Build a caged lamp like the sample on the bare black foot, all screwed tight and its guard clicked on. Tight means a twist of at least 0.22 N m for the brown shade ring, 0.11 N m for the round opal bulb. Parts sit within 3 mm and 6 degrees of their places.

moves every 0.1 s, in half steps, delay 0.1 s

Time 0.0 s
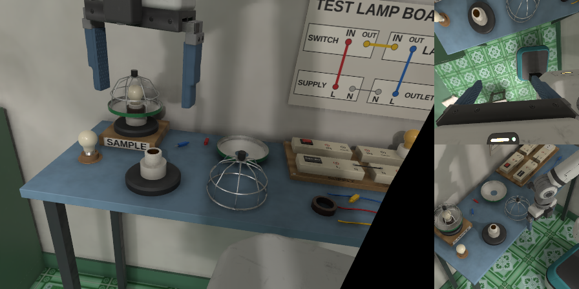C528 R481531341500600501595500470110e536419291

hold
B503500506
B509500521
R500500502 B517501542
B523501559
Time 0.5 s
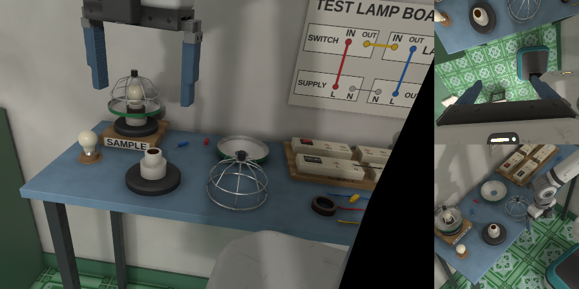C528 R479531342500600501596500473110e536419294

R498500498 B525501568
B523501568
B516501558
R500500500
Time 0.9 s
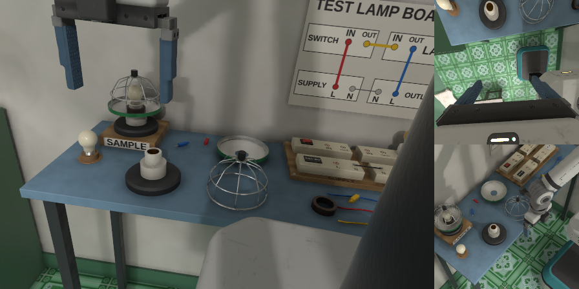C528 R472531341500600500599500486110e535419300

hold
hold
R501500504
hold
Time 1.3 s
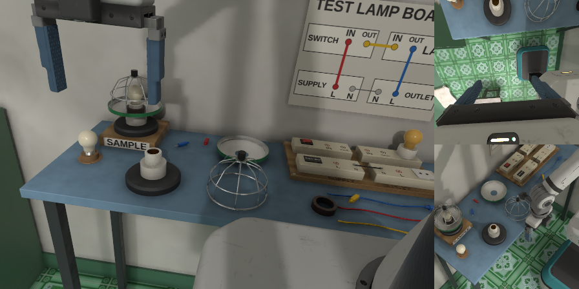C528 R470531339500600501599500488110e534419300

hold
R500500498
hold
hold
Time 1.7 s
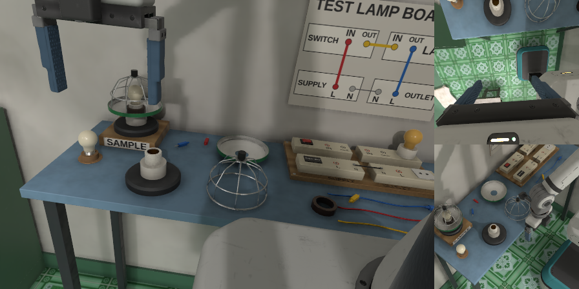C528 R470531339500600501599500489110e534419300

R510506524500496500460 B500500500
R522516550500494500460
R533526574500490500460
R539534587500488500460
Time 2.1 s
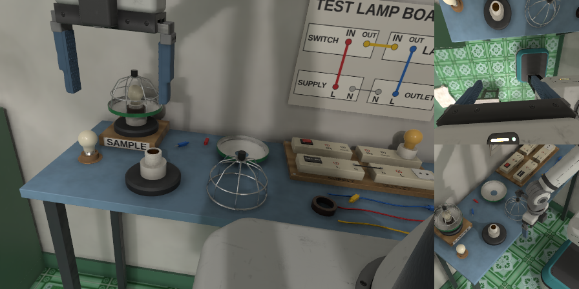C528 R474535348500600500600500493100e533420304

R542538594500488500460
R542542596500488500460
R542544594502486500460
R542546592502486500460
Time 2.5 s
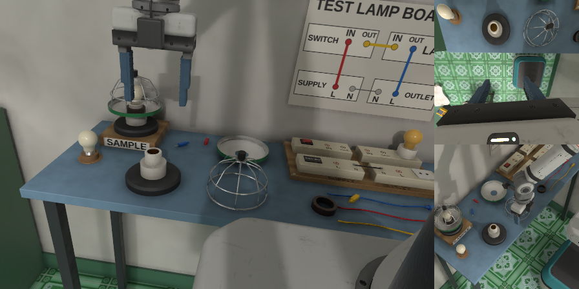C528 R483543368500600500600500502064e529424316

R540546591502486500460
R540550591502488498468
R540552591502488498500
R541552589500486500500
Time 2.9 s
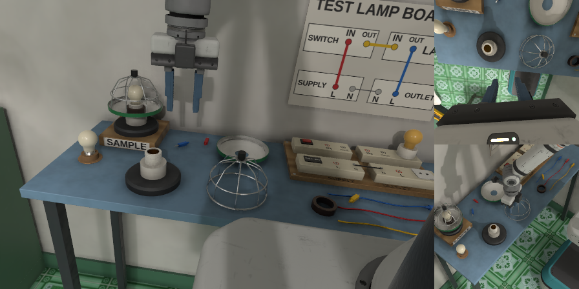C528 R491554387500600500599500512028e527431332

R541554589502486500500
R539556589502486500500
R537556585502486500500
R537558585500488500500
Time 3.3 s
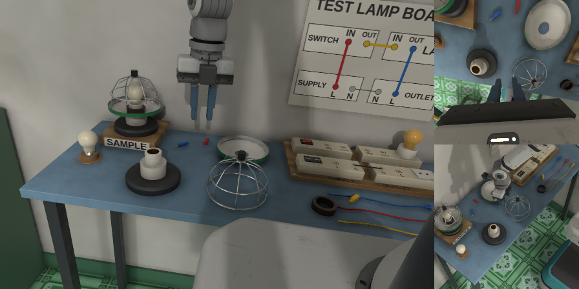C528 R500567408499600499597501523023e528441347

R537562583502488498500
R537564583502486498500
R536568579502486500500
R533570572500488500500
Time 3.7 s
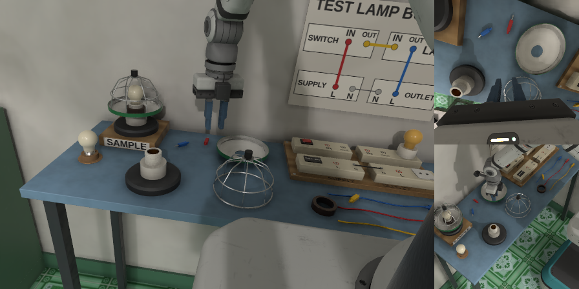C528 R507579423500600500595500531023e529455362

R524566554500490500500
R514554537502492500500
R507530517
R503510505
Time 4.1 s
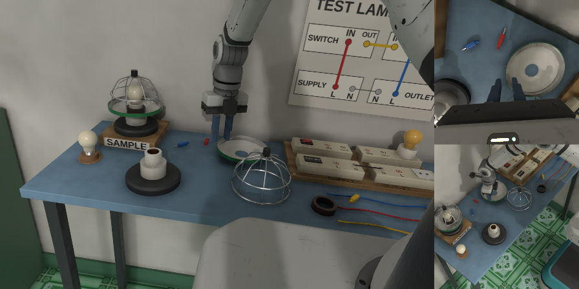C528 R511590432500600499593500536023e531466370

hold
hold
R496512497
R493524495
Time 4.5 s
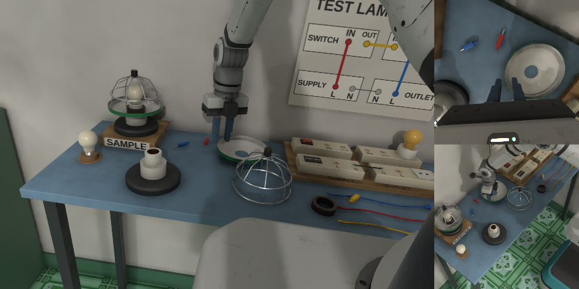C528 R511591432500600500593500536023e530466371

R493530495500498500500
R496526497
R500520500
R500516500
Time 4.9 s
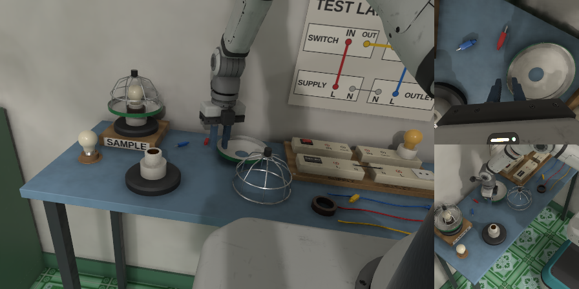C528 R510597431500600500593500537023e529470372

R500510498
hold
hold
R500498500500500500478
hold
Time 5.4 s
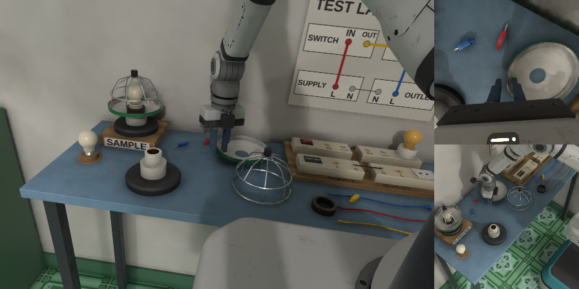C528 R510598431500600500593500537023e529470373

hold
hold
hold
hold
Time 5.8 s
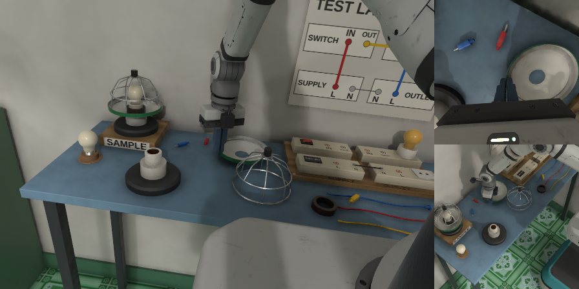C528 R510598431500600500593500537003e529470373

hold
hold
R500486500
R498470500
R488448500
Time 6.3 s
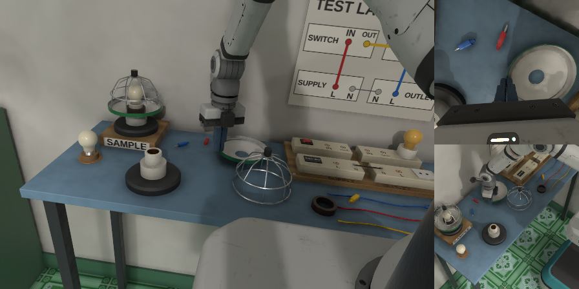C528 R509595431500600500593500537003e529468372

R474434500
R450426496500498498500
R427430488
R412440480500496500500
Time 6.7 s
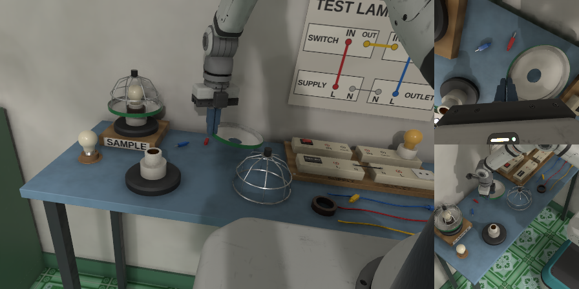C528 R500581430500600500593500538003e525461366

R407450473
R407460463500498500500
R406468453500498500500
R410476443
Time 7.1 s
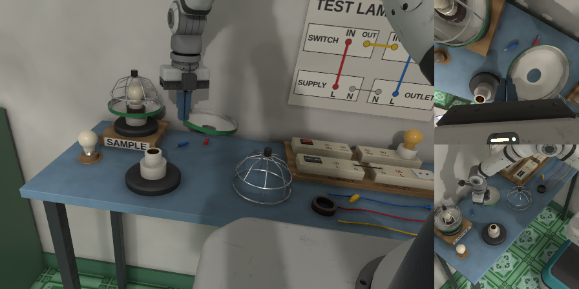C528 R480572422500600500592500540003e516457358

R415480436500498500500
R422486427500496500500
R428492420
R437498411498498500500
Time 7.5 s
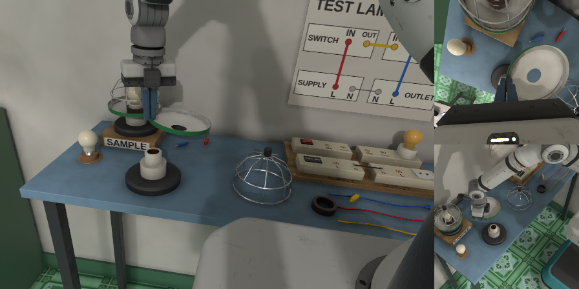C528 R463569407500600501591500541003e508453350

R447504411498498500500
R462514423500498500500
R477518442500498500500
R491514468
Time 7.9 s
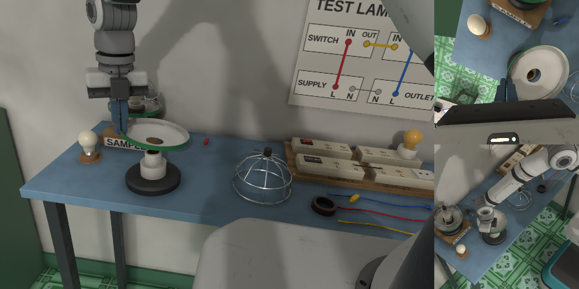C528 R455571391500600500590500543003e503451342

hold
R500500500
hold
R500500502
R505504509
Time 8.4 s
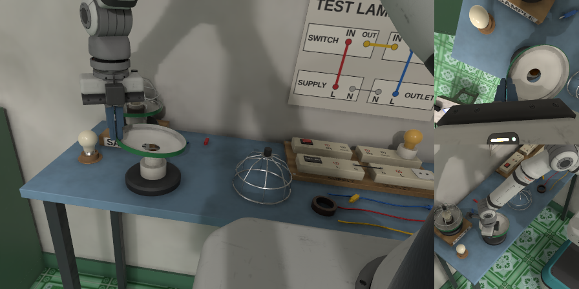C528 R454572389500600500590500543003e502451342

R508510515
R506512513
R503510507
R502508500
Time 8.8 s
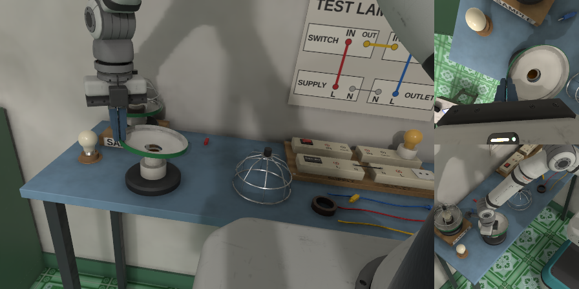C528 R455574392500600500590500543003e502453344

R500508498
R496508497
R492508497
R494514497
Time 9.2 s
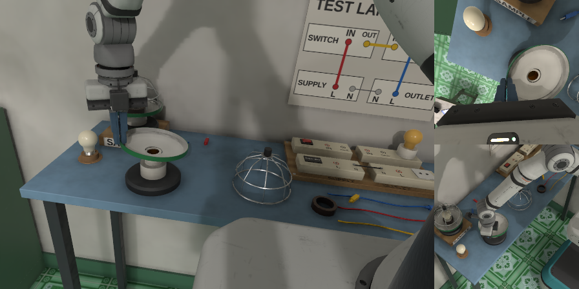C528 R455576392500600500590500543003e501454344

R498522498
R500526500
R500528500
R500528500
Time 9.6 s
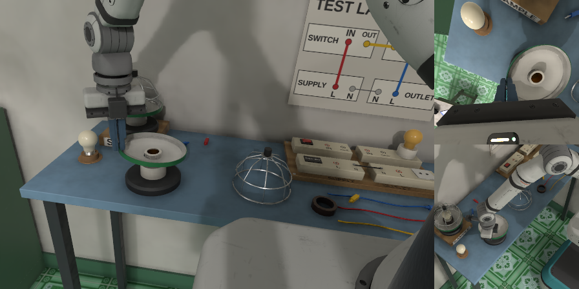C528 R454581391500600500590500543002e499457346

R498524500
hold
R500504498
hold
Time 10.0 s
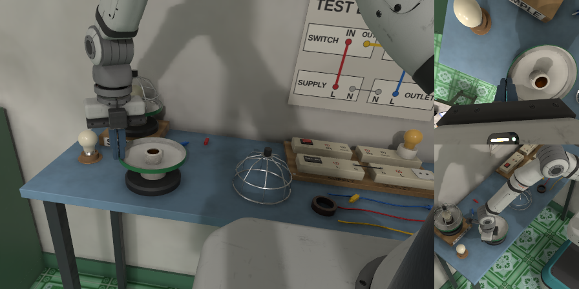C528 R454585391501600500590499543002e498459347

hold
R500500500500500500515
R500500500500500500514
hold
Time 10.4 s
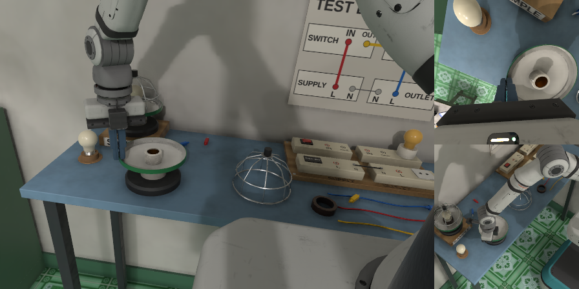C528 R454585391501600500590499543007e498459347

hold
hold
hold
R500484500
R502466500500500502540
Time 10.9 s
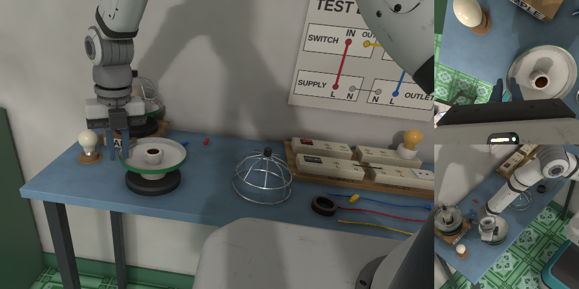C528 R454585391501600500590499543016e499458346

R521452497500494502540
R545446497500486500540
R572452495500482500540
R592462494500480500538
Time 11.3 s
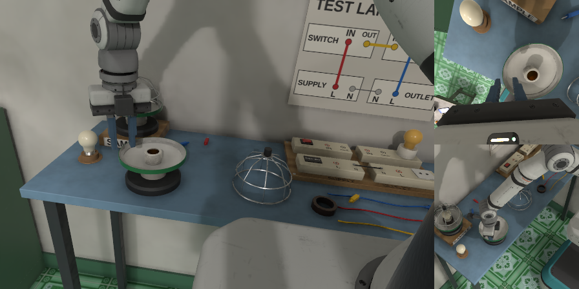C528 R463574391500600500586500550040e506449343

R603472492500478500500
R606478493500478498500
R606484493500478498500
R606490493500478500500
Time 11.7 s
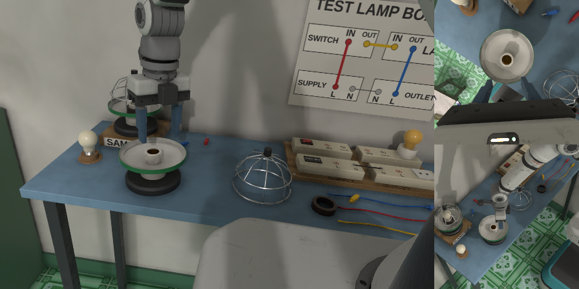C528 R482569389500600500579500562069e519439341

R606494493498478500500
R606496493500478498500
R606498493500478498500
R607502491500480498500
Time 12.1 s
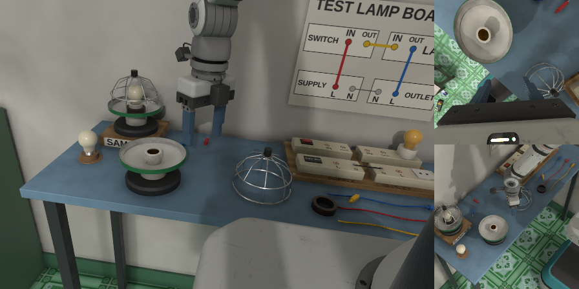C528 R508568388499600500566500575069e531434340

R606506493500480498500
R606508493500478498500
R606512495500478500500
R606516493500478500500
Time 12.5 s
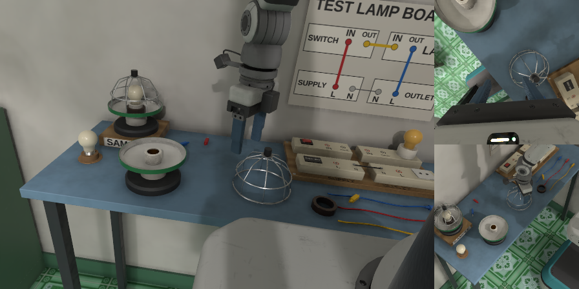C528 R527570387500600500555500584069e543432341

R606522493500478498500
R604526492500480498500
R600532494500480498500
R598540493500478498500
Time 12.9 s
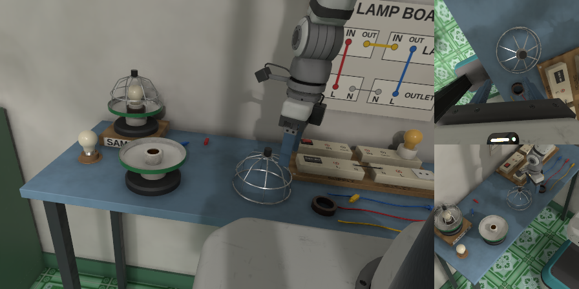C528 R550575385499600500541500591069e554434345

R590554494500478498500
R578566494500480500500
R553568496500482500500
R529558498500486498500
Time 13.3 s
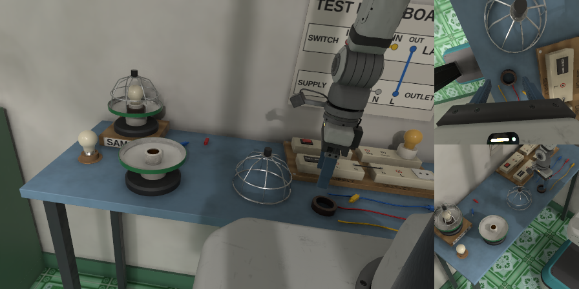C528 R567587384499600500526500596069e565442354

R510534500500492498500
hold
R500500500
hold
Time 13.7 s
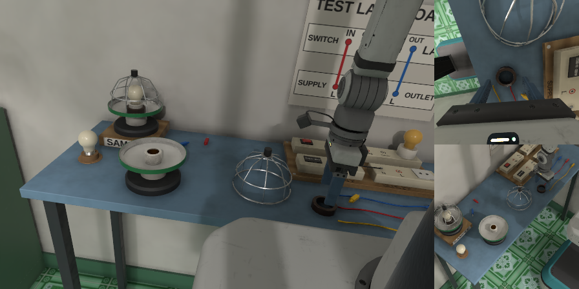C528 R570593384500600500521500598069e567445358

R498502500
R500514500
R502528498
R502534498
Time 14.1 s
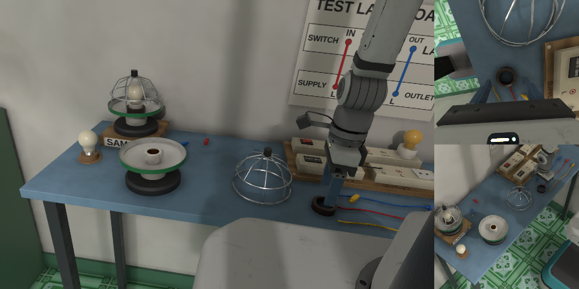C528 R570595384500600500521500598069e567448360

R500532498
R500526498
R500520498
R500510500
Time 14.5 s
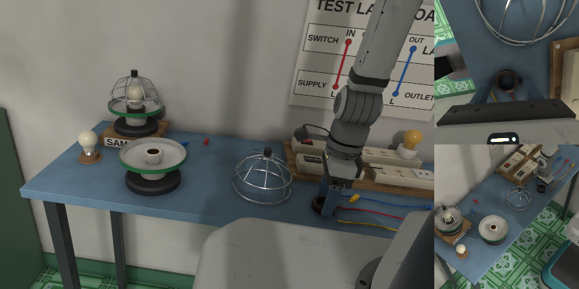C528 R570601384500600500521500598069e568453364

hold
hold
R500500498500500500460
R500500498500500500460
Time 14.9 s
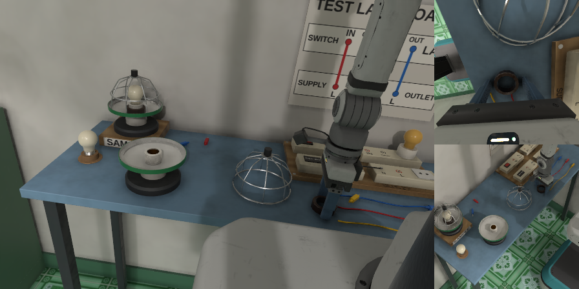C528 R570602384500600500522500598068e568453364

R500500500500500500460
R500500500500500500460
R500500500500500500490
R500500500500500500490
R500500500500500500490
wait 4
R500488500
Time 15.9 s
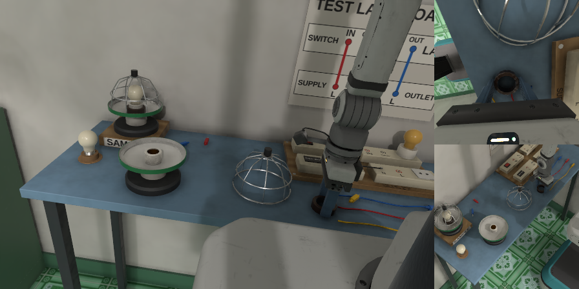C528 R570602384500600500522500598052e568453364

R498472500500498500500
R496450499500484500500
R490432500500468500500
R473416506500454500500
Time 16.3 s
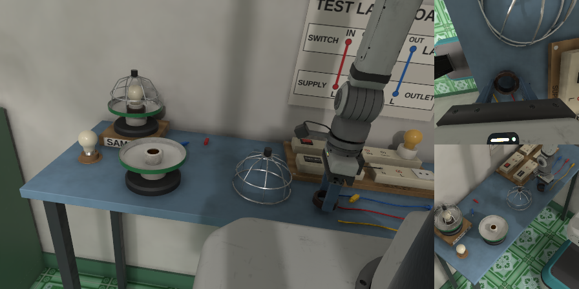C528 R569594383500600500514500599052e566445357

R454410509500446500500
R434418510500442500500
R419430512500442500500
R409446514500444500500
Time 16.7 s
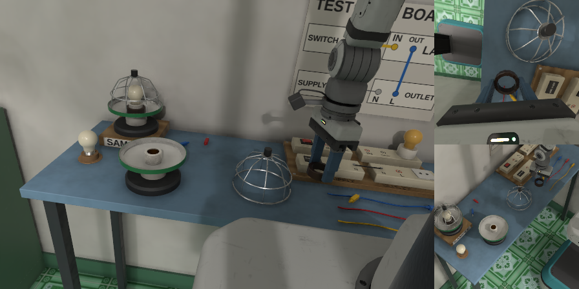C528 R556575385501600500469500595052e556434344

R402458517500444502500
R396470518498444502500
R394478518500444502500
R392486517500442502500
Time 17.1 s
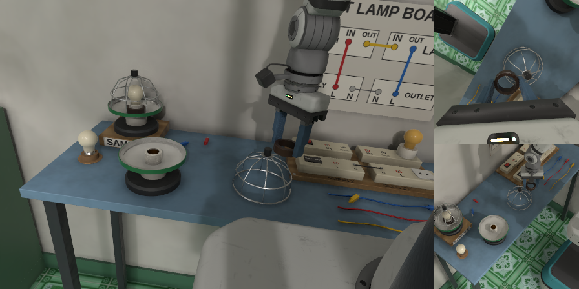C528 R537568388501600500437501578052e545432340

R392492515500442502500
R392500517500444502500
R392504517500444502500
R392508517500444502500
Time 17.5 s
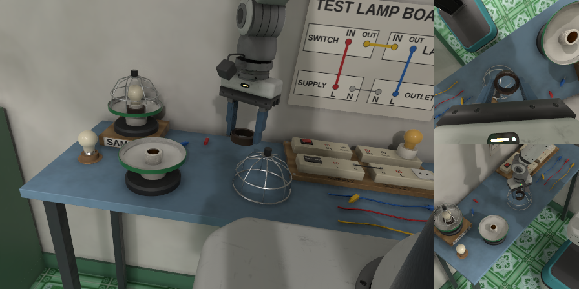C528 R514567392501600500411501545052e533435341

R392514517500444502500
R394518518500444502500
R394522518502442502500
R396528516502442502500
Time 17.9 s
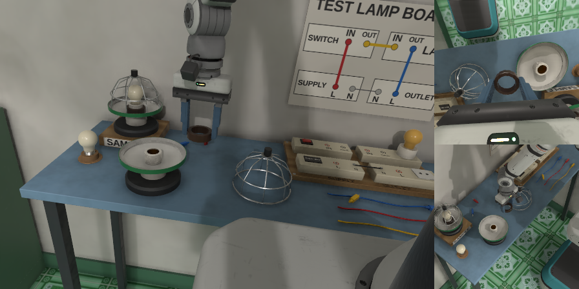C528 R492570395500600499400500505052e521442345

R402536515502446500500
R423540512500454500500
R448540508500464502500
R475524504500480502500
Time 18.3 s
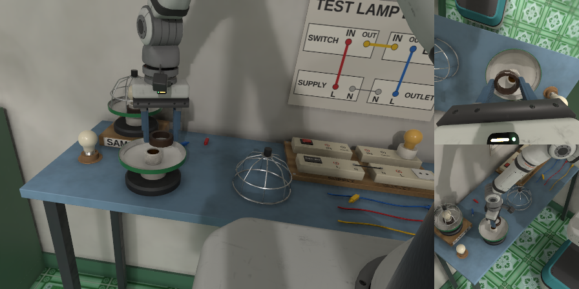C528 R473578398501600500405501468052e510452349

R492508501
hold
hold
hold
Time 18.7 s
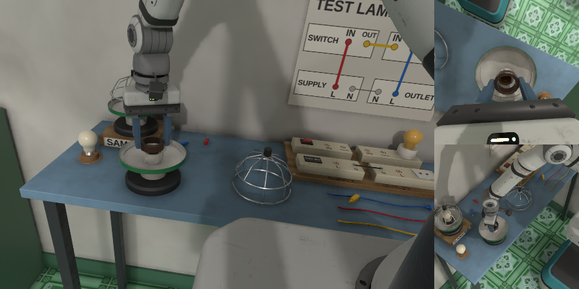C528 R471580398500600500407500462052e509453349

hold
R502502500
R502506500
R502510500
R502512498
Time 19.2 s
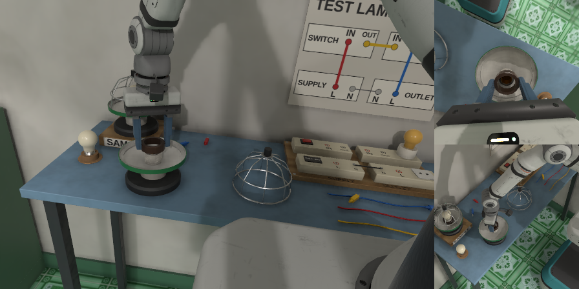C528 R471581398500600500407500463052e509453350

R500512498
R500510500
R500510500
R500510500
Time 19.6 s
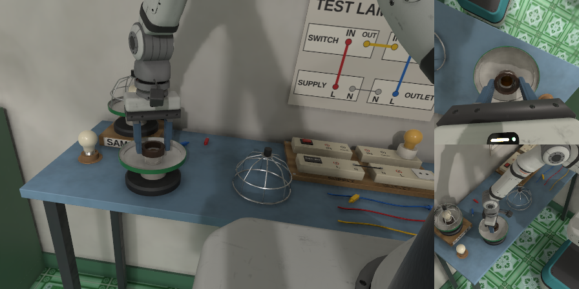C528 R471583398500600500407500463052e508455351

R500510500
R500510500
R500512500
R500512500
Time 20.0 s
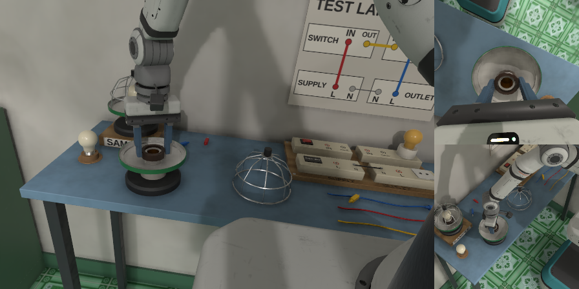C528 R471586398500600500407500463052e507456352

R500508500
hold
hold
R500502500500544500500
R500502500500590500500
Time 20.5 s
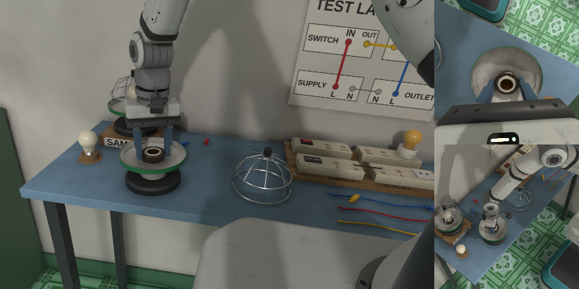C528 R471586398500600500406500465052e507457352

R500502500500612500500
R500502500500614500500
R500502500500614500500
R500502500500614500500
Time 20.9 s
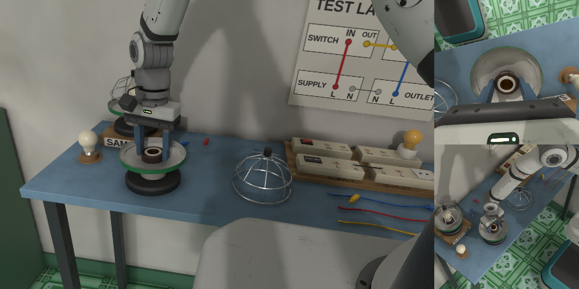C528 R471587398500600500410500543052e507457352

R500502500500614498500
R502502500500612498500
R502502498500612500500
R502502498500614500500
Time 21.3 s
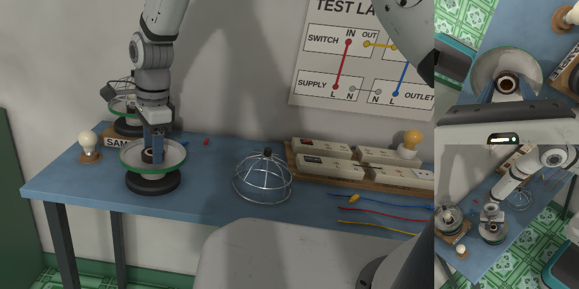C528 R471587398500600500470500595052e507457352

R502502498498614500500
R502502498498612500500
R502502498498612500500
R500502498498612500500
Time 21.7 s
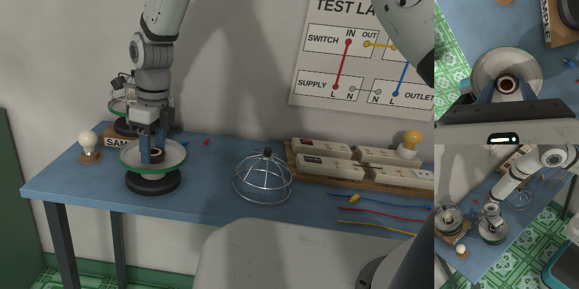C528 R471587398500600500550500587052e507457352

R500502498498612500500
R500502498498612500500
R500502498498612500500
R500502498498612500500
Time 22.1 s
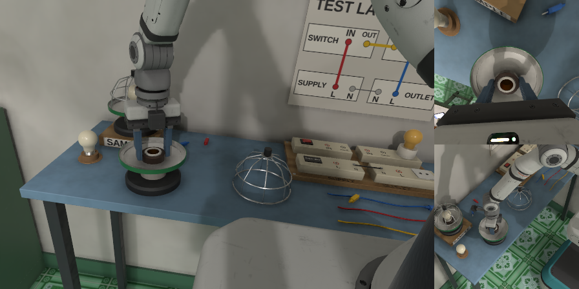C528 R471587398500600500599500513052e507457352

R500502498498612500500
R500502498500614500500
R500500498500614500500
R500500498500612500500
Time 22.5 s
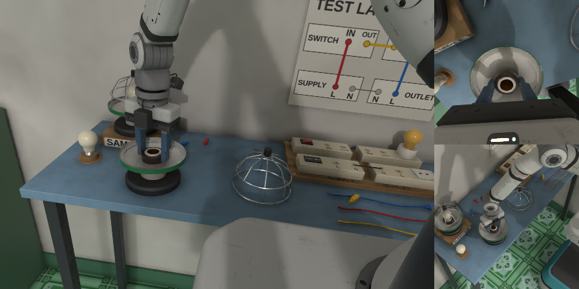C528 R471587398500600500583500444052e507457352

R500500498500612500500
R500500498500612500500
R500500498500612500500
R500500498500612500500
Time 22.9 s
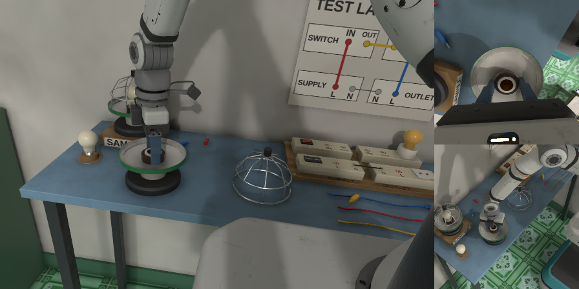C528 R471587398500600500505500400052e507457352

R500500498500612500500
R500500498500604500500
R500500500500566500500
hold
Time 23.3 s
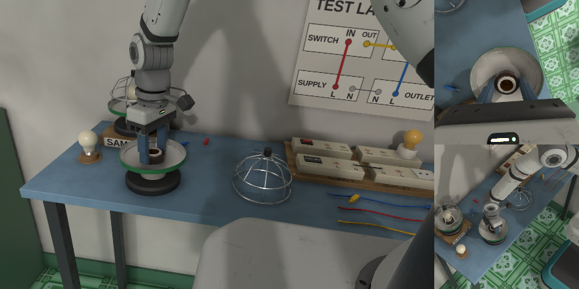C528 R471587398500600500443500418052e507457352

R500500500500504500500
hold
R500500500500500500514
R500500500500500500510
hold
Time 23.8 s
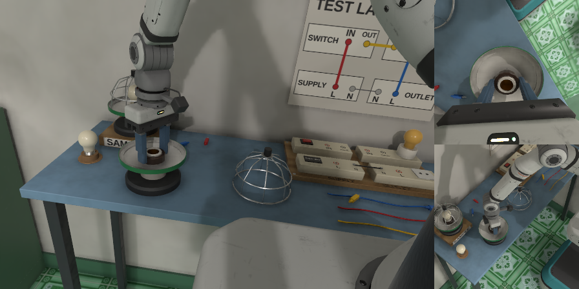C528 R471587398500600500439500421052e507457352

hold
hold
hold
R500500500500494500500
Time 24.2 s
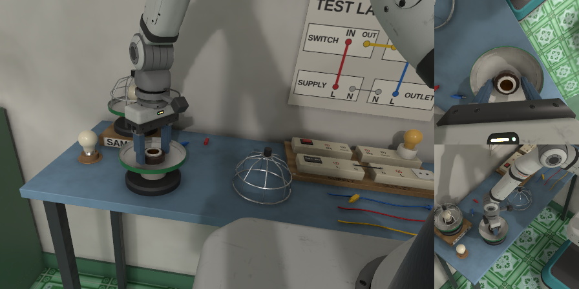C528 R471587398500600500439500421062e507457352

R500500500500456500500
R500500498500416500500
R500498498500398500500
R500498500500394500500
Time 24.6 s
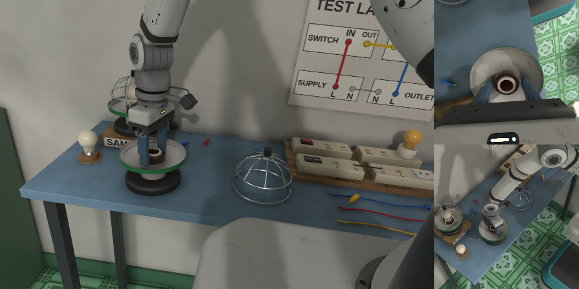C528 R471587398500600500484500401062e507457352

R500500500500394500500
R500500500500394500500
R500500500500394500500
R500500500500392500500
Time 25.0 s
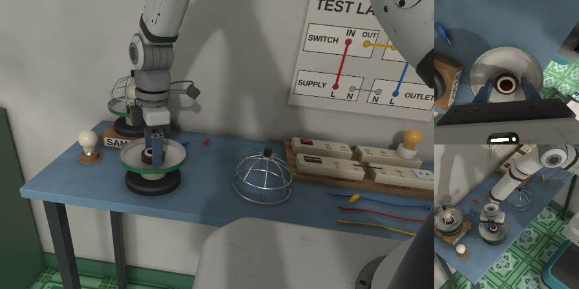C528 R471587398500600500558500419062e507457352

R500500500498392500500
R500500500498394500500
R500498500500394502500
R500498500500394502500
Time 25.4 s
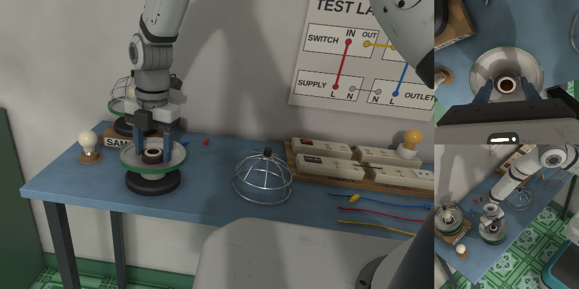C528 R471587398500600500599500484062e507457352

R502500500500394500500
R500500500500394500500
R500500500500392500500
R500498500500392500500
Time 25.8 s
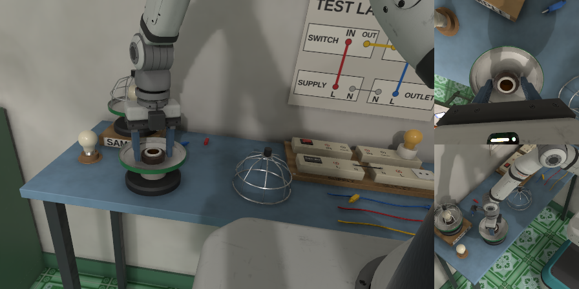C528 R471587398500600500575500566062e507457352

R500500498500394500500
R500500498500394500500
R500500500500394500500
R500500500500394502500
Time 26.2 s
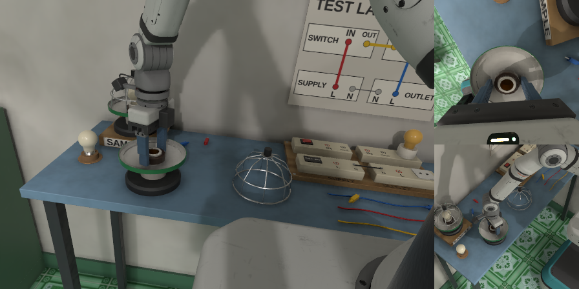C528 R471587398501600500516500599062e507457352

R500500500500394502500
R500498500502394500500
R500498500502392500500
R500500500500400500460
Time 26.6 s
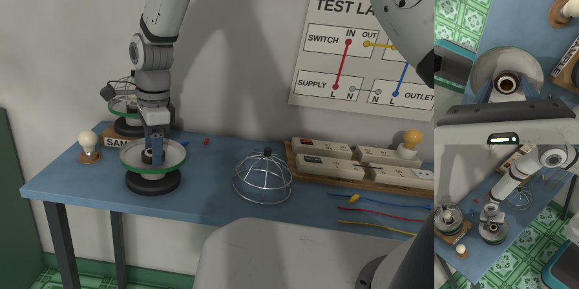C528 R471587398500600500442500581062e507457352

R500500500500436500460
R500500500500476500460
R500500500500496500460
R500500498500500500490
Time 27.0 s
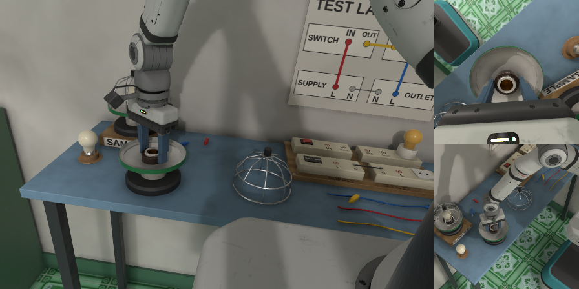C528 R471587398500600500421500561052e507457352

R500500498500500500490
R500500498500506500490
R500500498500544500500
R500500498500584500500
R500500498500604500500
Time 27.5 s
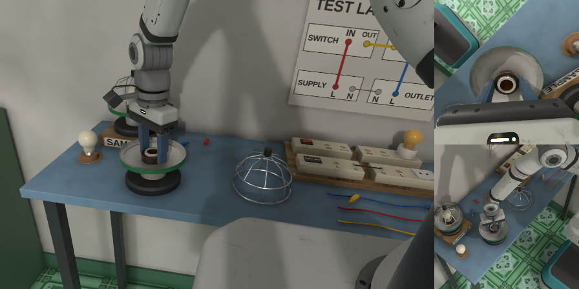C528 R471587398500600500435500576052e507457352

R500500498500608500500
R500500498500608500500
R500500498500608500500
R500500498500608500500
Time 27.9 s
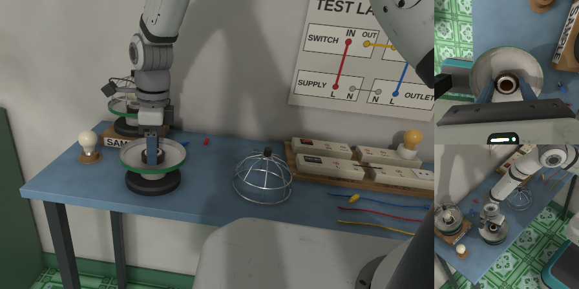C528 R471587398500600500507500600052e507457352

R500500498500608500500
R500500498500608500500
R500500498500608500500
R500500498500610500500
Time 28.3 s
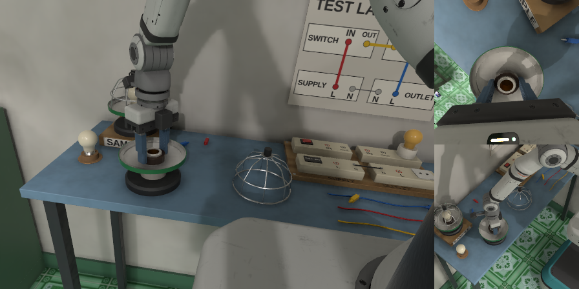C528 R471587398500600500575500566052e507457352

R500500498500610500500
R500500498498608500500
R500500498498608500500
R500500498500608498500
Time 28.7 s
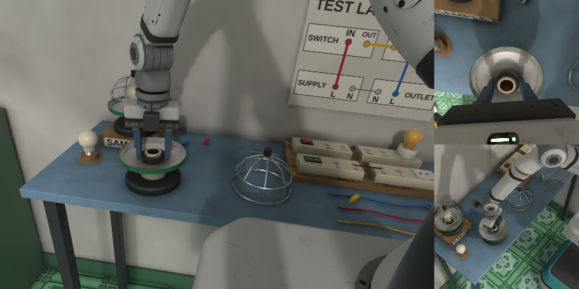C528 R471588398500600500600500492052e507457352

R500500498500608498500
R500500498498606500500
R500500498498606500500
R500500498498608500500
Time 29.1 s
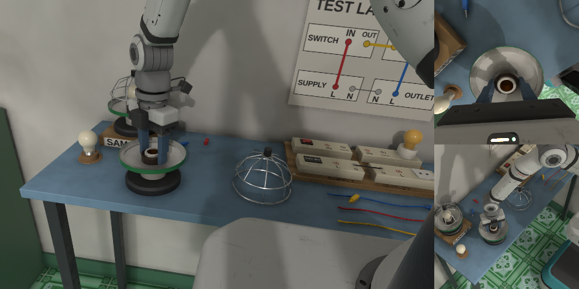C528 R471588398500600500565500424052e507457352

R500500498498608498500
R500500498498606498500
R500500498498606500500
R500500498498608500500
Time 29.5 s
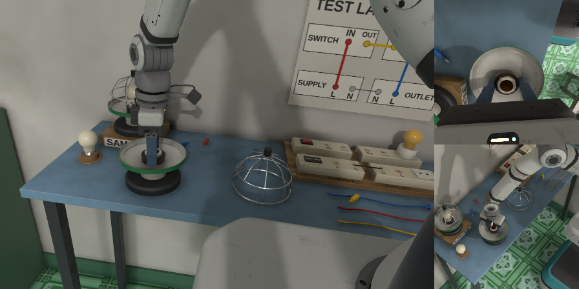C528 R471588398500600501483501402052e507457352

R500500498498600500500
R500500498498564500500
hold
hold
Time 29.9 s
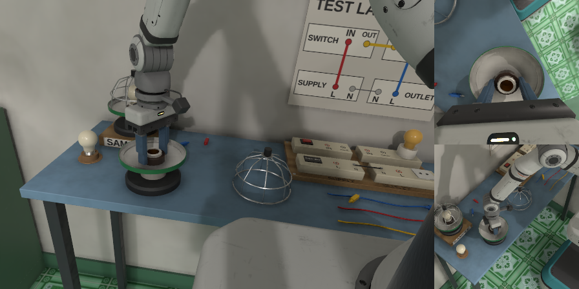C528 R471588398500600501439501421052e507457352

hold
R500500498498500500514
R500500498498500500510
hold
hold
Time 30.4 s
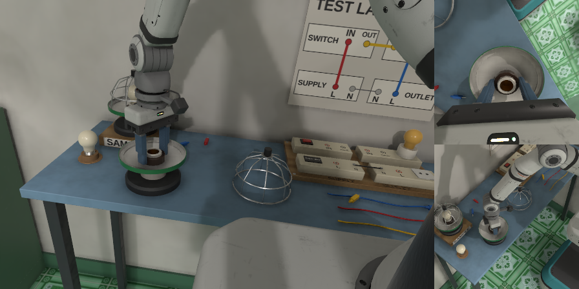C528 R471588398500600500439500421060e507457352

hold
hold
R500498502500476500500
R500498500500436500500
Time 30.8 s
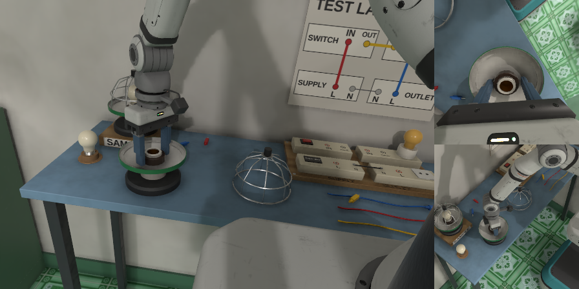C528 R471588398500600500444500417062e507457352

R500500500500406502500
R500500500500394502500
R500500500500392500500
R500500500500394500500
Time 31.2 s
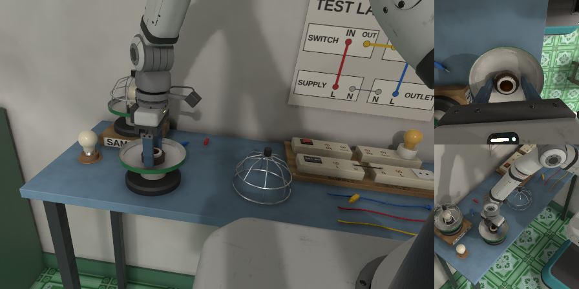C528 R471588398500600500514500401062e507457353

R500500500500394500500
R502500500500394500500
R500498500500392502500
R500498500500394502500
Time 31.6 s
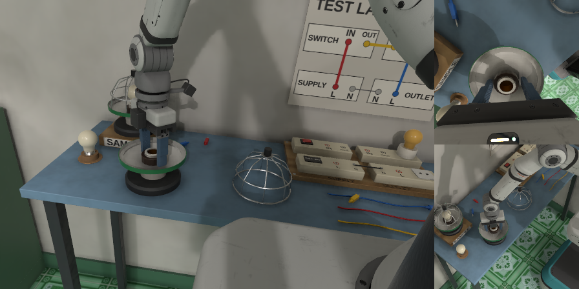C528 R471588398500600500580500440062e507457353

R500500500500394500500
R500500500500394500500
R500500500500392500500
R500500500500392500500
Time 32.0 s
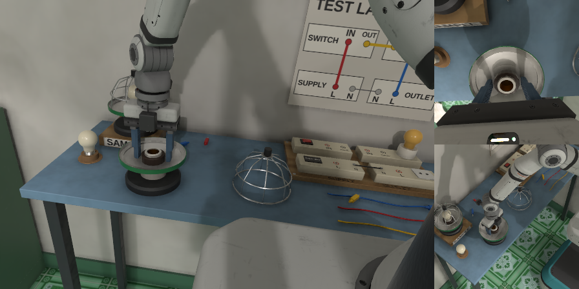C528 R471588398500600500599500514062e507457353

R500500498500394500500
R500500498500394500500
R500498500500394500500
R500498500500394502500
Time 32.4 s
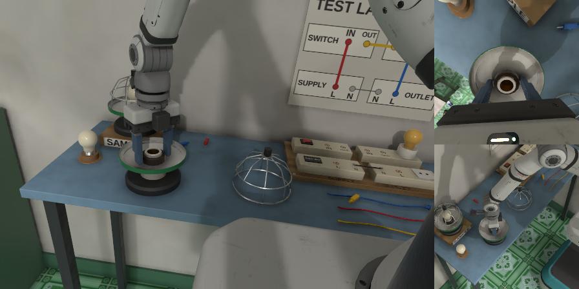C528 R471588398501600500561500580062e507457352

R500500500500394502500
R500500500500394500500
R500500500502392500500
R500500500502392500500
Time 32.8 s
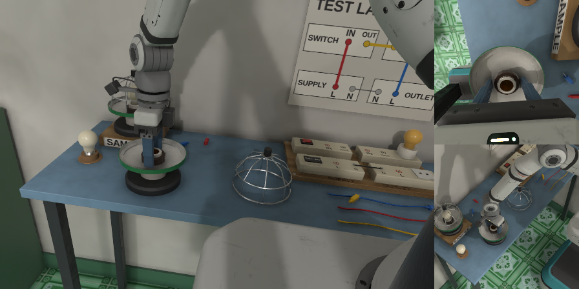C528 R471588398500600500477500597062e507457352

R500500500500394500500
R500498500500394500500
R500500500500416500460
R500500500500458500460
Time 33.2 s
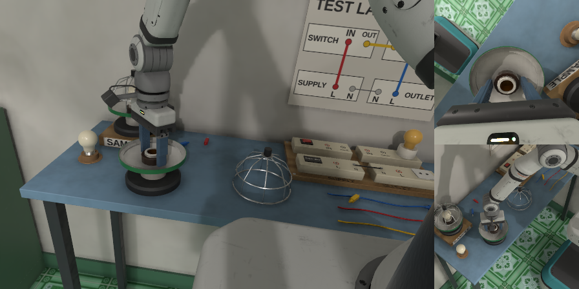C528 R471588398500600500424500565062e507457352

R500500500500488500460
R500498500500500500460
R500498500500500500490
R500498500500500500490
R500498500500524500490
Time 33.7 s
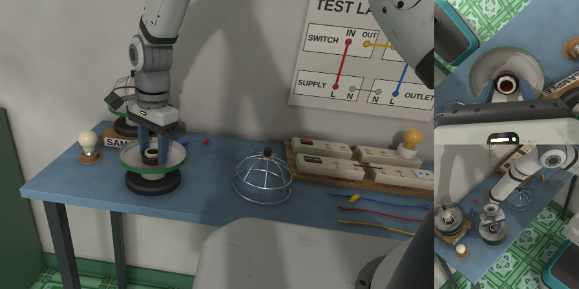C528 R471588398500600500421500561052e507457352

R500500500500566500500
R500500500500596500500
R500500498500604500500
R500500498500606500500
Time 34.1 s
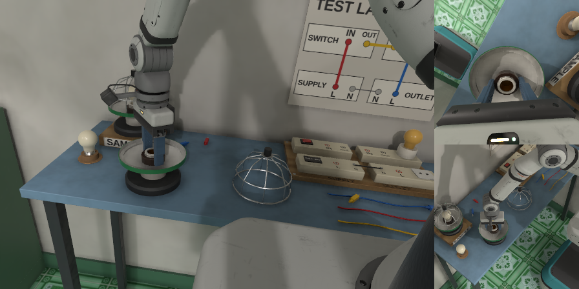C528 R471588398500600500460500592052e507457352

R500500498500608500500
R500500498500608500500
R500500498500606500500
R500500498500606500500
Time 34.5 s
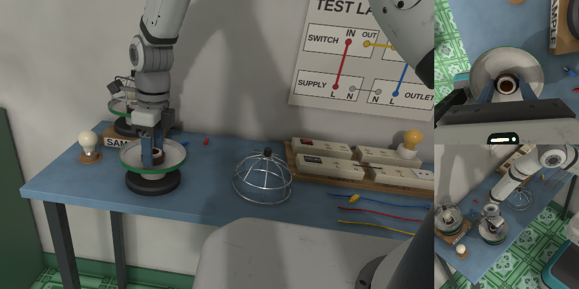C528 R471588398500600500537500593052e507457352

R500500498500606500500
R500500498498608500500
R500500498498608500500
R500500498500606500500
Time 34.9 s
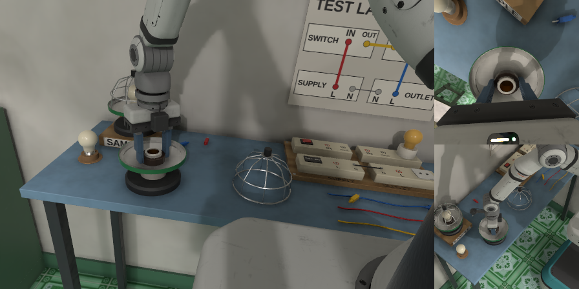C528 R471588398500600500592500540052e507458353

R500500498498606500500
R500500498498608500500
R500500498500608500500
R500500498500606500500
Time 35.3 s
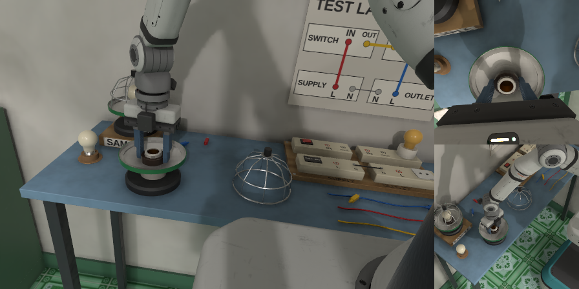C528 R471588398500600500593500463052e507458353

R500500498498606500500
R500500498498608500500
R500500498500608500500
R500500498498606500500
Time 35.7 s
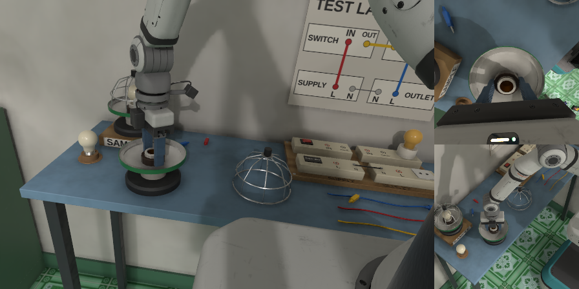C528 R471588398500600500540500408052e507457353

R500500498498606500500
R500500498498608500500
R500500498498608500500
R500500498498584500500
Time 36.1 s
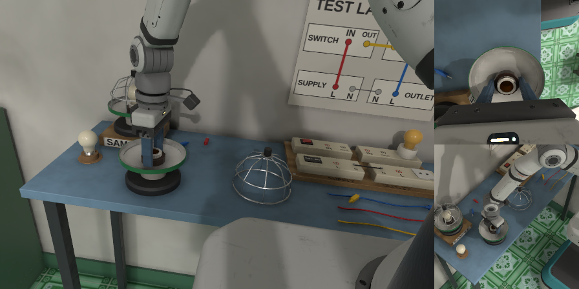C528 R471588398500600501455500411052e507458353

R500500498498542500500
hold
hold
R500500498498500500514
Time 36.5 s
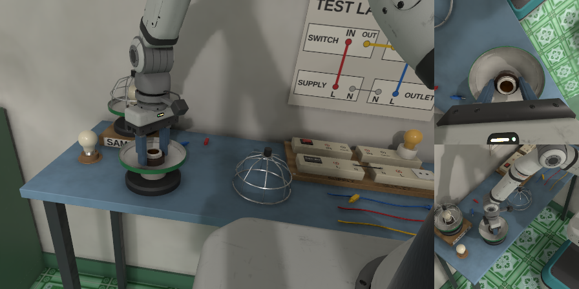C528 R471588398500600501439501421052e507458353

R500500498498500500510
hold
hold
R500498502500492500500
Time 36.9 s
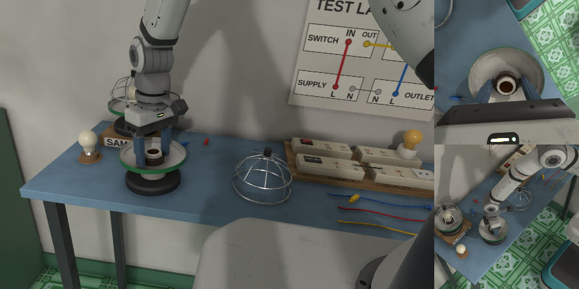C528 R471589398500600500439500421062e507458353

R500498502500456500500
R500498500500418500500
R500500500500398502500
R500500500500394502500
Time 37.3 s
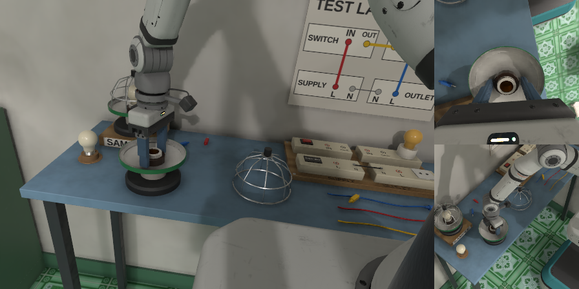C528 R471588398500600500484500401062e507458353

R502500500500392500500
R500500500500392500500
R500500500500394500500
R500500500500394500500
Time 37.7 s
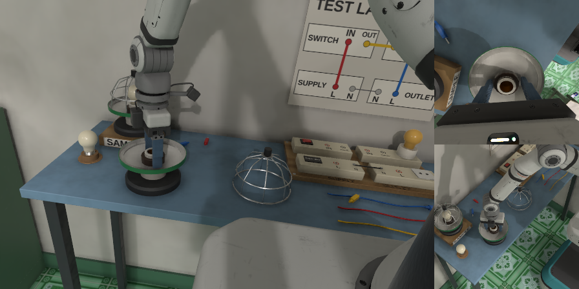C528 R471588398500600500559500419062e507458353

R500500500500394500500
R500498500500394502500
R500498500500394502500
R500500500500394500500
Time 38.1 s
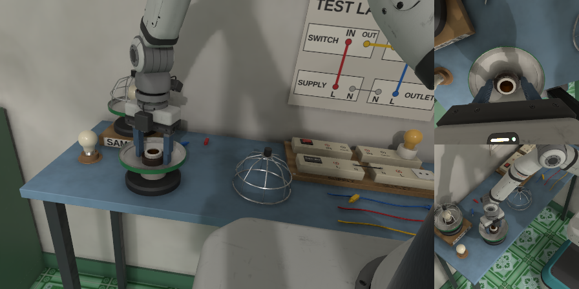C528 R471588398500600500599500484062e507458353

R500500500500392500500
R500500500500392500500
R502500500500394500500
R500500500500394500500
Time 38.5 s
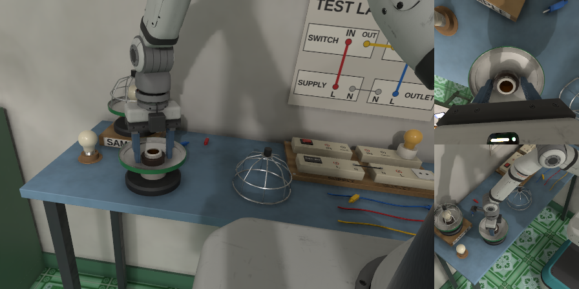C528 R472588398500600500581500559062e507458353

R500500500500394500500
R500500500500394500500
R500500500500394502500
R500498500500394502500
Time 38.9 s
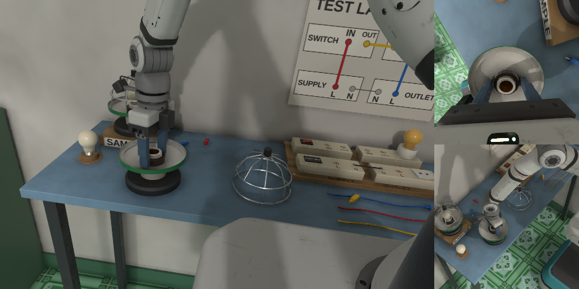C528 R471589398500600500507500600062e507458353

R502498500502392500500
R500500500502400500460
R498500500500436500460
R500500500500476500460
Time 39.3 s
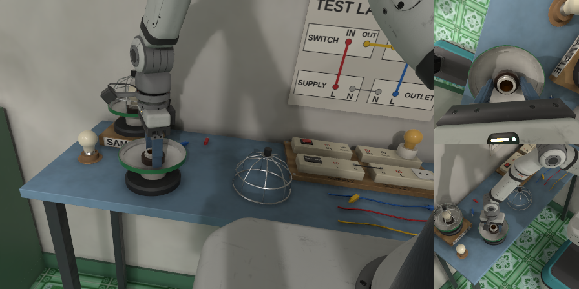C528 R471589398500600500452500588053e507458353

R500500500500496500490
R500500500500500500490
R500500500500500500490
R500500500500508500500
R500500500500546500500
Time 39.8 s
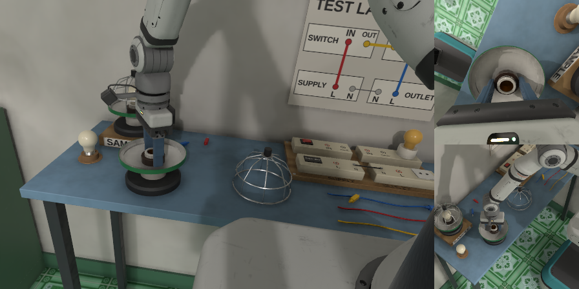C528 R471589398500600500452500588052e507458353

R500500500500588500500
R500500500500608500500
R500500500500612500500
R500500500500612500500
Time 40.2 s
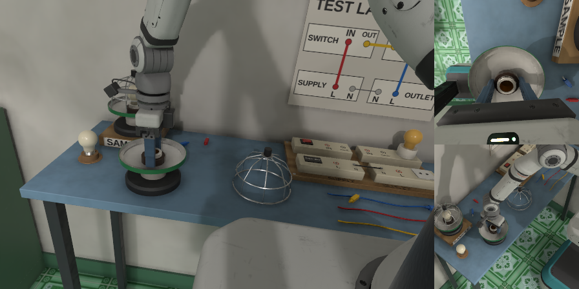C528 R471589398500600500531500595052e507458353

R500500502500614500500
R500500502500614500500
R500500502500614500500
R500500502498612500500
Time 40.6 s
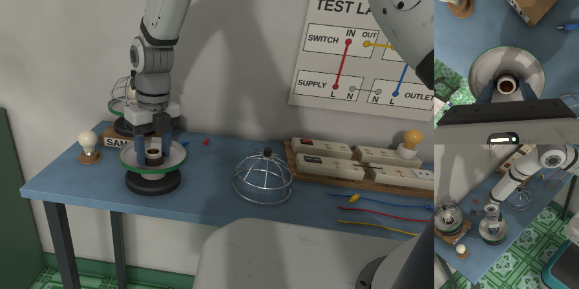C528 R471589398500600500587500550052e507458353

R502500502498612500500
R502500502500614500500
R502500502500614500500
R502500502500612500500
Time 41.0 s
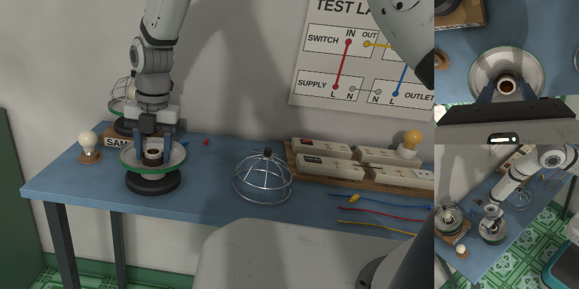C528 R471589398500600500592500460052e507458353

R502500502500612498500
R502500502500614498500
R502500502500612498500
R502500502500596498500
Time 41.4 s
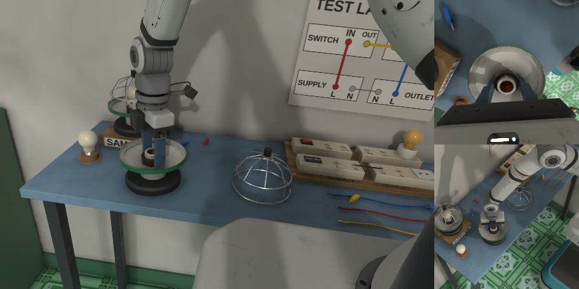C528 R471589398499600500542500409052e507458353

R502500502498580498500
R502500500498562500500
R502500500498548500500
R502500500498536500500
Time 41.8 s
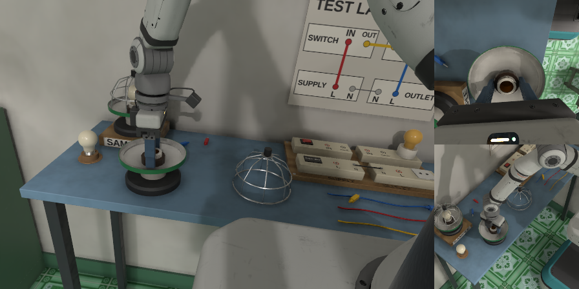C528 R471589398499600500495500400052e507458353

R502500500498526500500
hold
R502498500498504500500
hold
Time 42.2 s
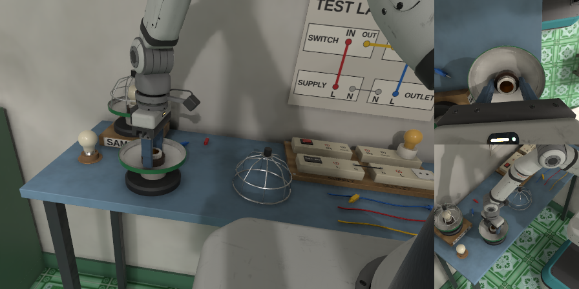C528 R471589398499600500483500401052e507458353

hold
R502498500498506500500
R502498500498510500500
hold
hold
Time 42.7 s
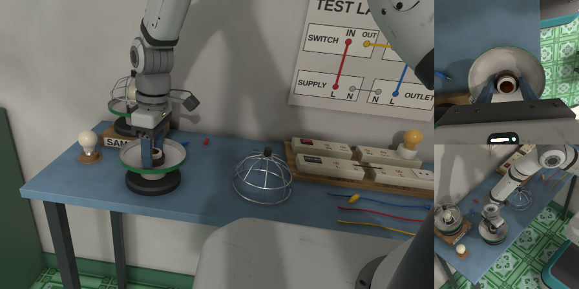C528 R471589398499600500480500402052e507458353

R502498500500502498514
R502498500500502498512
hold
hold
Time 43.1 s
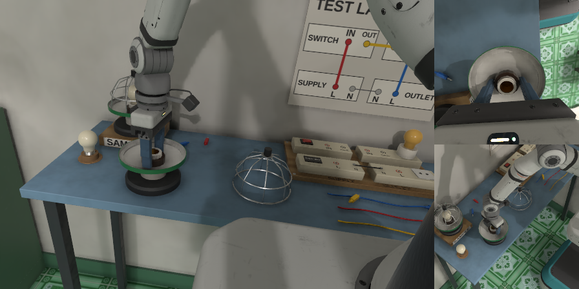C528 R471589398500600500479500402064e507458353

R500500500
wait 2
R500490500
R500480500
R500468500
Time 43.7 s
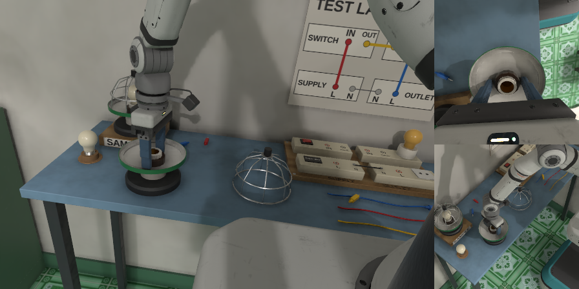C528 R471588399500600500479500402064e507457352

R498464500500494502500
R485466506498472502500
R468472513500448500500
R448478520500428500500
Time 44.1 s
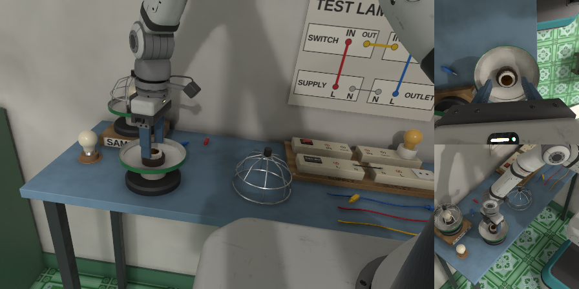C528 R469581399499600500492500400064e508454350

R437484525500414500496
R435488526500408500500
R435492528500408500500
R433494528500408500506
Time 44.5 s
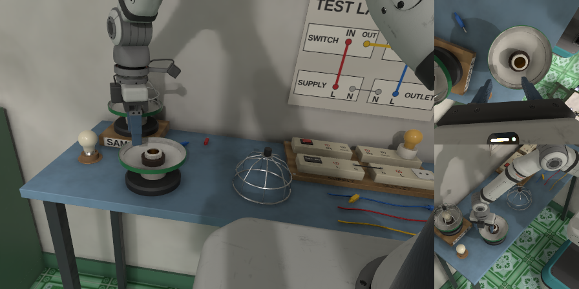C528 R455577405500600500559499419060e502461351

R431496528500408500500
R431498528500408502500
R433500528500408502500
R433504526500408502500
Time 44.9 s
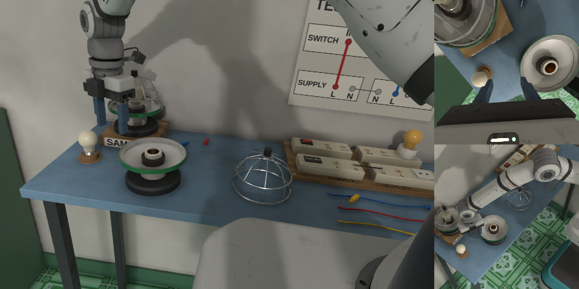C528 R442576410501600499594499466060e495472354

R435508526500410500500
R444514523502420500500
R457518517502436502500
R478512509500462502500
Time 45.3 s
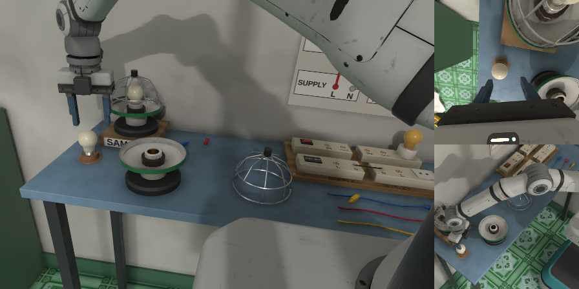C528 R428579416501600500595499532060e489486356

R493504503
hold
R500498500
R500502500
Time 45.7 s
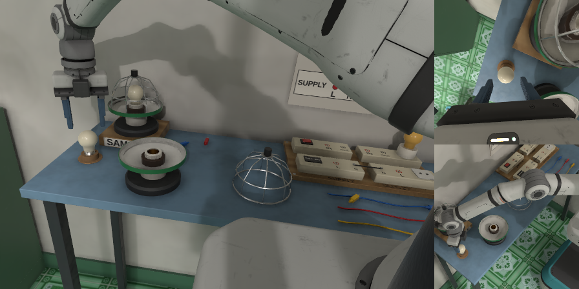C528 R427580416501600500593500537060e488487356

R500520502
R498540502
R498548502
R498544500
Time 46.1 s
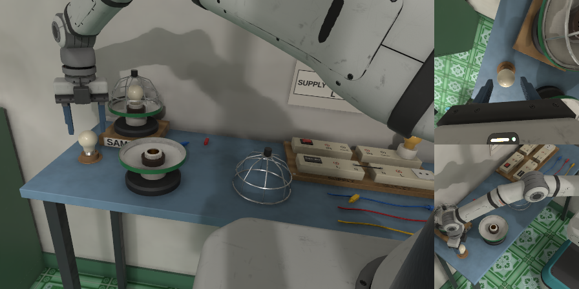C528 R427587417501600499593500537060e487492357

R498534500
R500528500
R500516500
hold
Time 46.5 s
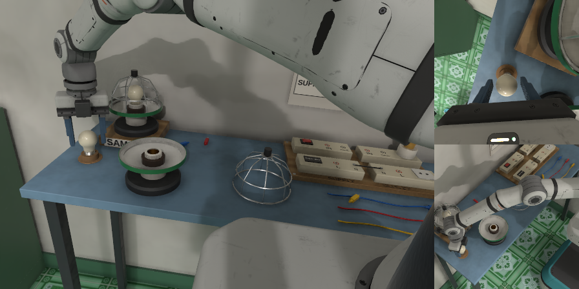C528 R427593417501600500593500537060e487496358

hold
R500498500502500500460
R500498500502500500460
R500500500500500500460
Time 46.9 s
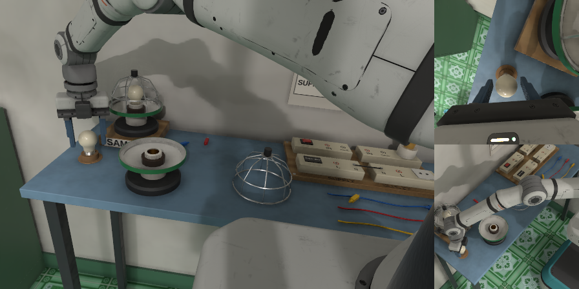C528 R427592417500600501593499537055e487496357

R500500500
R500500500500500500460
R500498498500500500460
R500498498500500500490
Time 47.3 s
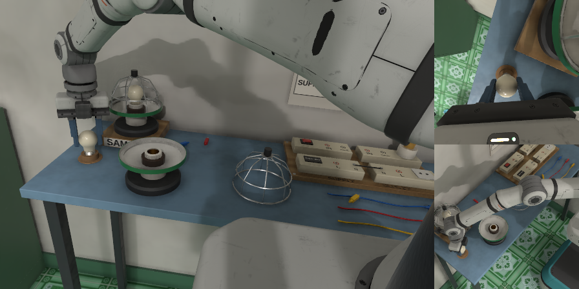C528 R427592417500600500593499537043e487496357

R500500500500500500490
R500500500500500500490
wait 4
R500488500
R500474500
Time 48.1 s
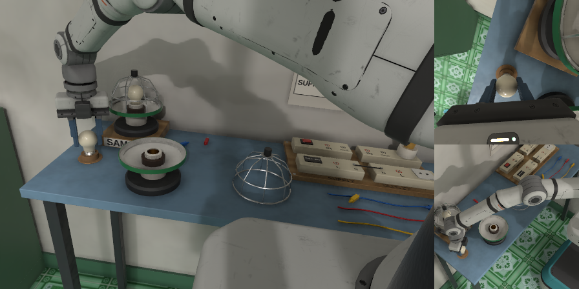C528 R427592417501600500593499537043e487495357

R500460500
R502452500500494500500
R504452499500470500500
R511454496500442500500
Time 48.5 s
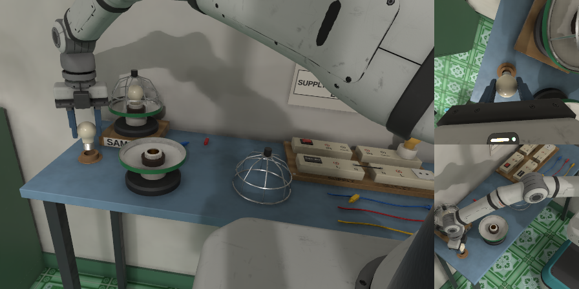C528 R427584417500600500591500541043e488489356

R524456490500418500500
R537458486500406500500
R546462481500400500500
R550470480500398500500
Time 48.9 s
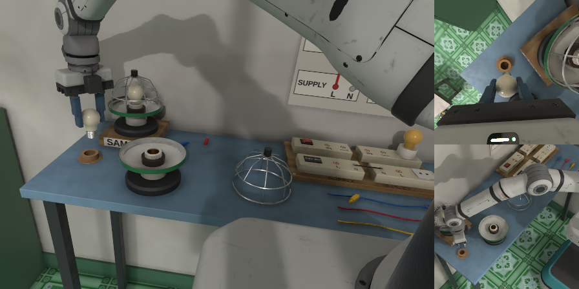C528 R434574414500600501543499590043e492476354

R552476478500398500500
R552480478500400500500
R554482476500400500500
R556486477500398500500
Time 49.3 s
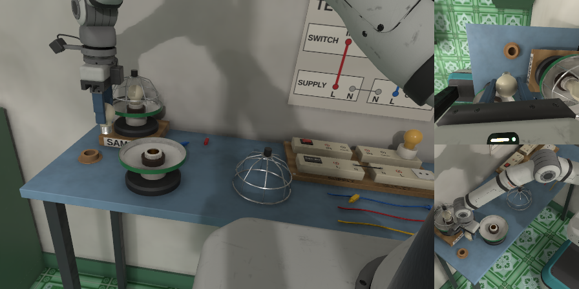C528 R444570410499600501479499598043e499463351

R556490477500398498500
R556492477500398498500
R556494477500400500500
R556496477500400500500
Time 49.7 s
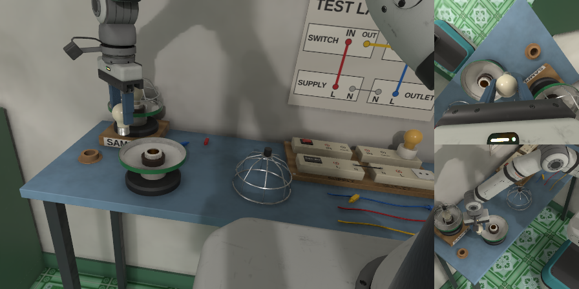C528 R457568404500600500413500550043e505454348

R556500477500398500500
R554504476500400500500
R548510479500410500500
R537514484500426500500
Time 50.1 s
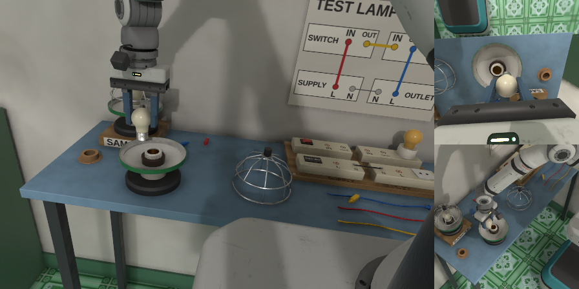C528 R468569400499600500401499489043e511448346

R520512491500456498500
R506504499500484500500
R500500500
hold
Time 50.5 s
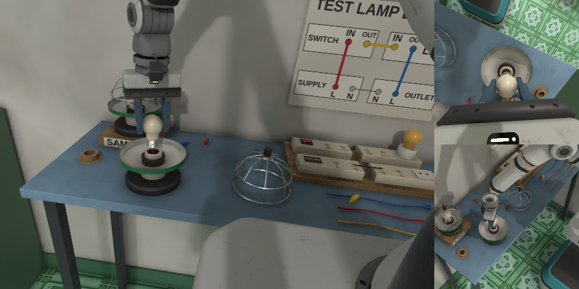C528 R471571398500600500407500462043e512448346

hold
R500504498
R502508498
R502510500
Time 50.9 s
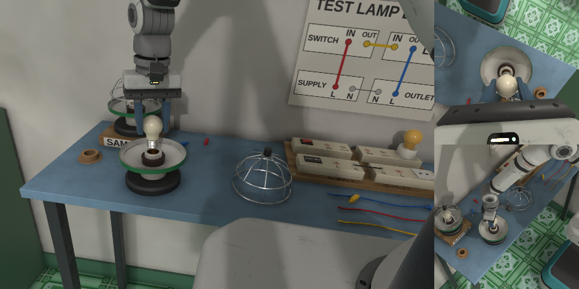C528 R471572398500600500407500462043e511448346

R500508500
R500508500
R500510498
R500510500
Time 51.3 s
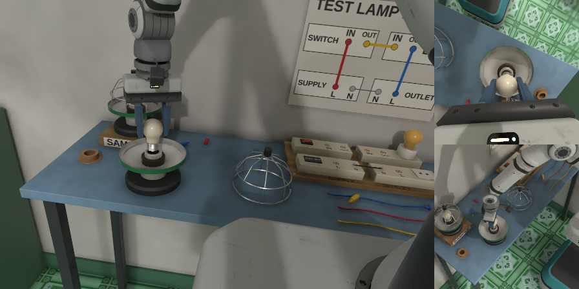C528 R471574398500600500407500463043e511449347

R500508500
R500508500
R500508500
R500510500
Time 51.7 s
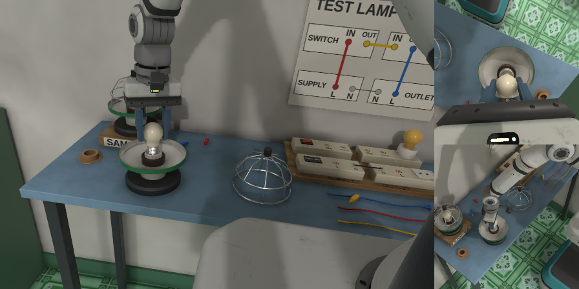C528 R471576398500600500407500463043e510450348

R500508500
hold
R500502500
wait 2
R500502500500544500500
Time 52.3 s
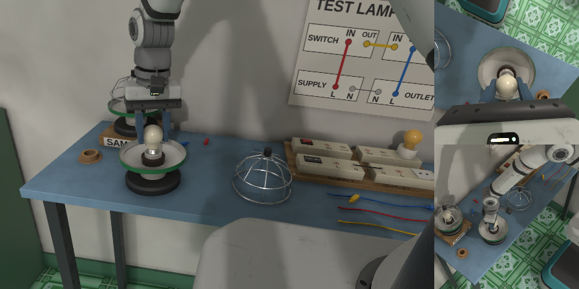C528 R471577398500600500407500463043e510451348

R500502500500590500500
R500502500500612498500
R500502500498614498500
R500502500498612500500
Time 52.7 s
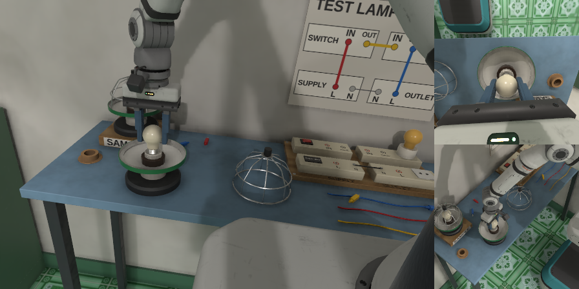C528 R471577398500600500403500524043e510451348

R500502500500612500500
R502502500500612498500
R502502500498612498500
R502502500498612500500
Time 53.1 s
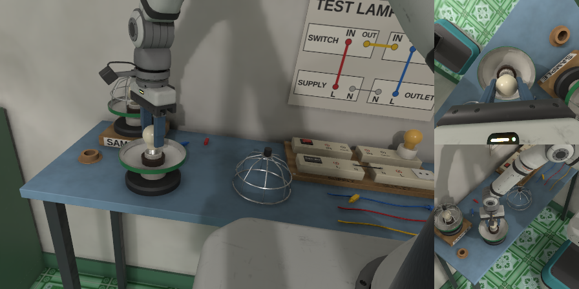C528 R471577398500600501452499588043e510451348

R502502500498612500500
R502502500498612500500
R502502498498612500500
R502502498498612500500
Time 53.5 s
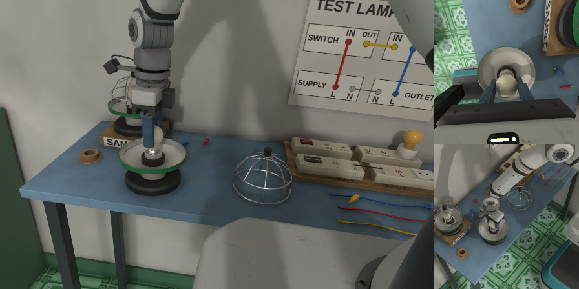C528 R471577398500600501531499595043e510451348

R502502498498612500500
R500502498498612500500
R500502498498612500500
R500500498498612500500
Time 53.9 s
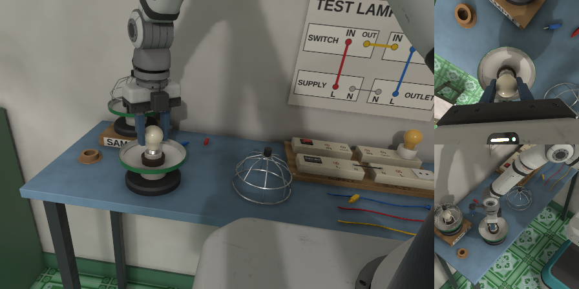C528 R471577398500600501591499542043e510451348

R500500498498612502500
R500500498500614502500
R500500498500614500500
R500500498500612500500
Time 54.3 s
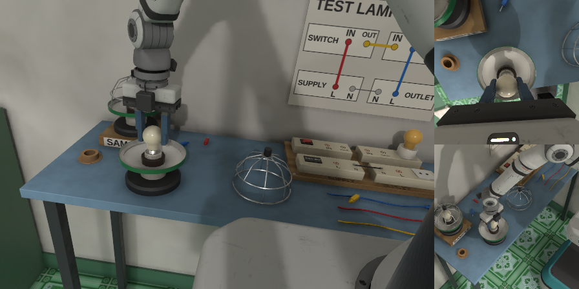C528 R471577398501600500592500461043e510451349

R500500498500612502500
R498500498500612500500
R498500498500612500500
R498500500500612500500
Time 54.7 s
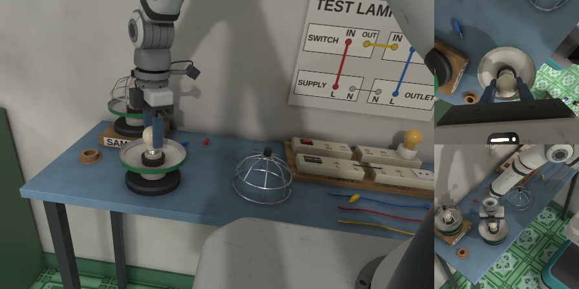C528 R471577398501600500535500406043e510451349

R498500500500612500500
R498500500500612500500
R498500500500604500500
R498500500500566500500
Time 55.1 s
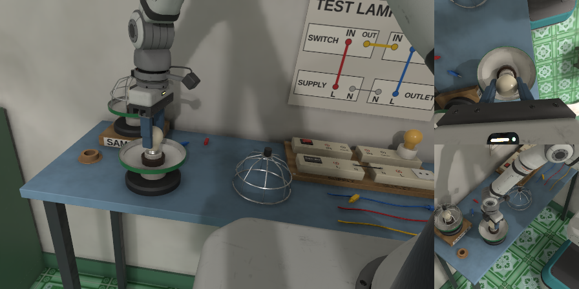C528 R471578398500600500455500411043e510451349

R500500500500526500500
hold
hold
R500500500500500500514
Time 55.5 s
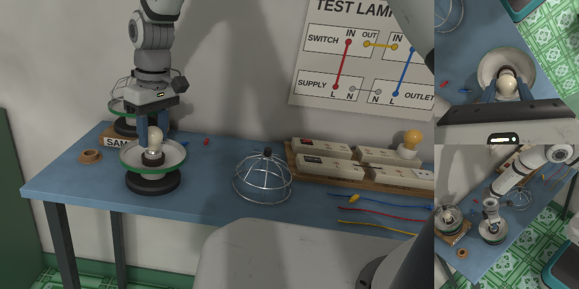C528 R471578398500600500438500421043e510451349

R500500500500500500509
hold
hold
R500498500500492500500
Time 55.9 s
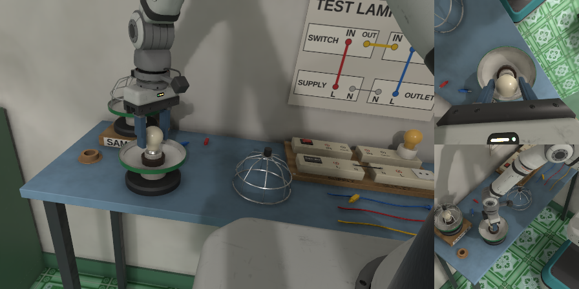C528 R471578398500600500438500421052e510451349

R500498500500454500500
R500500500500412500500
R500500500500390500500
R500500500500386502500
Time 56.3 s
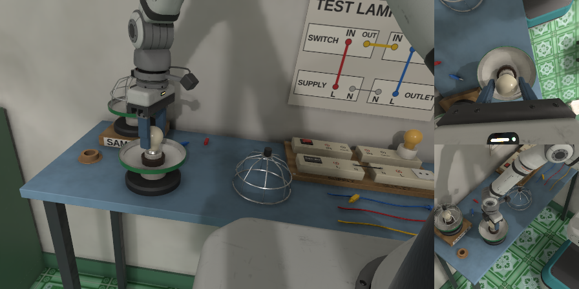C528 R471578398500600500497500400052e510451349

R500498500500388502500
R500500500500388500500
R500500500500386500500
R500500500500386500500
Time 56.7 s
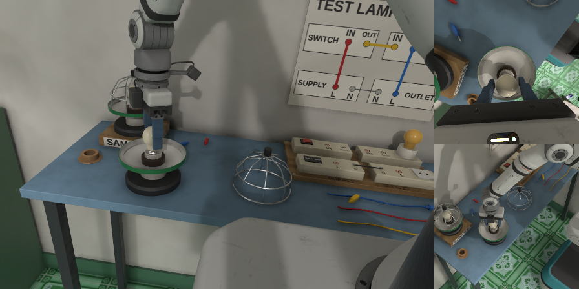C528 R471578398500600500564500423052e510451349

R500498500500388500500
R500500498500388500500
R500500500500386502500
R500500500500386502500
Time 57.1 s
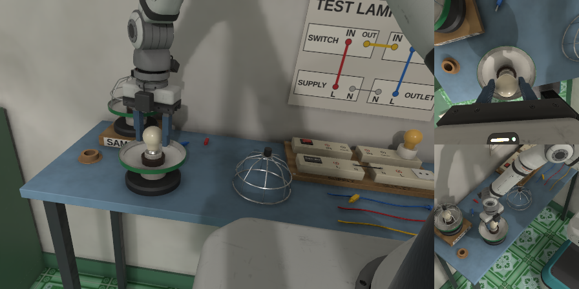C528 R471578398500600500600500496052e510451349

R500498500500388500500
R500500500500388500500
R500500500500386500500
R500500500500386500500
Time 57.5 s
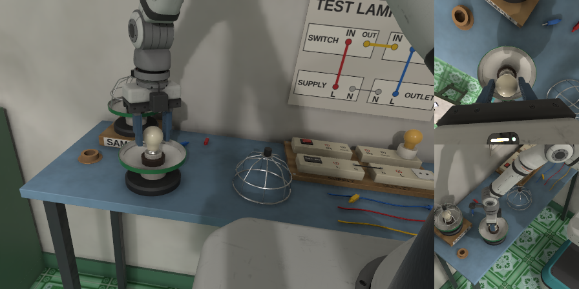C528 R471578398500600500563500578052e510451349

R500498498500388500500
R500500498500388500500
R500500500500386502500
R500500500500386502500
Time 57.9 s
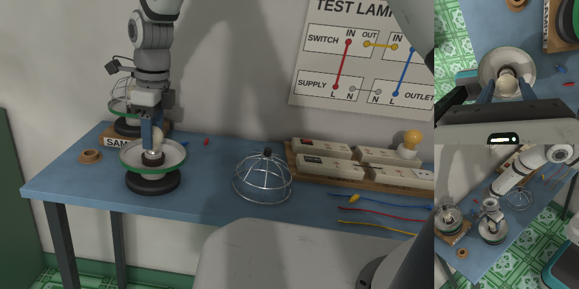C528 R471578398500600500495500600052e510451349

R500500500502388500500
R500500500502396500460
R500498500500432500460
R500500500500474500460
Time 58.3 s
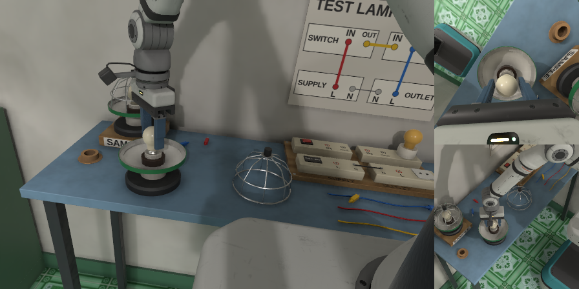C528 R471578398500600500431500572044e510451349

R500500500500496500460
R500500500500500500490
R500500500500500500490
R500500500500506500490
R500500500500546500500
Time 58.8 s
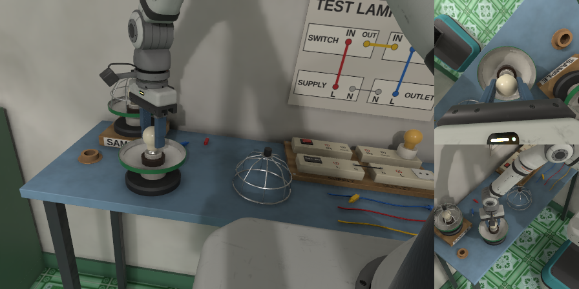C528 R471578398500600500431500572043e510451349

R500500500500588500500
R500500500500608500500
R500500500500612500500
R500500500500614500500
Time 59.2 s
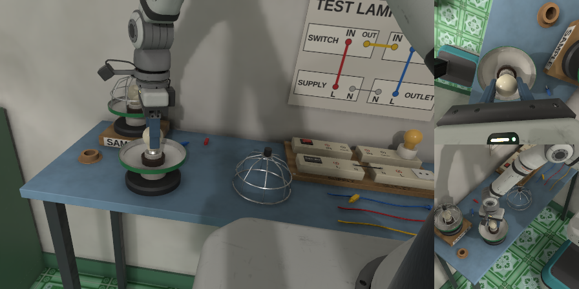C528 R471578398500600500486500599043e510451349

R500500500500614500500
R500500500500614500500
R500500498500614500500
R500500498500614500500
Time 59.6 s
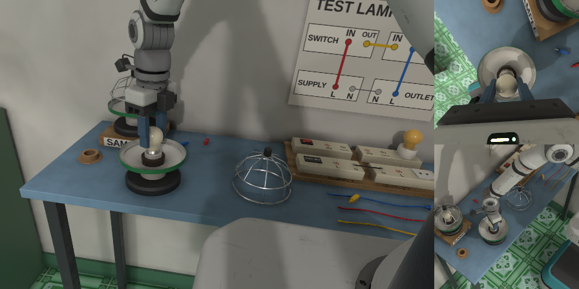C528 R471578398500600500564500576043e510451349

R500500498498612500500
R500500498498612500500
R500500498498614500500
R500500498500614500500
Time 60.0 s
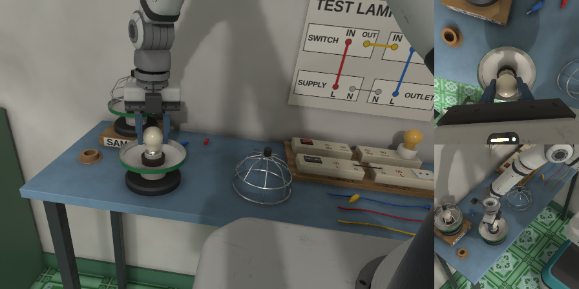C528 R471578398500600500600500504043e510451349

R500500498500614500500
R500500498498614500500
R500500498498612500500
R500500498498612498500
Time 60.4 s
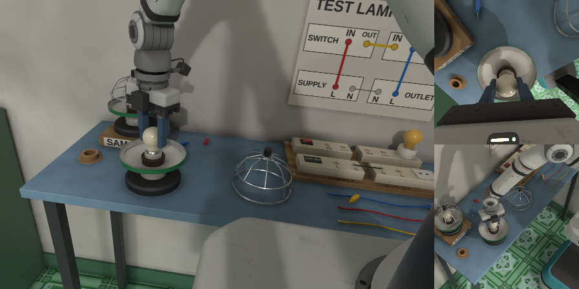C528 R471578398499600500563500422043e510451349

R500500498498614498500
R500500498498614500500
R500500498498614500500
R500500500498614500500
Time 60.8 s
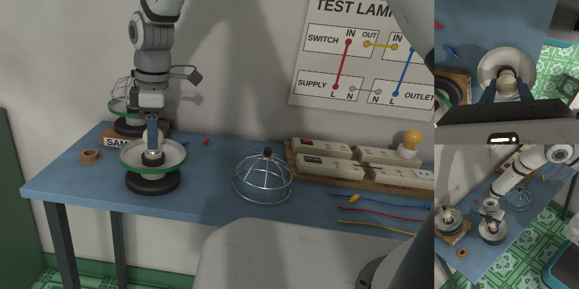C528 R471578398500600501495501400043e510451349

R500500500498606500500
R500500500498566500500
R500500500498526500500
hold
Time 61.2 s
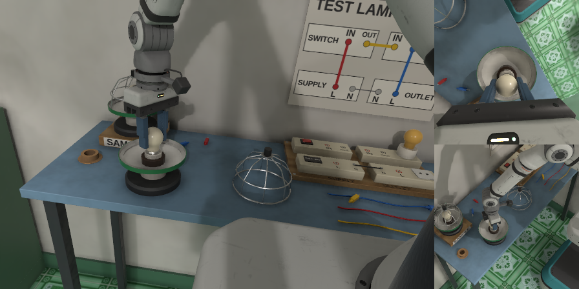C528 R471578398500600500439501421043e509452349

hold
R500498500500498502514
R500498500500498502509
hold
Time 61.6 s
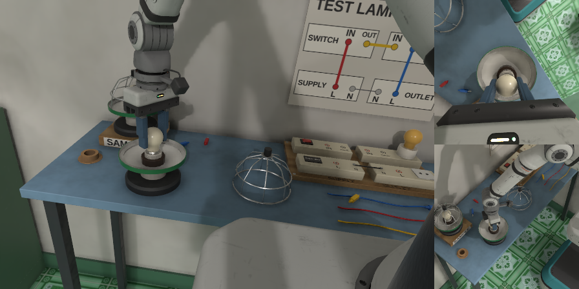C528 R471578398500600501439500421046e510451349

hold
R500500500498494500500
R500500500500454500500
R500500500500412500500
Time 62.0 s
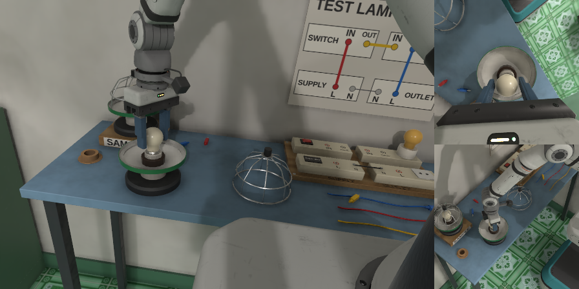C528 R471578398500600500458500409052e510452349

R500500498500392500500
R500500498500388500500
R500500500500386500500
R500500500500386502500
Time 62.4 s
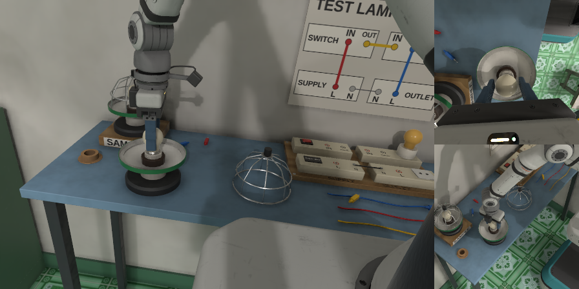C528 R471578398500600500528500404052e509451349

R500500500500386502500
R500498500500388500500
R500498500500388500500
R498500500500386500500
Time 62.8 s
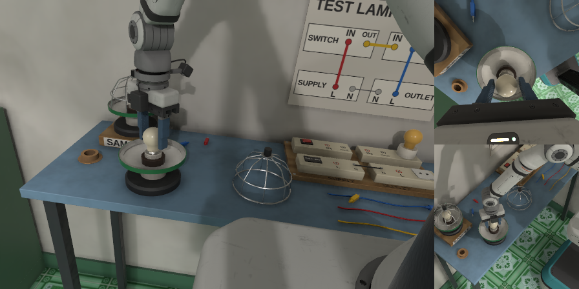C528 R471578398500600500594500465052e510451349

R500500500500386500500
R500500500500388500500
R500500500500388500500
R500500500500386500500
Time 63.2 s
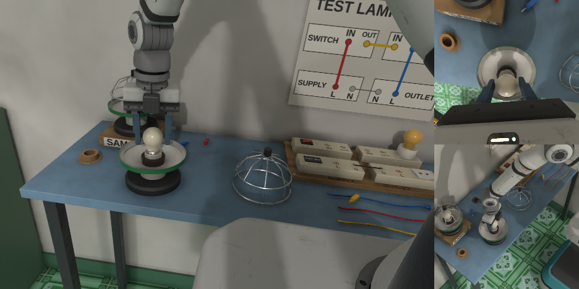C528 R471578398500600500593500536052e509452349

R500500500500386502500
R500498500500388502500
R502498500500388500500
R500500500502386500500
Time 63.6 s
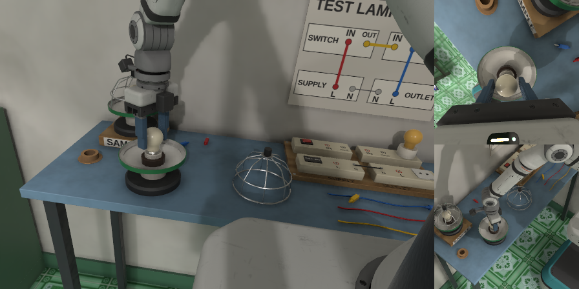C528 R471578398500600500526500597052e510451349

R500500498500386500500
R500500498500388500500
R500500500500388500500
R500500500500394500460
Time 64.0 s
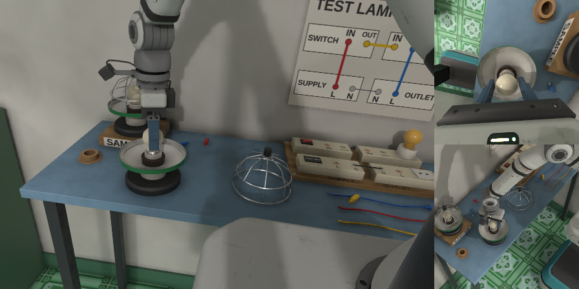C528 R471578398500600500456500590052e509452349

R500500500500432500460
R500500500500474500460
hold
R500498500
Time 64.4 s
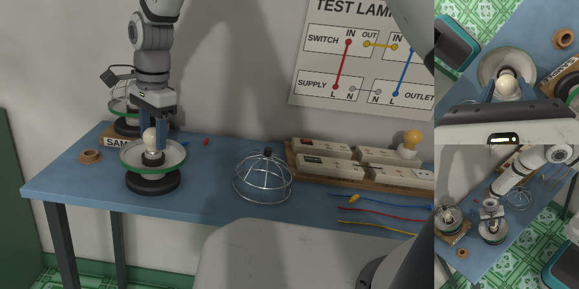C528 R471578398500600500431501572048e509452349

R500498500500500500460
R500498500500506500490
R500498500500546500490
R500498500500588500490
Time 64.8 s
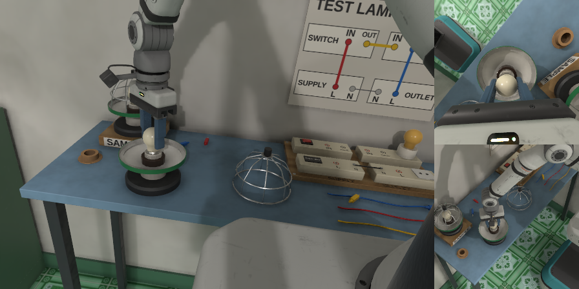C528 R471578398500600500441501580043e509452349

R500498500500610500500
R500498500500612500500
R500498500500614500500
R500498500500614500500
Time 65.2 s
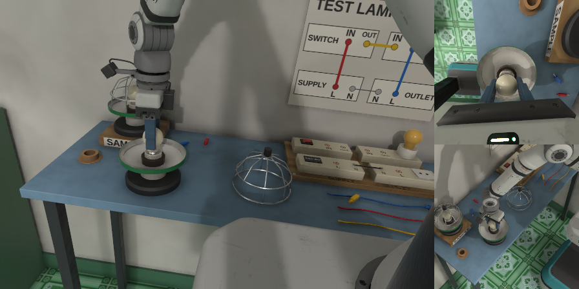C528 R471578398500600500518500598043e510452349

R500498500500614498500
R500498500500612498500
R500498500500612500500
R500498500500614500500
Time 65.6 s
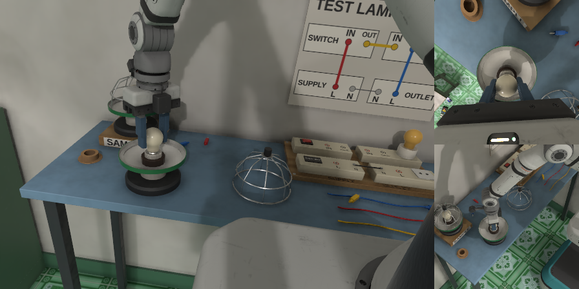C528 R471578398500600500585500553043e509452349

R500498500500614498500
R500498500500614498500
R500498500500612498500
R500498500500612498500
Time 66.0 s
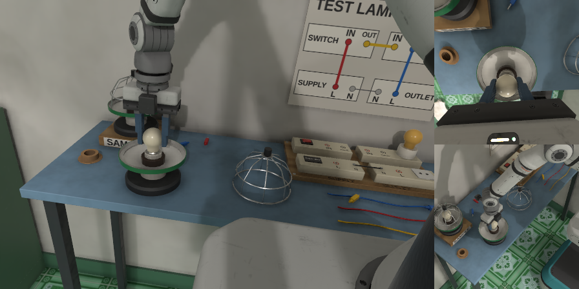C528 R471579398500600500596501473043e509452349

R500498498498614498500
R500498498498614500500
R500498498498614500500
R500498498498614500500
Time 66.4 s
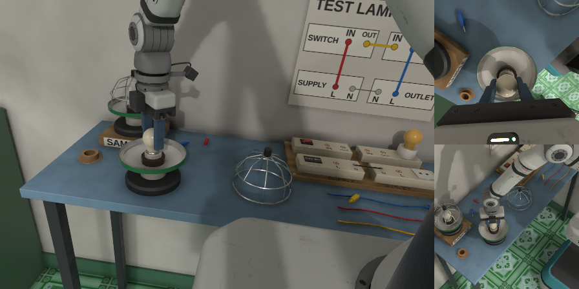C528 R471579398500600501535501406043e509452349

R500498498498614500500
R500498498498614500500
R500498498498612500500
R500498498498606500500
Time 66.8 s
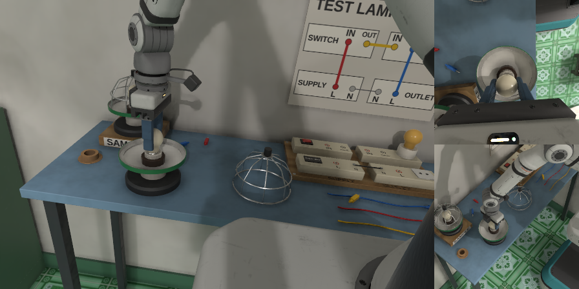C528 R471579398500600501464501407043e509452349

R500498498498568500500
hold
R500498500498504502500
hold
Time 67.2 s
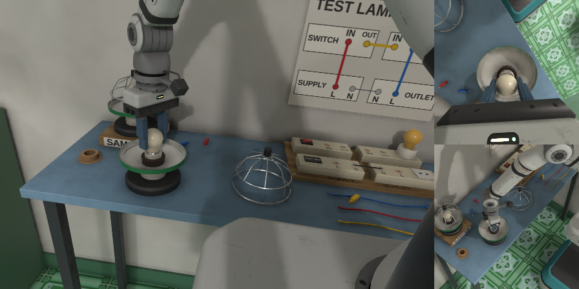C528 R471579398501600500438501422043e509452349

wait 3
R500496500
hold
hold
R500496500500500502515
R500496500500500502509
hold
hold
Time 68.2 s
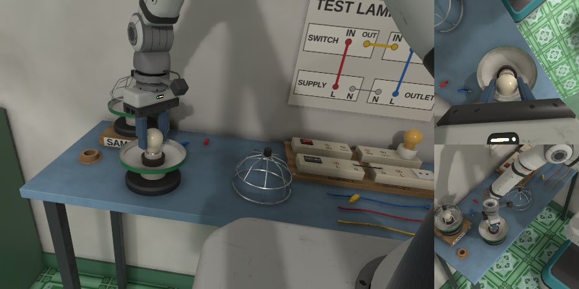C528 R471578398500600500438500421052e509452349

R500500498
hold
R500500498500476500500
R500500500500430500500
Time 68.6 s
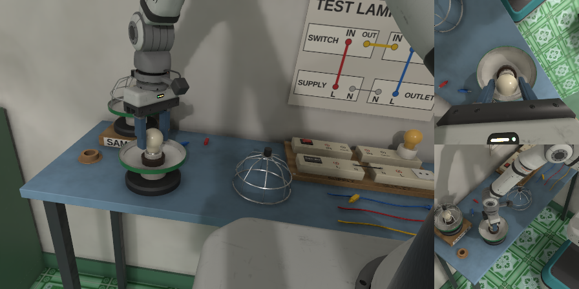C528 R471578398500600500443500418052e509452349

R500500500500398500500
R500500500500388500500
R500500500500388500500
R500500500500388500500
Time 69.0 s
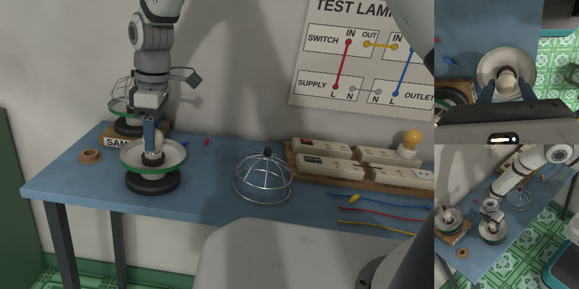C528 R471578398500600500518500402052e509452349

R500500500500386500500
R500498498500386500500
R500498498500388500500
R500500500500388500500
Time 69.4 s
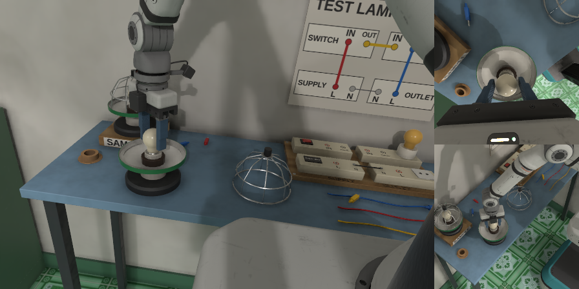C528 R471578398500600501584500446052e509452349

R500500500500386500500
R500500500500386500500
R500498500500388500500
R500500500498388500500
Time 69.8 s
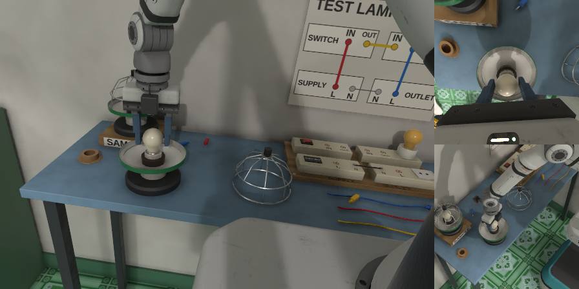C528 R471578398500600501596500526052e509452349

R500500500500388500500
R500500500500386500500
R500498500500386500500
R500500500500388500500
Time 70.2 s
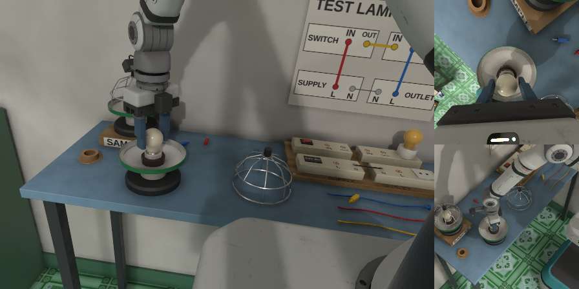C528 R471578398500600500545500589052e509452349

R500500500500388500500
R500500500500386500500
R500498500500412502460
R500500500500456500460
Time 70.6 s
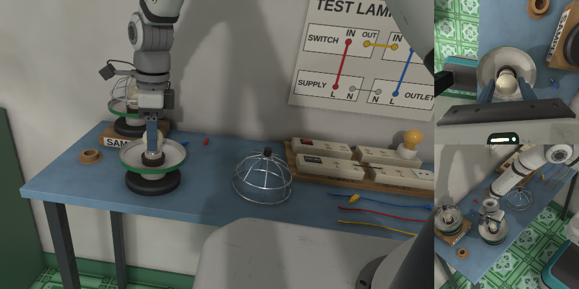C528 R471578398500600500471500596052e509452349

R502500500500488500460
R500500498500498500500
R500498500500500500460
R500498500500500500490
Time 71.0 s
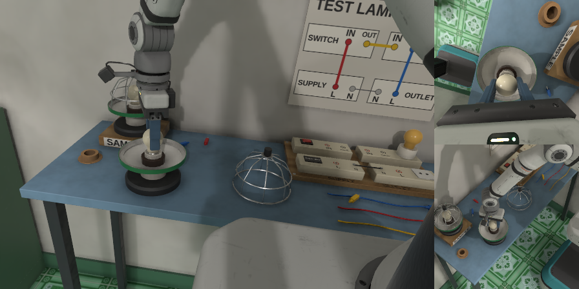C528 R471579398500600500466500594043e509452349

R500498500500522500490
R500498500500562500490
R500498500500592500500
R500500500500602500500
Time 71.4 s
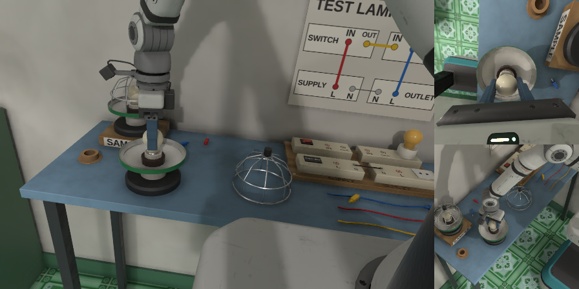C528 R471579398500600500504500600043e509452349

R500498500500604500500
R500498500500604500500
R500498500500604500500
R500498500500604500500
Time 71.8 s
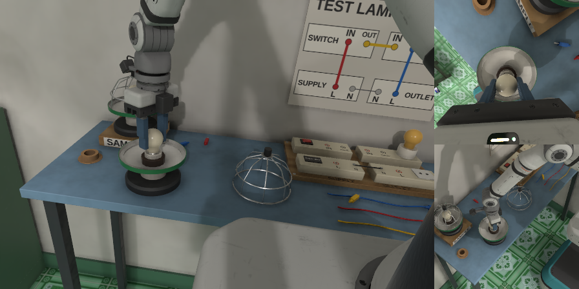C528 R471579398500600500572500570043e509452349

R500498500500604498500
R500498500500604498500
R500498500500604500500
R500498500500604500500
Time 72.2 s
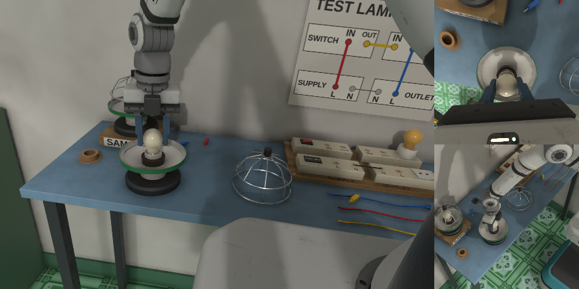C528 R471579398500600500600500491043e509452349

R500498500500604500500
R500498500500602500500
R500498500498602500500
R500498500498604500500
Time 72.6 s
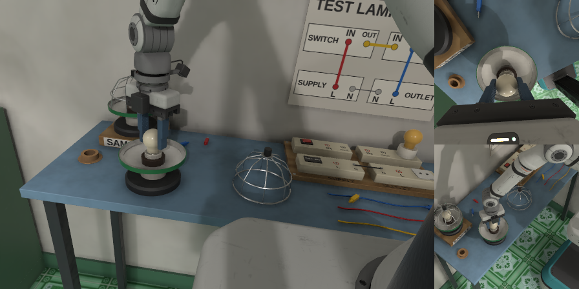C528 R471579398500600500573500432043e509452349

R500498500498604498500
R500498500498604498500
R500498500498598498500
R500498500498586500500
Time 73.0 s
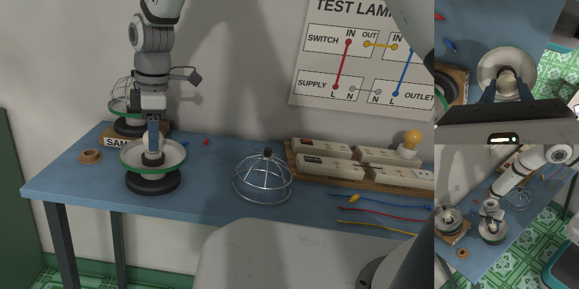C528 R471579398500600501499501400043e509452349

R500498498498570500500
R500498498498556500500
R500498500498542500500
R500498500498530500500
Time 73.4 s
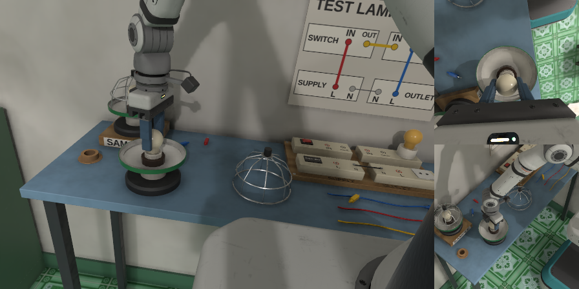C528 R471579398500600501465501406043e509452349

R500498500498520500500
hold
hold
hold
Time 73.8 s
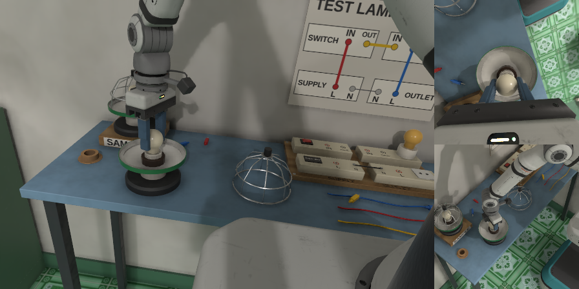C528 R471579398501600500458501409043e509452349

R500498500500502502514
R500498500500502502511
hold
R500500498498500500500
hold
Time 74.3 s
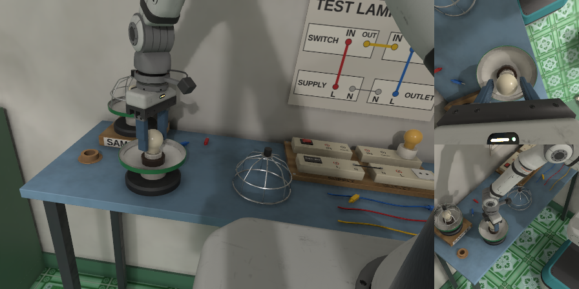C528 R471579398500600500457500410054e509452349

hold
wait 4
R500502500
hold
hold
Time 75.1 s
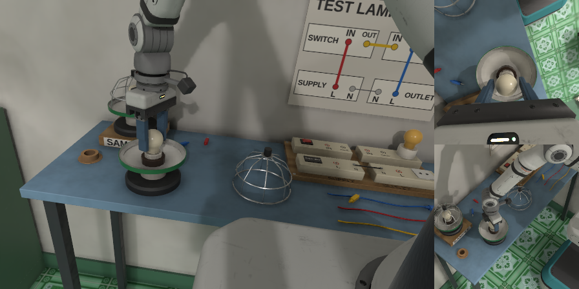C528 R471579398500600500457500410054e509452349

hold
R500484498
R500468500
R500450500
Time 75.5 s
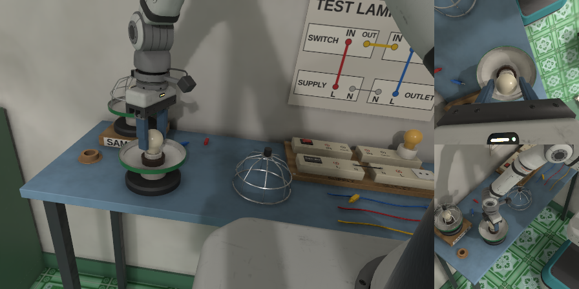C528 R471576398500600500457500410054e510450348

R504444499500496500500
R524450500500474500500
R552464502500448500500
R578478504500428500500
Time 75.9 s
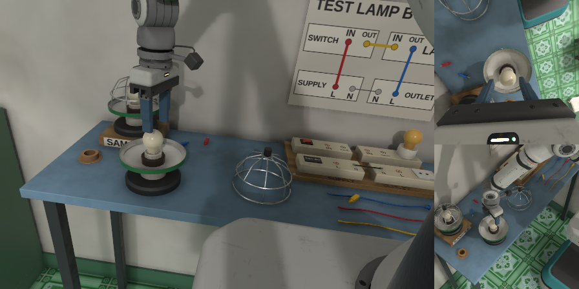C528 R477566398500600500475500403054e516444344

R595488503500416500479
R601494502500412500500
R603496502500410500500
R603500504500410500500
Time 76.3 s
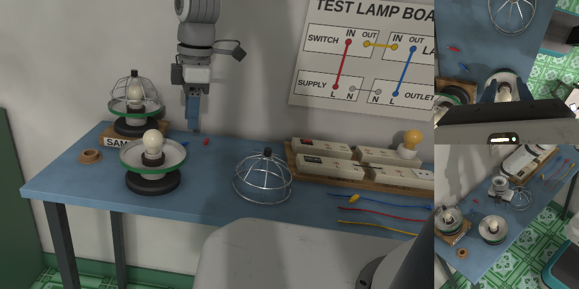C528 R497564399499600500537500407034e527438344

R601504504500408500500
R601508504500408498500
R603508502500410498500
R601512502500410500500
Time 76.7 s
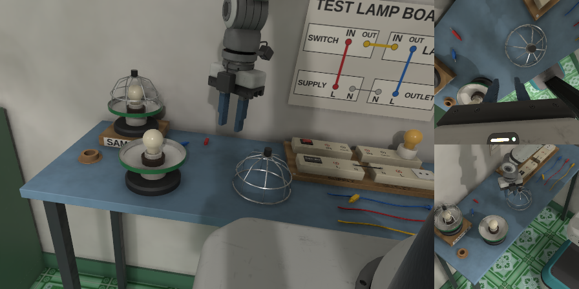C528 R519566400500600500586500450033e537436345

R597518503500412500500
R577524502500426498500
R555526501500444498500
R526518500500468498500
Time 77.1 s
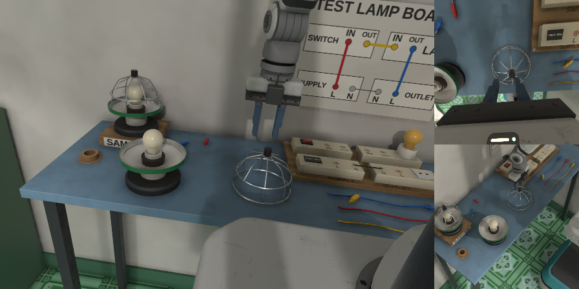C528 R535570401500600500600500501033e545437348

hold
hold
R500498500500500500500
hold
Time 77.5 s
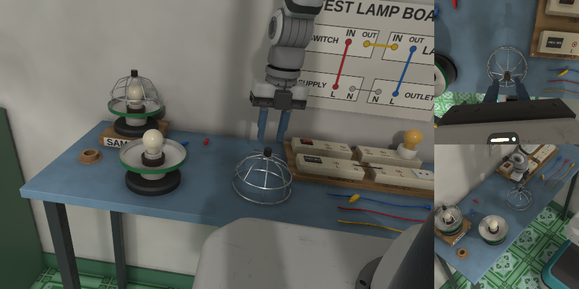C528 R537571401500600500600500507033e546437348

hold
R500514500
R500528498
R502534498
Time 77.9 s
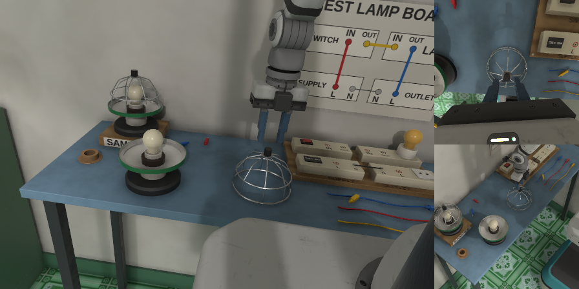C528 R537575401500600499600500506033e546439350

R502530498
R500524500502500500500
R500518500
R500510500
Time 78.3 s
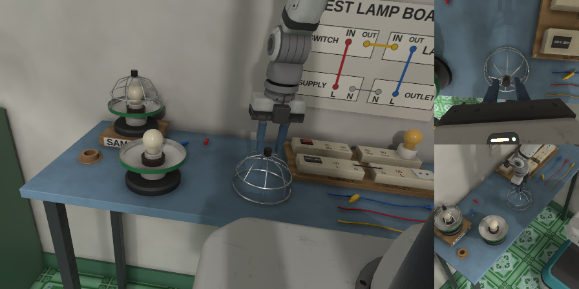C528 R537579401500600500600500506033e545442354

hold
hold
R500500500500500500467
hold
hold
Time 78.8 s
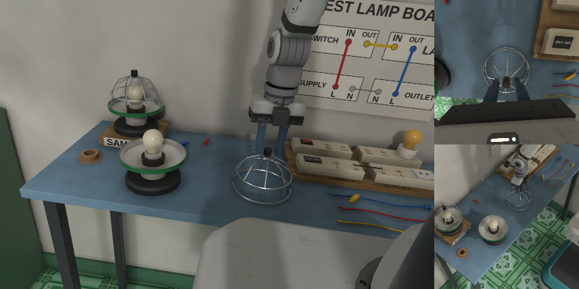C528 R537580401500600500600500506025e545442354

hold
hold
hold
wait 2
R500486500
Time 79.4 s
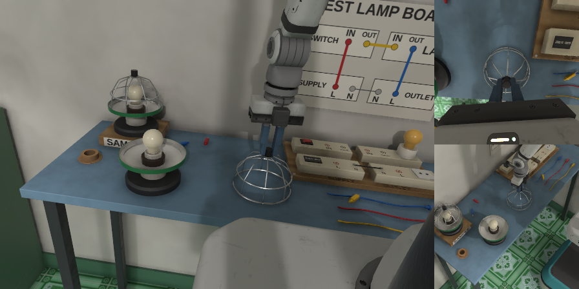C528 R537580401500600500600500506017e545442354

R498472500
R494450499
R488430500
R470414499
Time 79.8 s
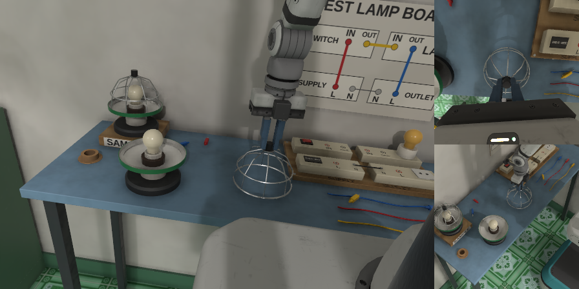C528 R536573401500600500600500506017e545437348

R452410498
R434414498
R421424498
R411436498
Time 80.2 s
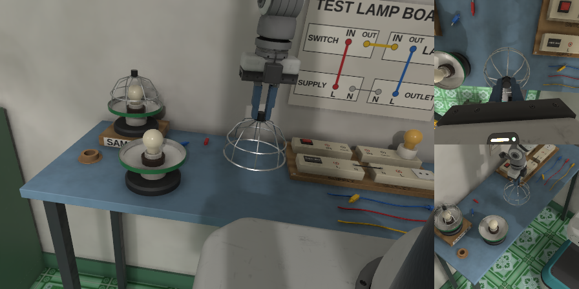C528 R525554400500600501600500506017e541430336

R405446497
R399456496
R395462498
R393472497
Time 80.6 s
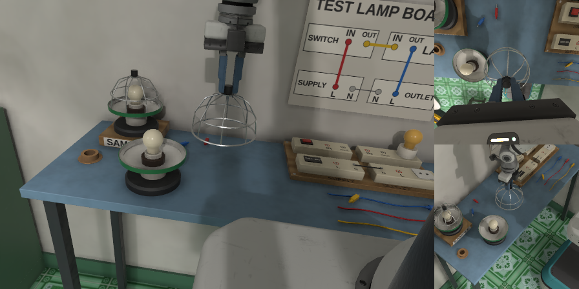C528 R505543399501600501600499506017e534429332

R393480497
R391492497
R395502496
R417518497
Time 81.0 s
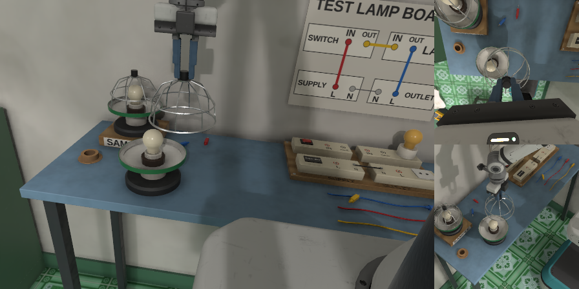C528 R482540399501600500600499506017e524433334

R444530497
R474524500500500502500
R492508501
hold
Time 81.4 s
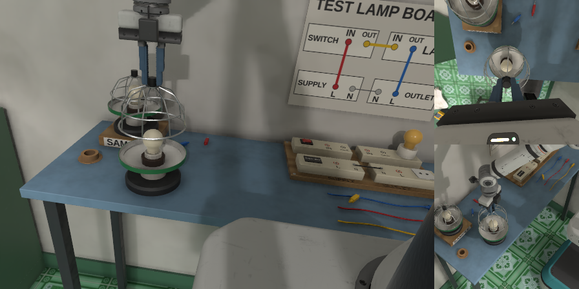C528 R471545398500600500600500506017e519437336

hold
R502522500
R502544500
R502556500
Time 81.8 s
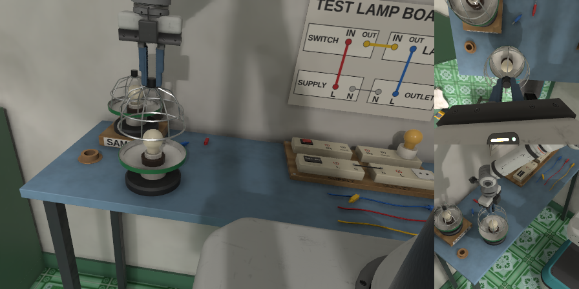C528 R472548398500600500600500506017e518438338

R500554498
R500546498
R500536500
R500526500
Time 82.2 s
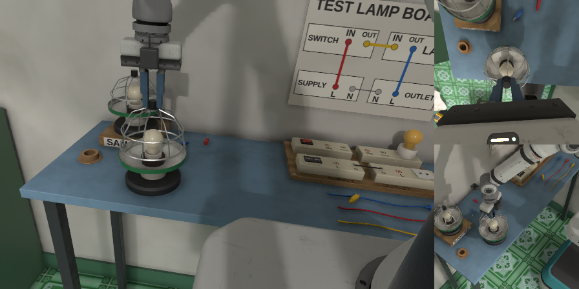C528 R472558398500600500600500506017e515442341

R502520498
R500514500
R500510500
R500510500
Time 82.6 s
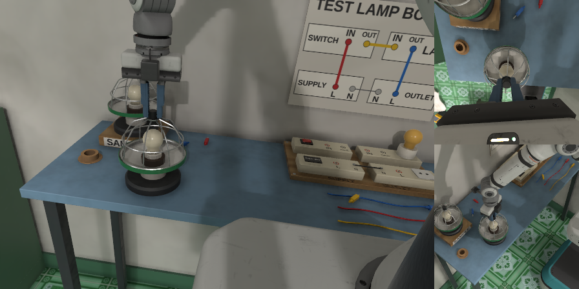C528 R472562398500600500600500506017e514443343

R500508500
R500508498
hold
hold
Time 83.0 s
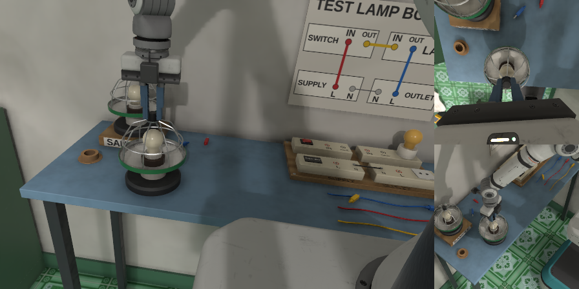C528 R471563398500600501600500506017e514444343

R502504498
R502500498
R502498498
R502494498
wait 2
R502496498
R502498498498500500515
R502500498498500500510
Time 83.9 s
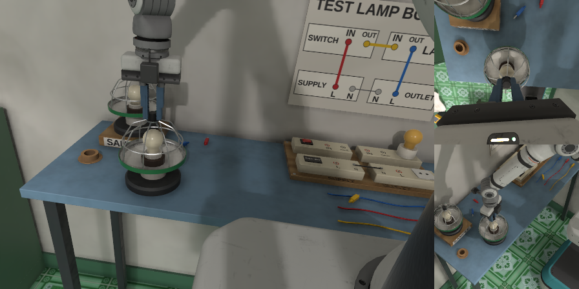C528 R471563398500600500600500506017e514444343

hold
R502498500500500500500
R500496500500500500540
R500484500500500500540
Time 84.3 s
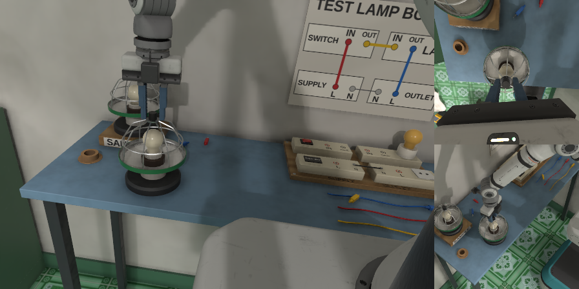C528 R472563398500600500600500506027e514444343

R500468498500500500540
R503446494500500500540
R506430489500500500540
R516424478500500500540
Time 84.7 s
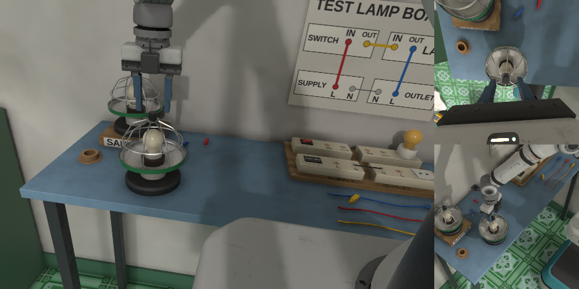C528 R472555398500600500600500506055e517439338

R523426467500500500540
R531440460500500500540
R528456462500500500532
R518478477
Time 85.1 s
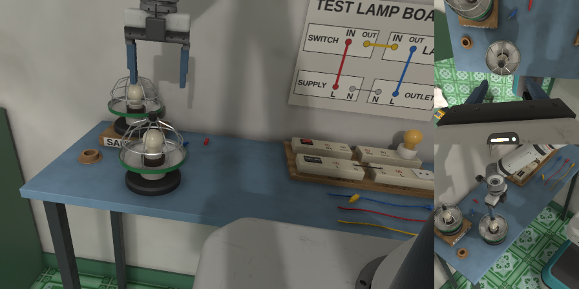C528 R477541391499600501600501506091e525430328

hold
hold
R500500500
hold
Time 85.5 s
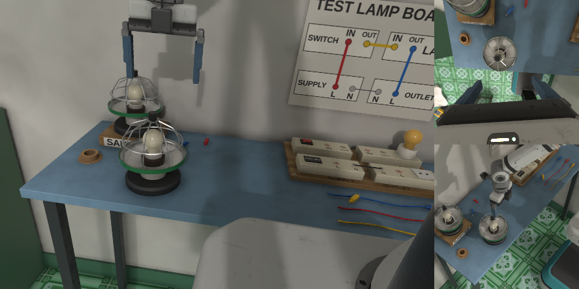C528 R479539389500600500600500506110e526429327

hold
hold
hold
R500500500
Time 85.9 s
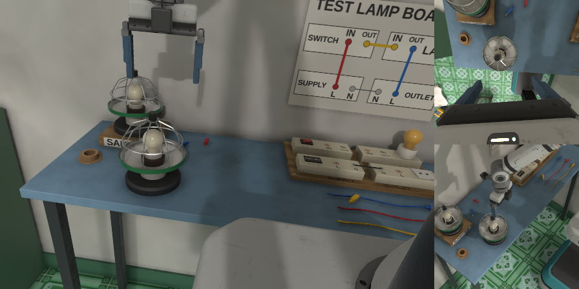C528 R479539389500600500600500506110e526429327

hold
hold
hold
hold
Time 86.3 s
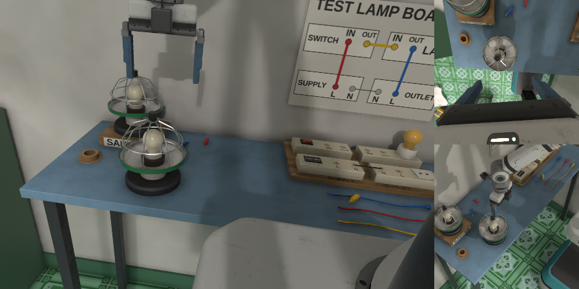C528 R479539389500600500600500506110e526429327

hold
hold
hold
hold
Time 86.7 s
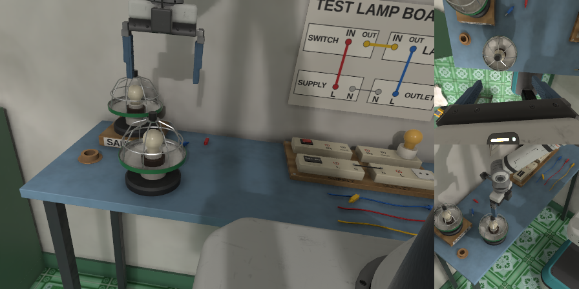C528 R479539389500600500600500506110e526429327

done
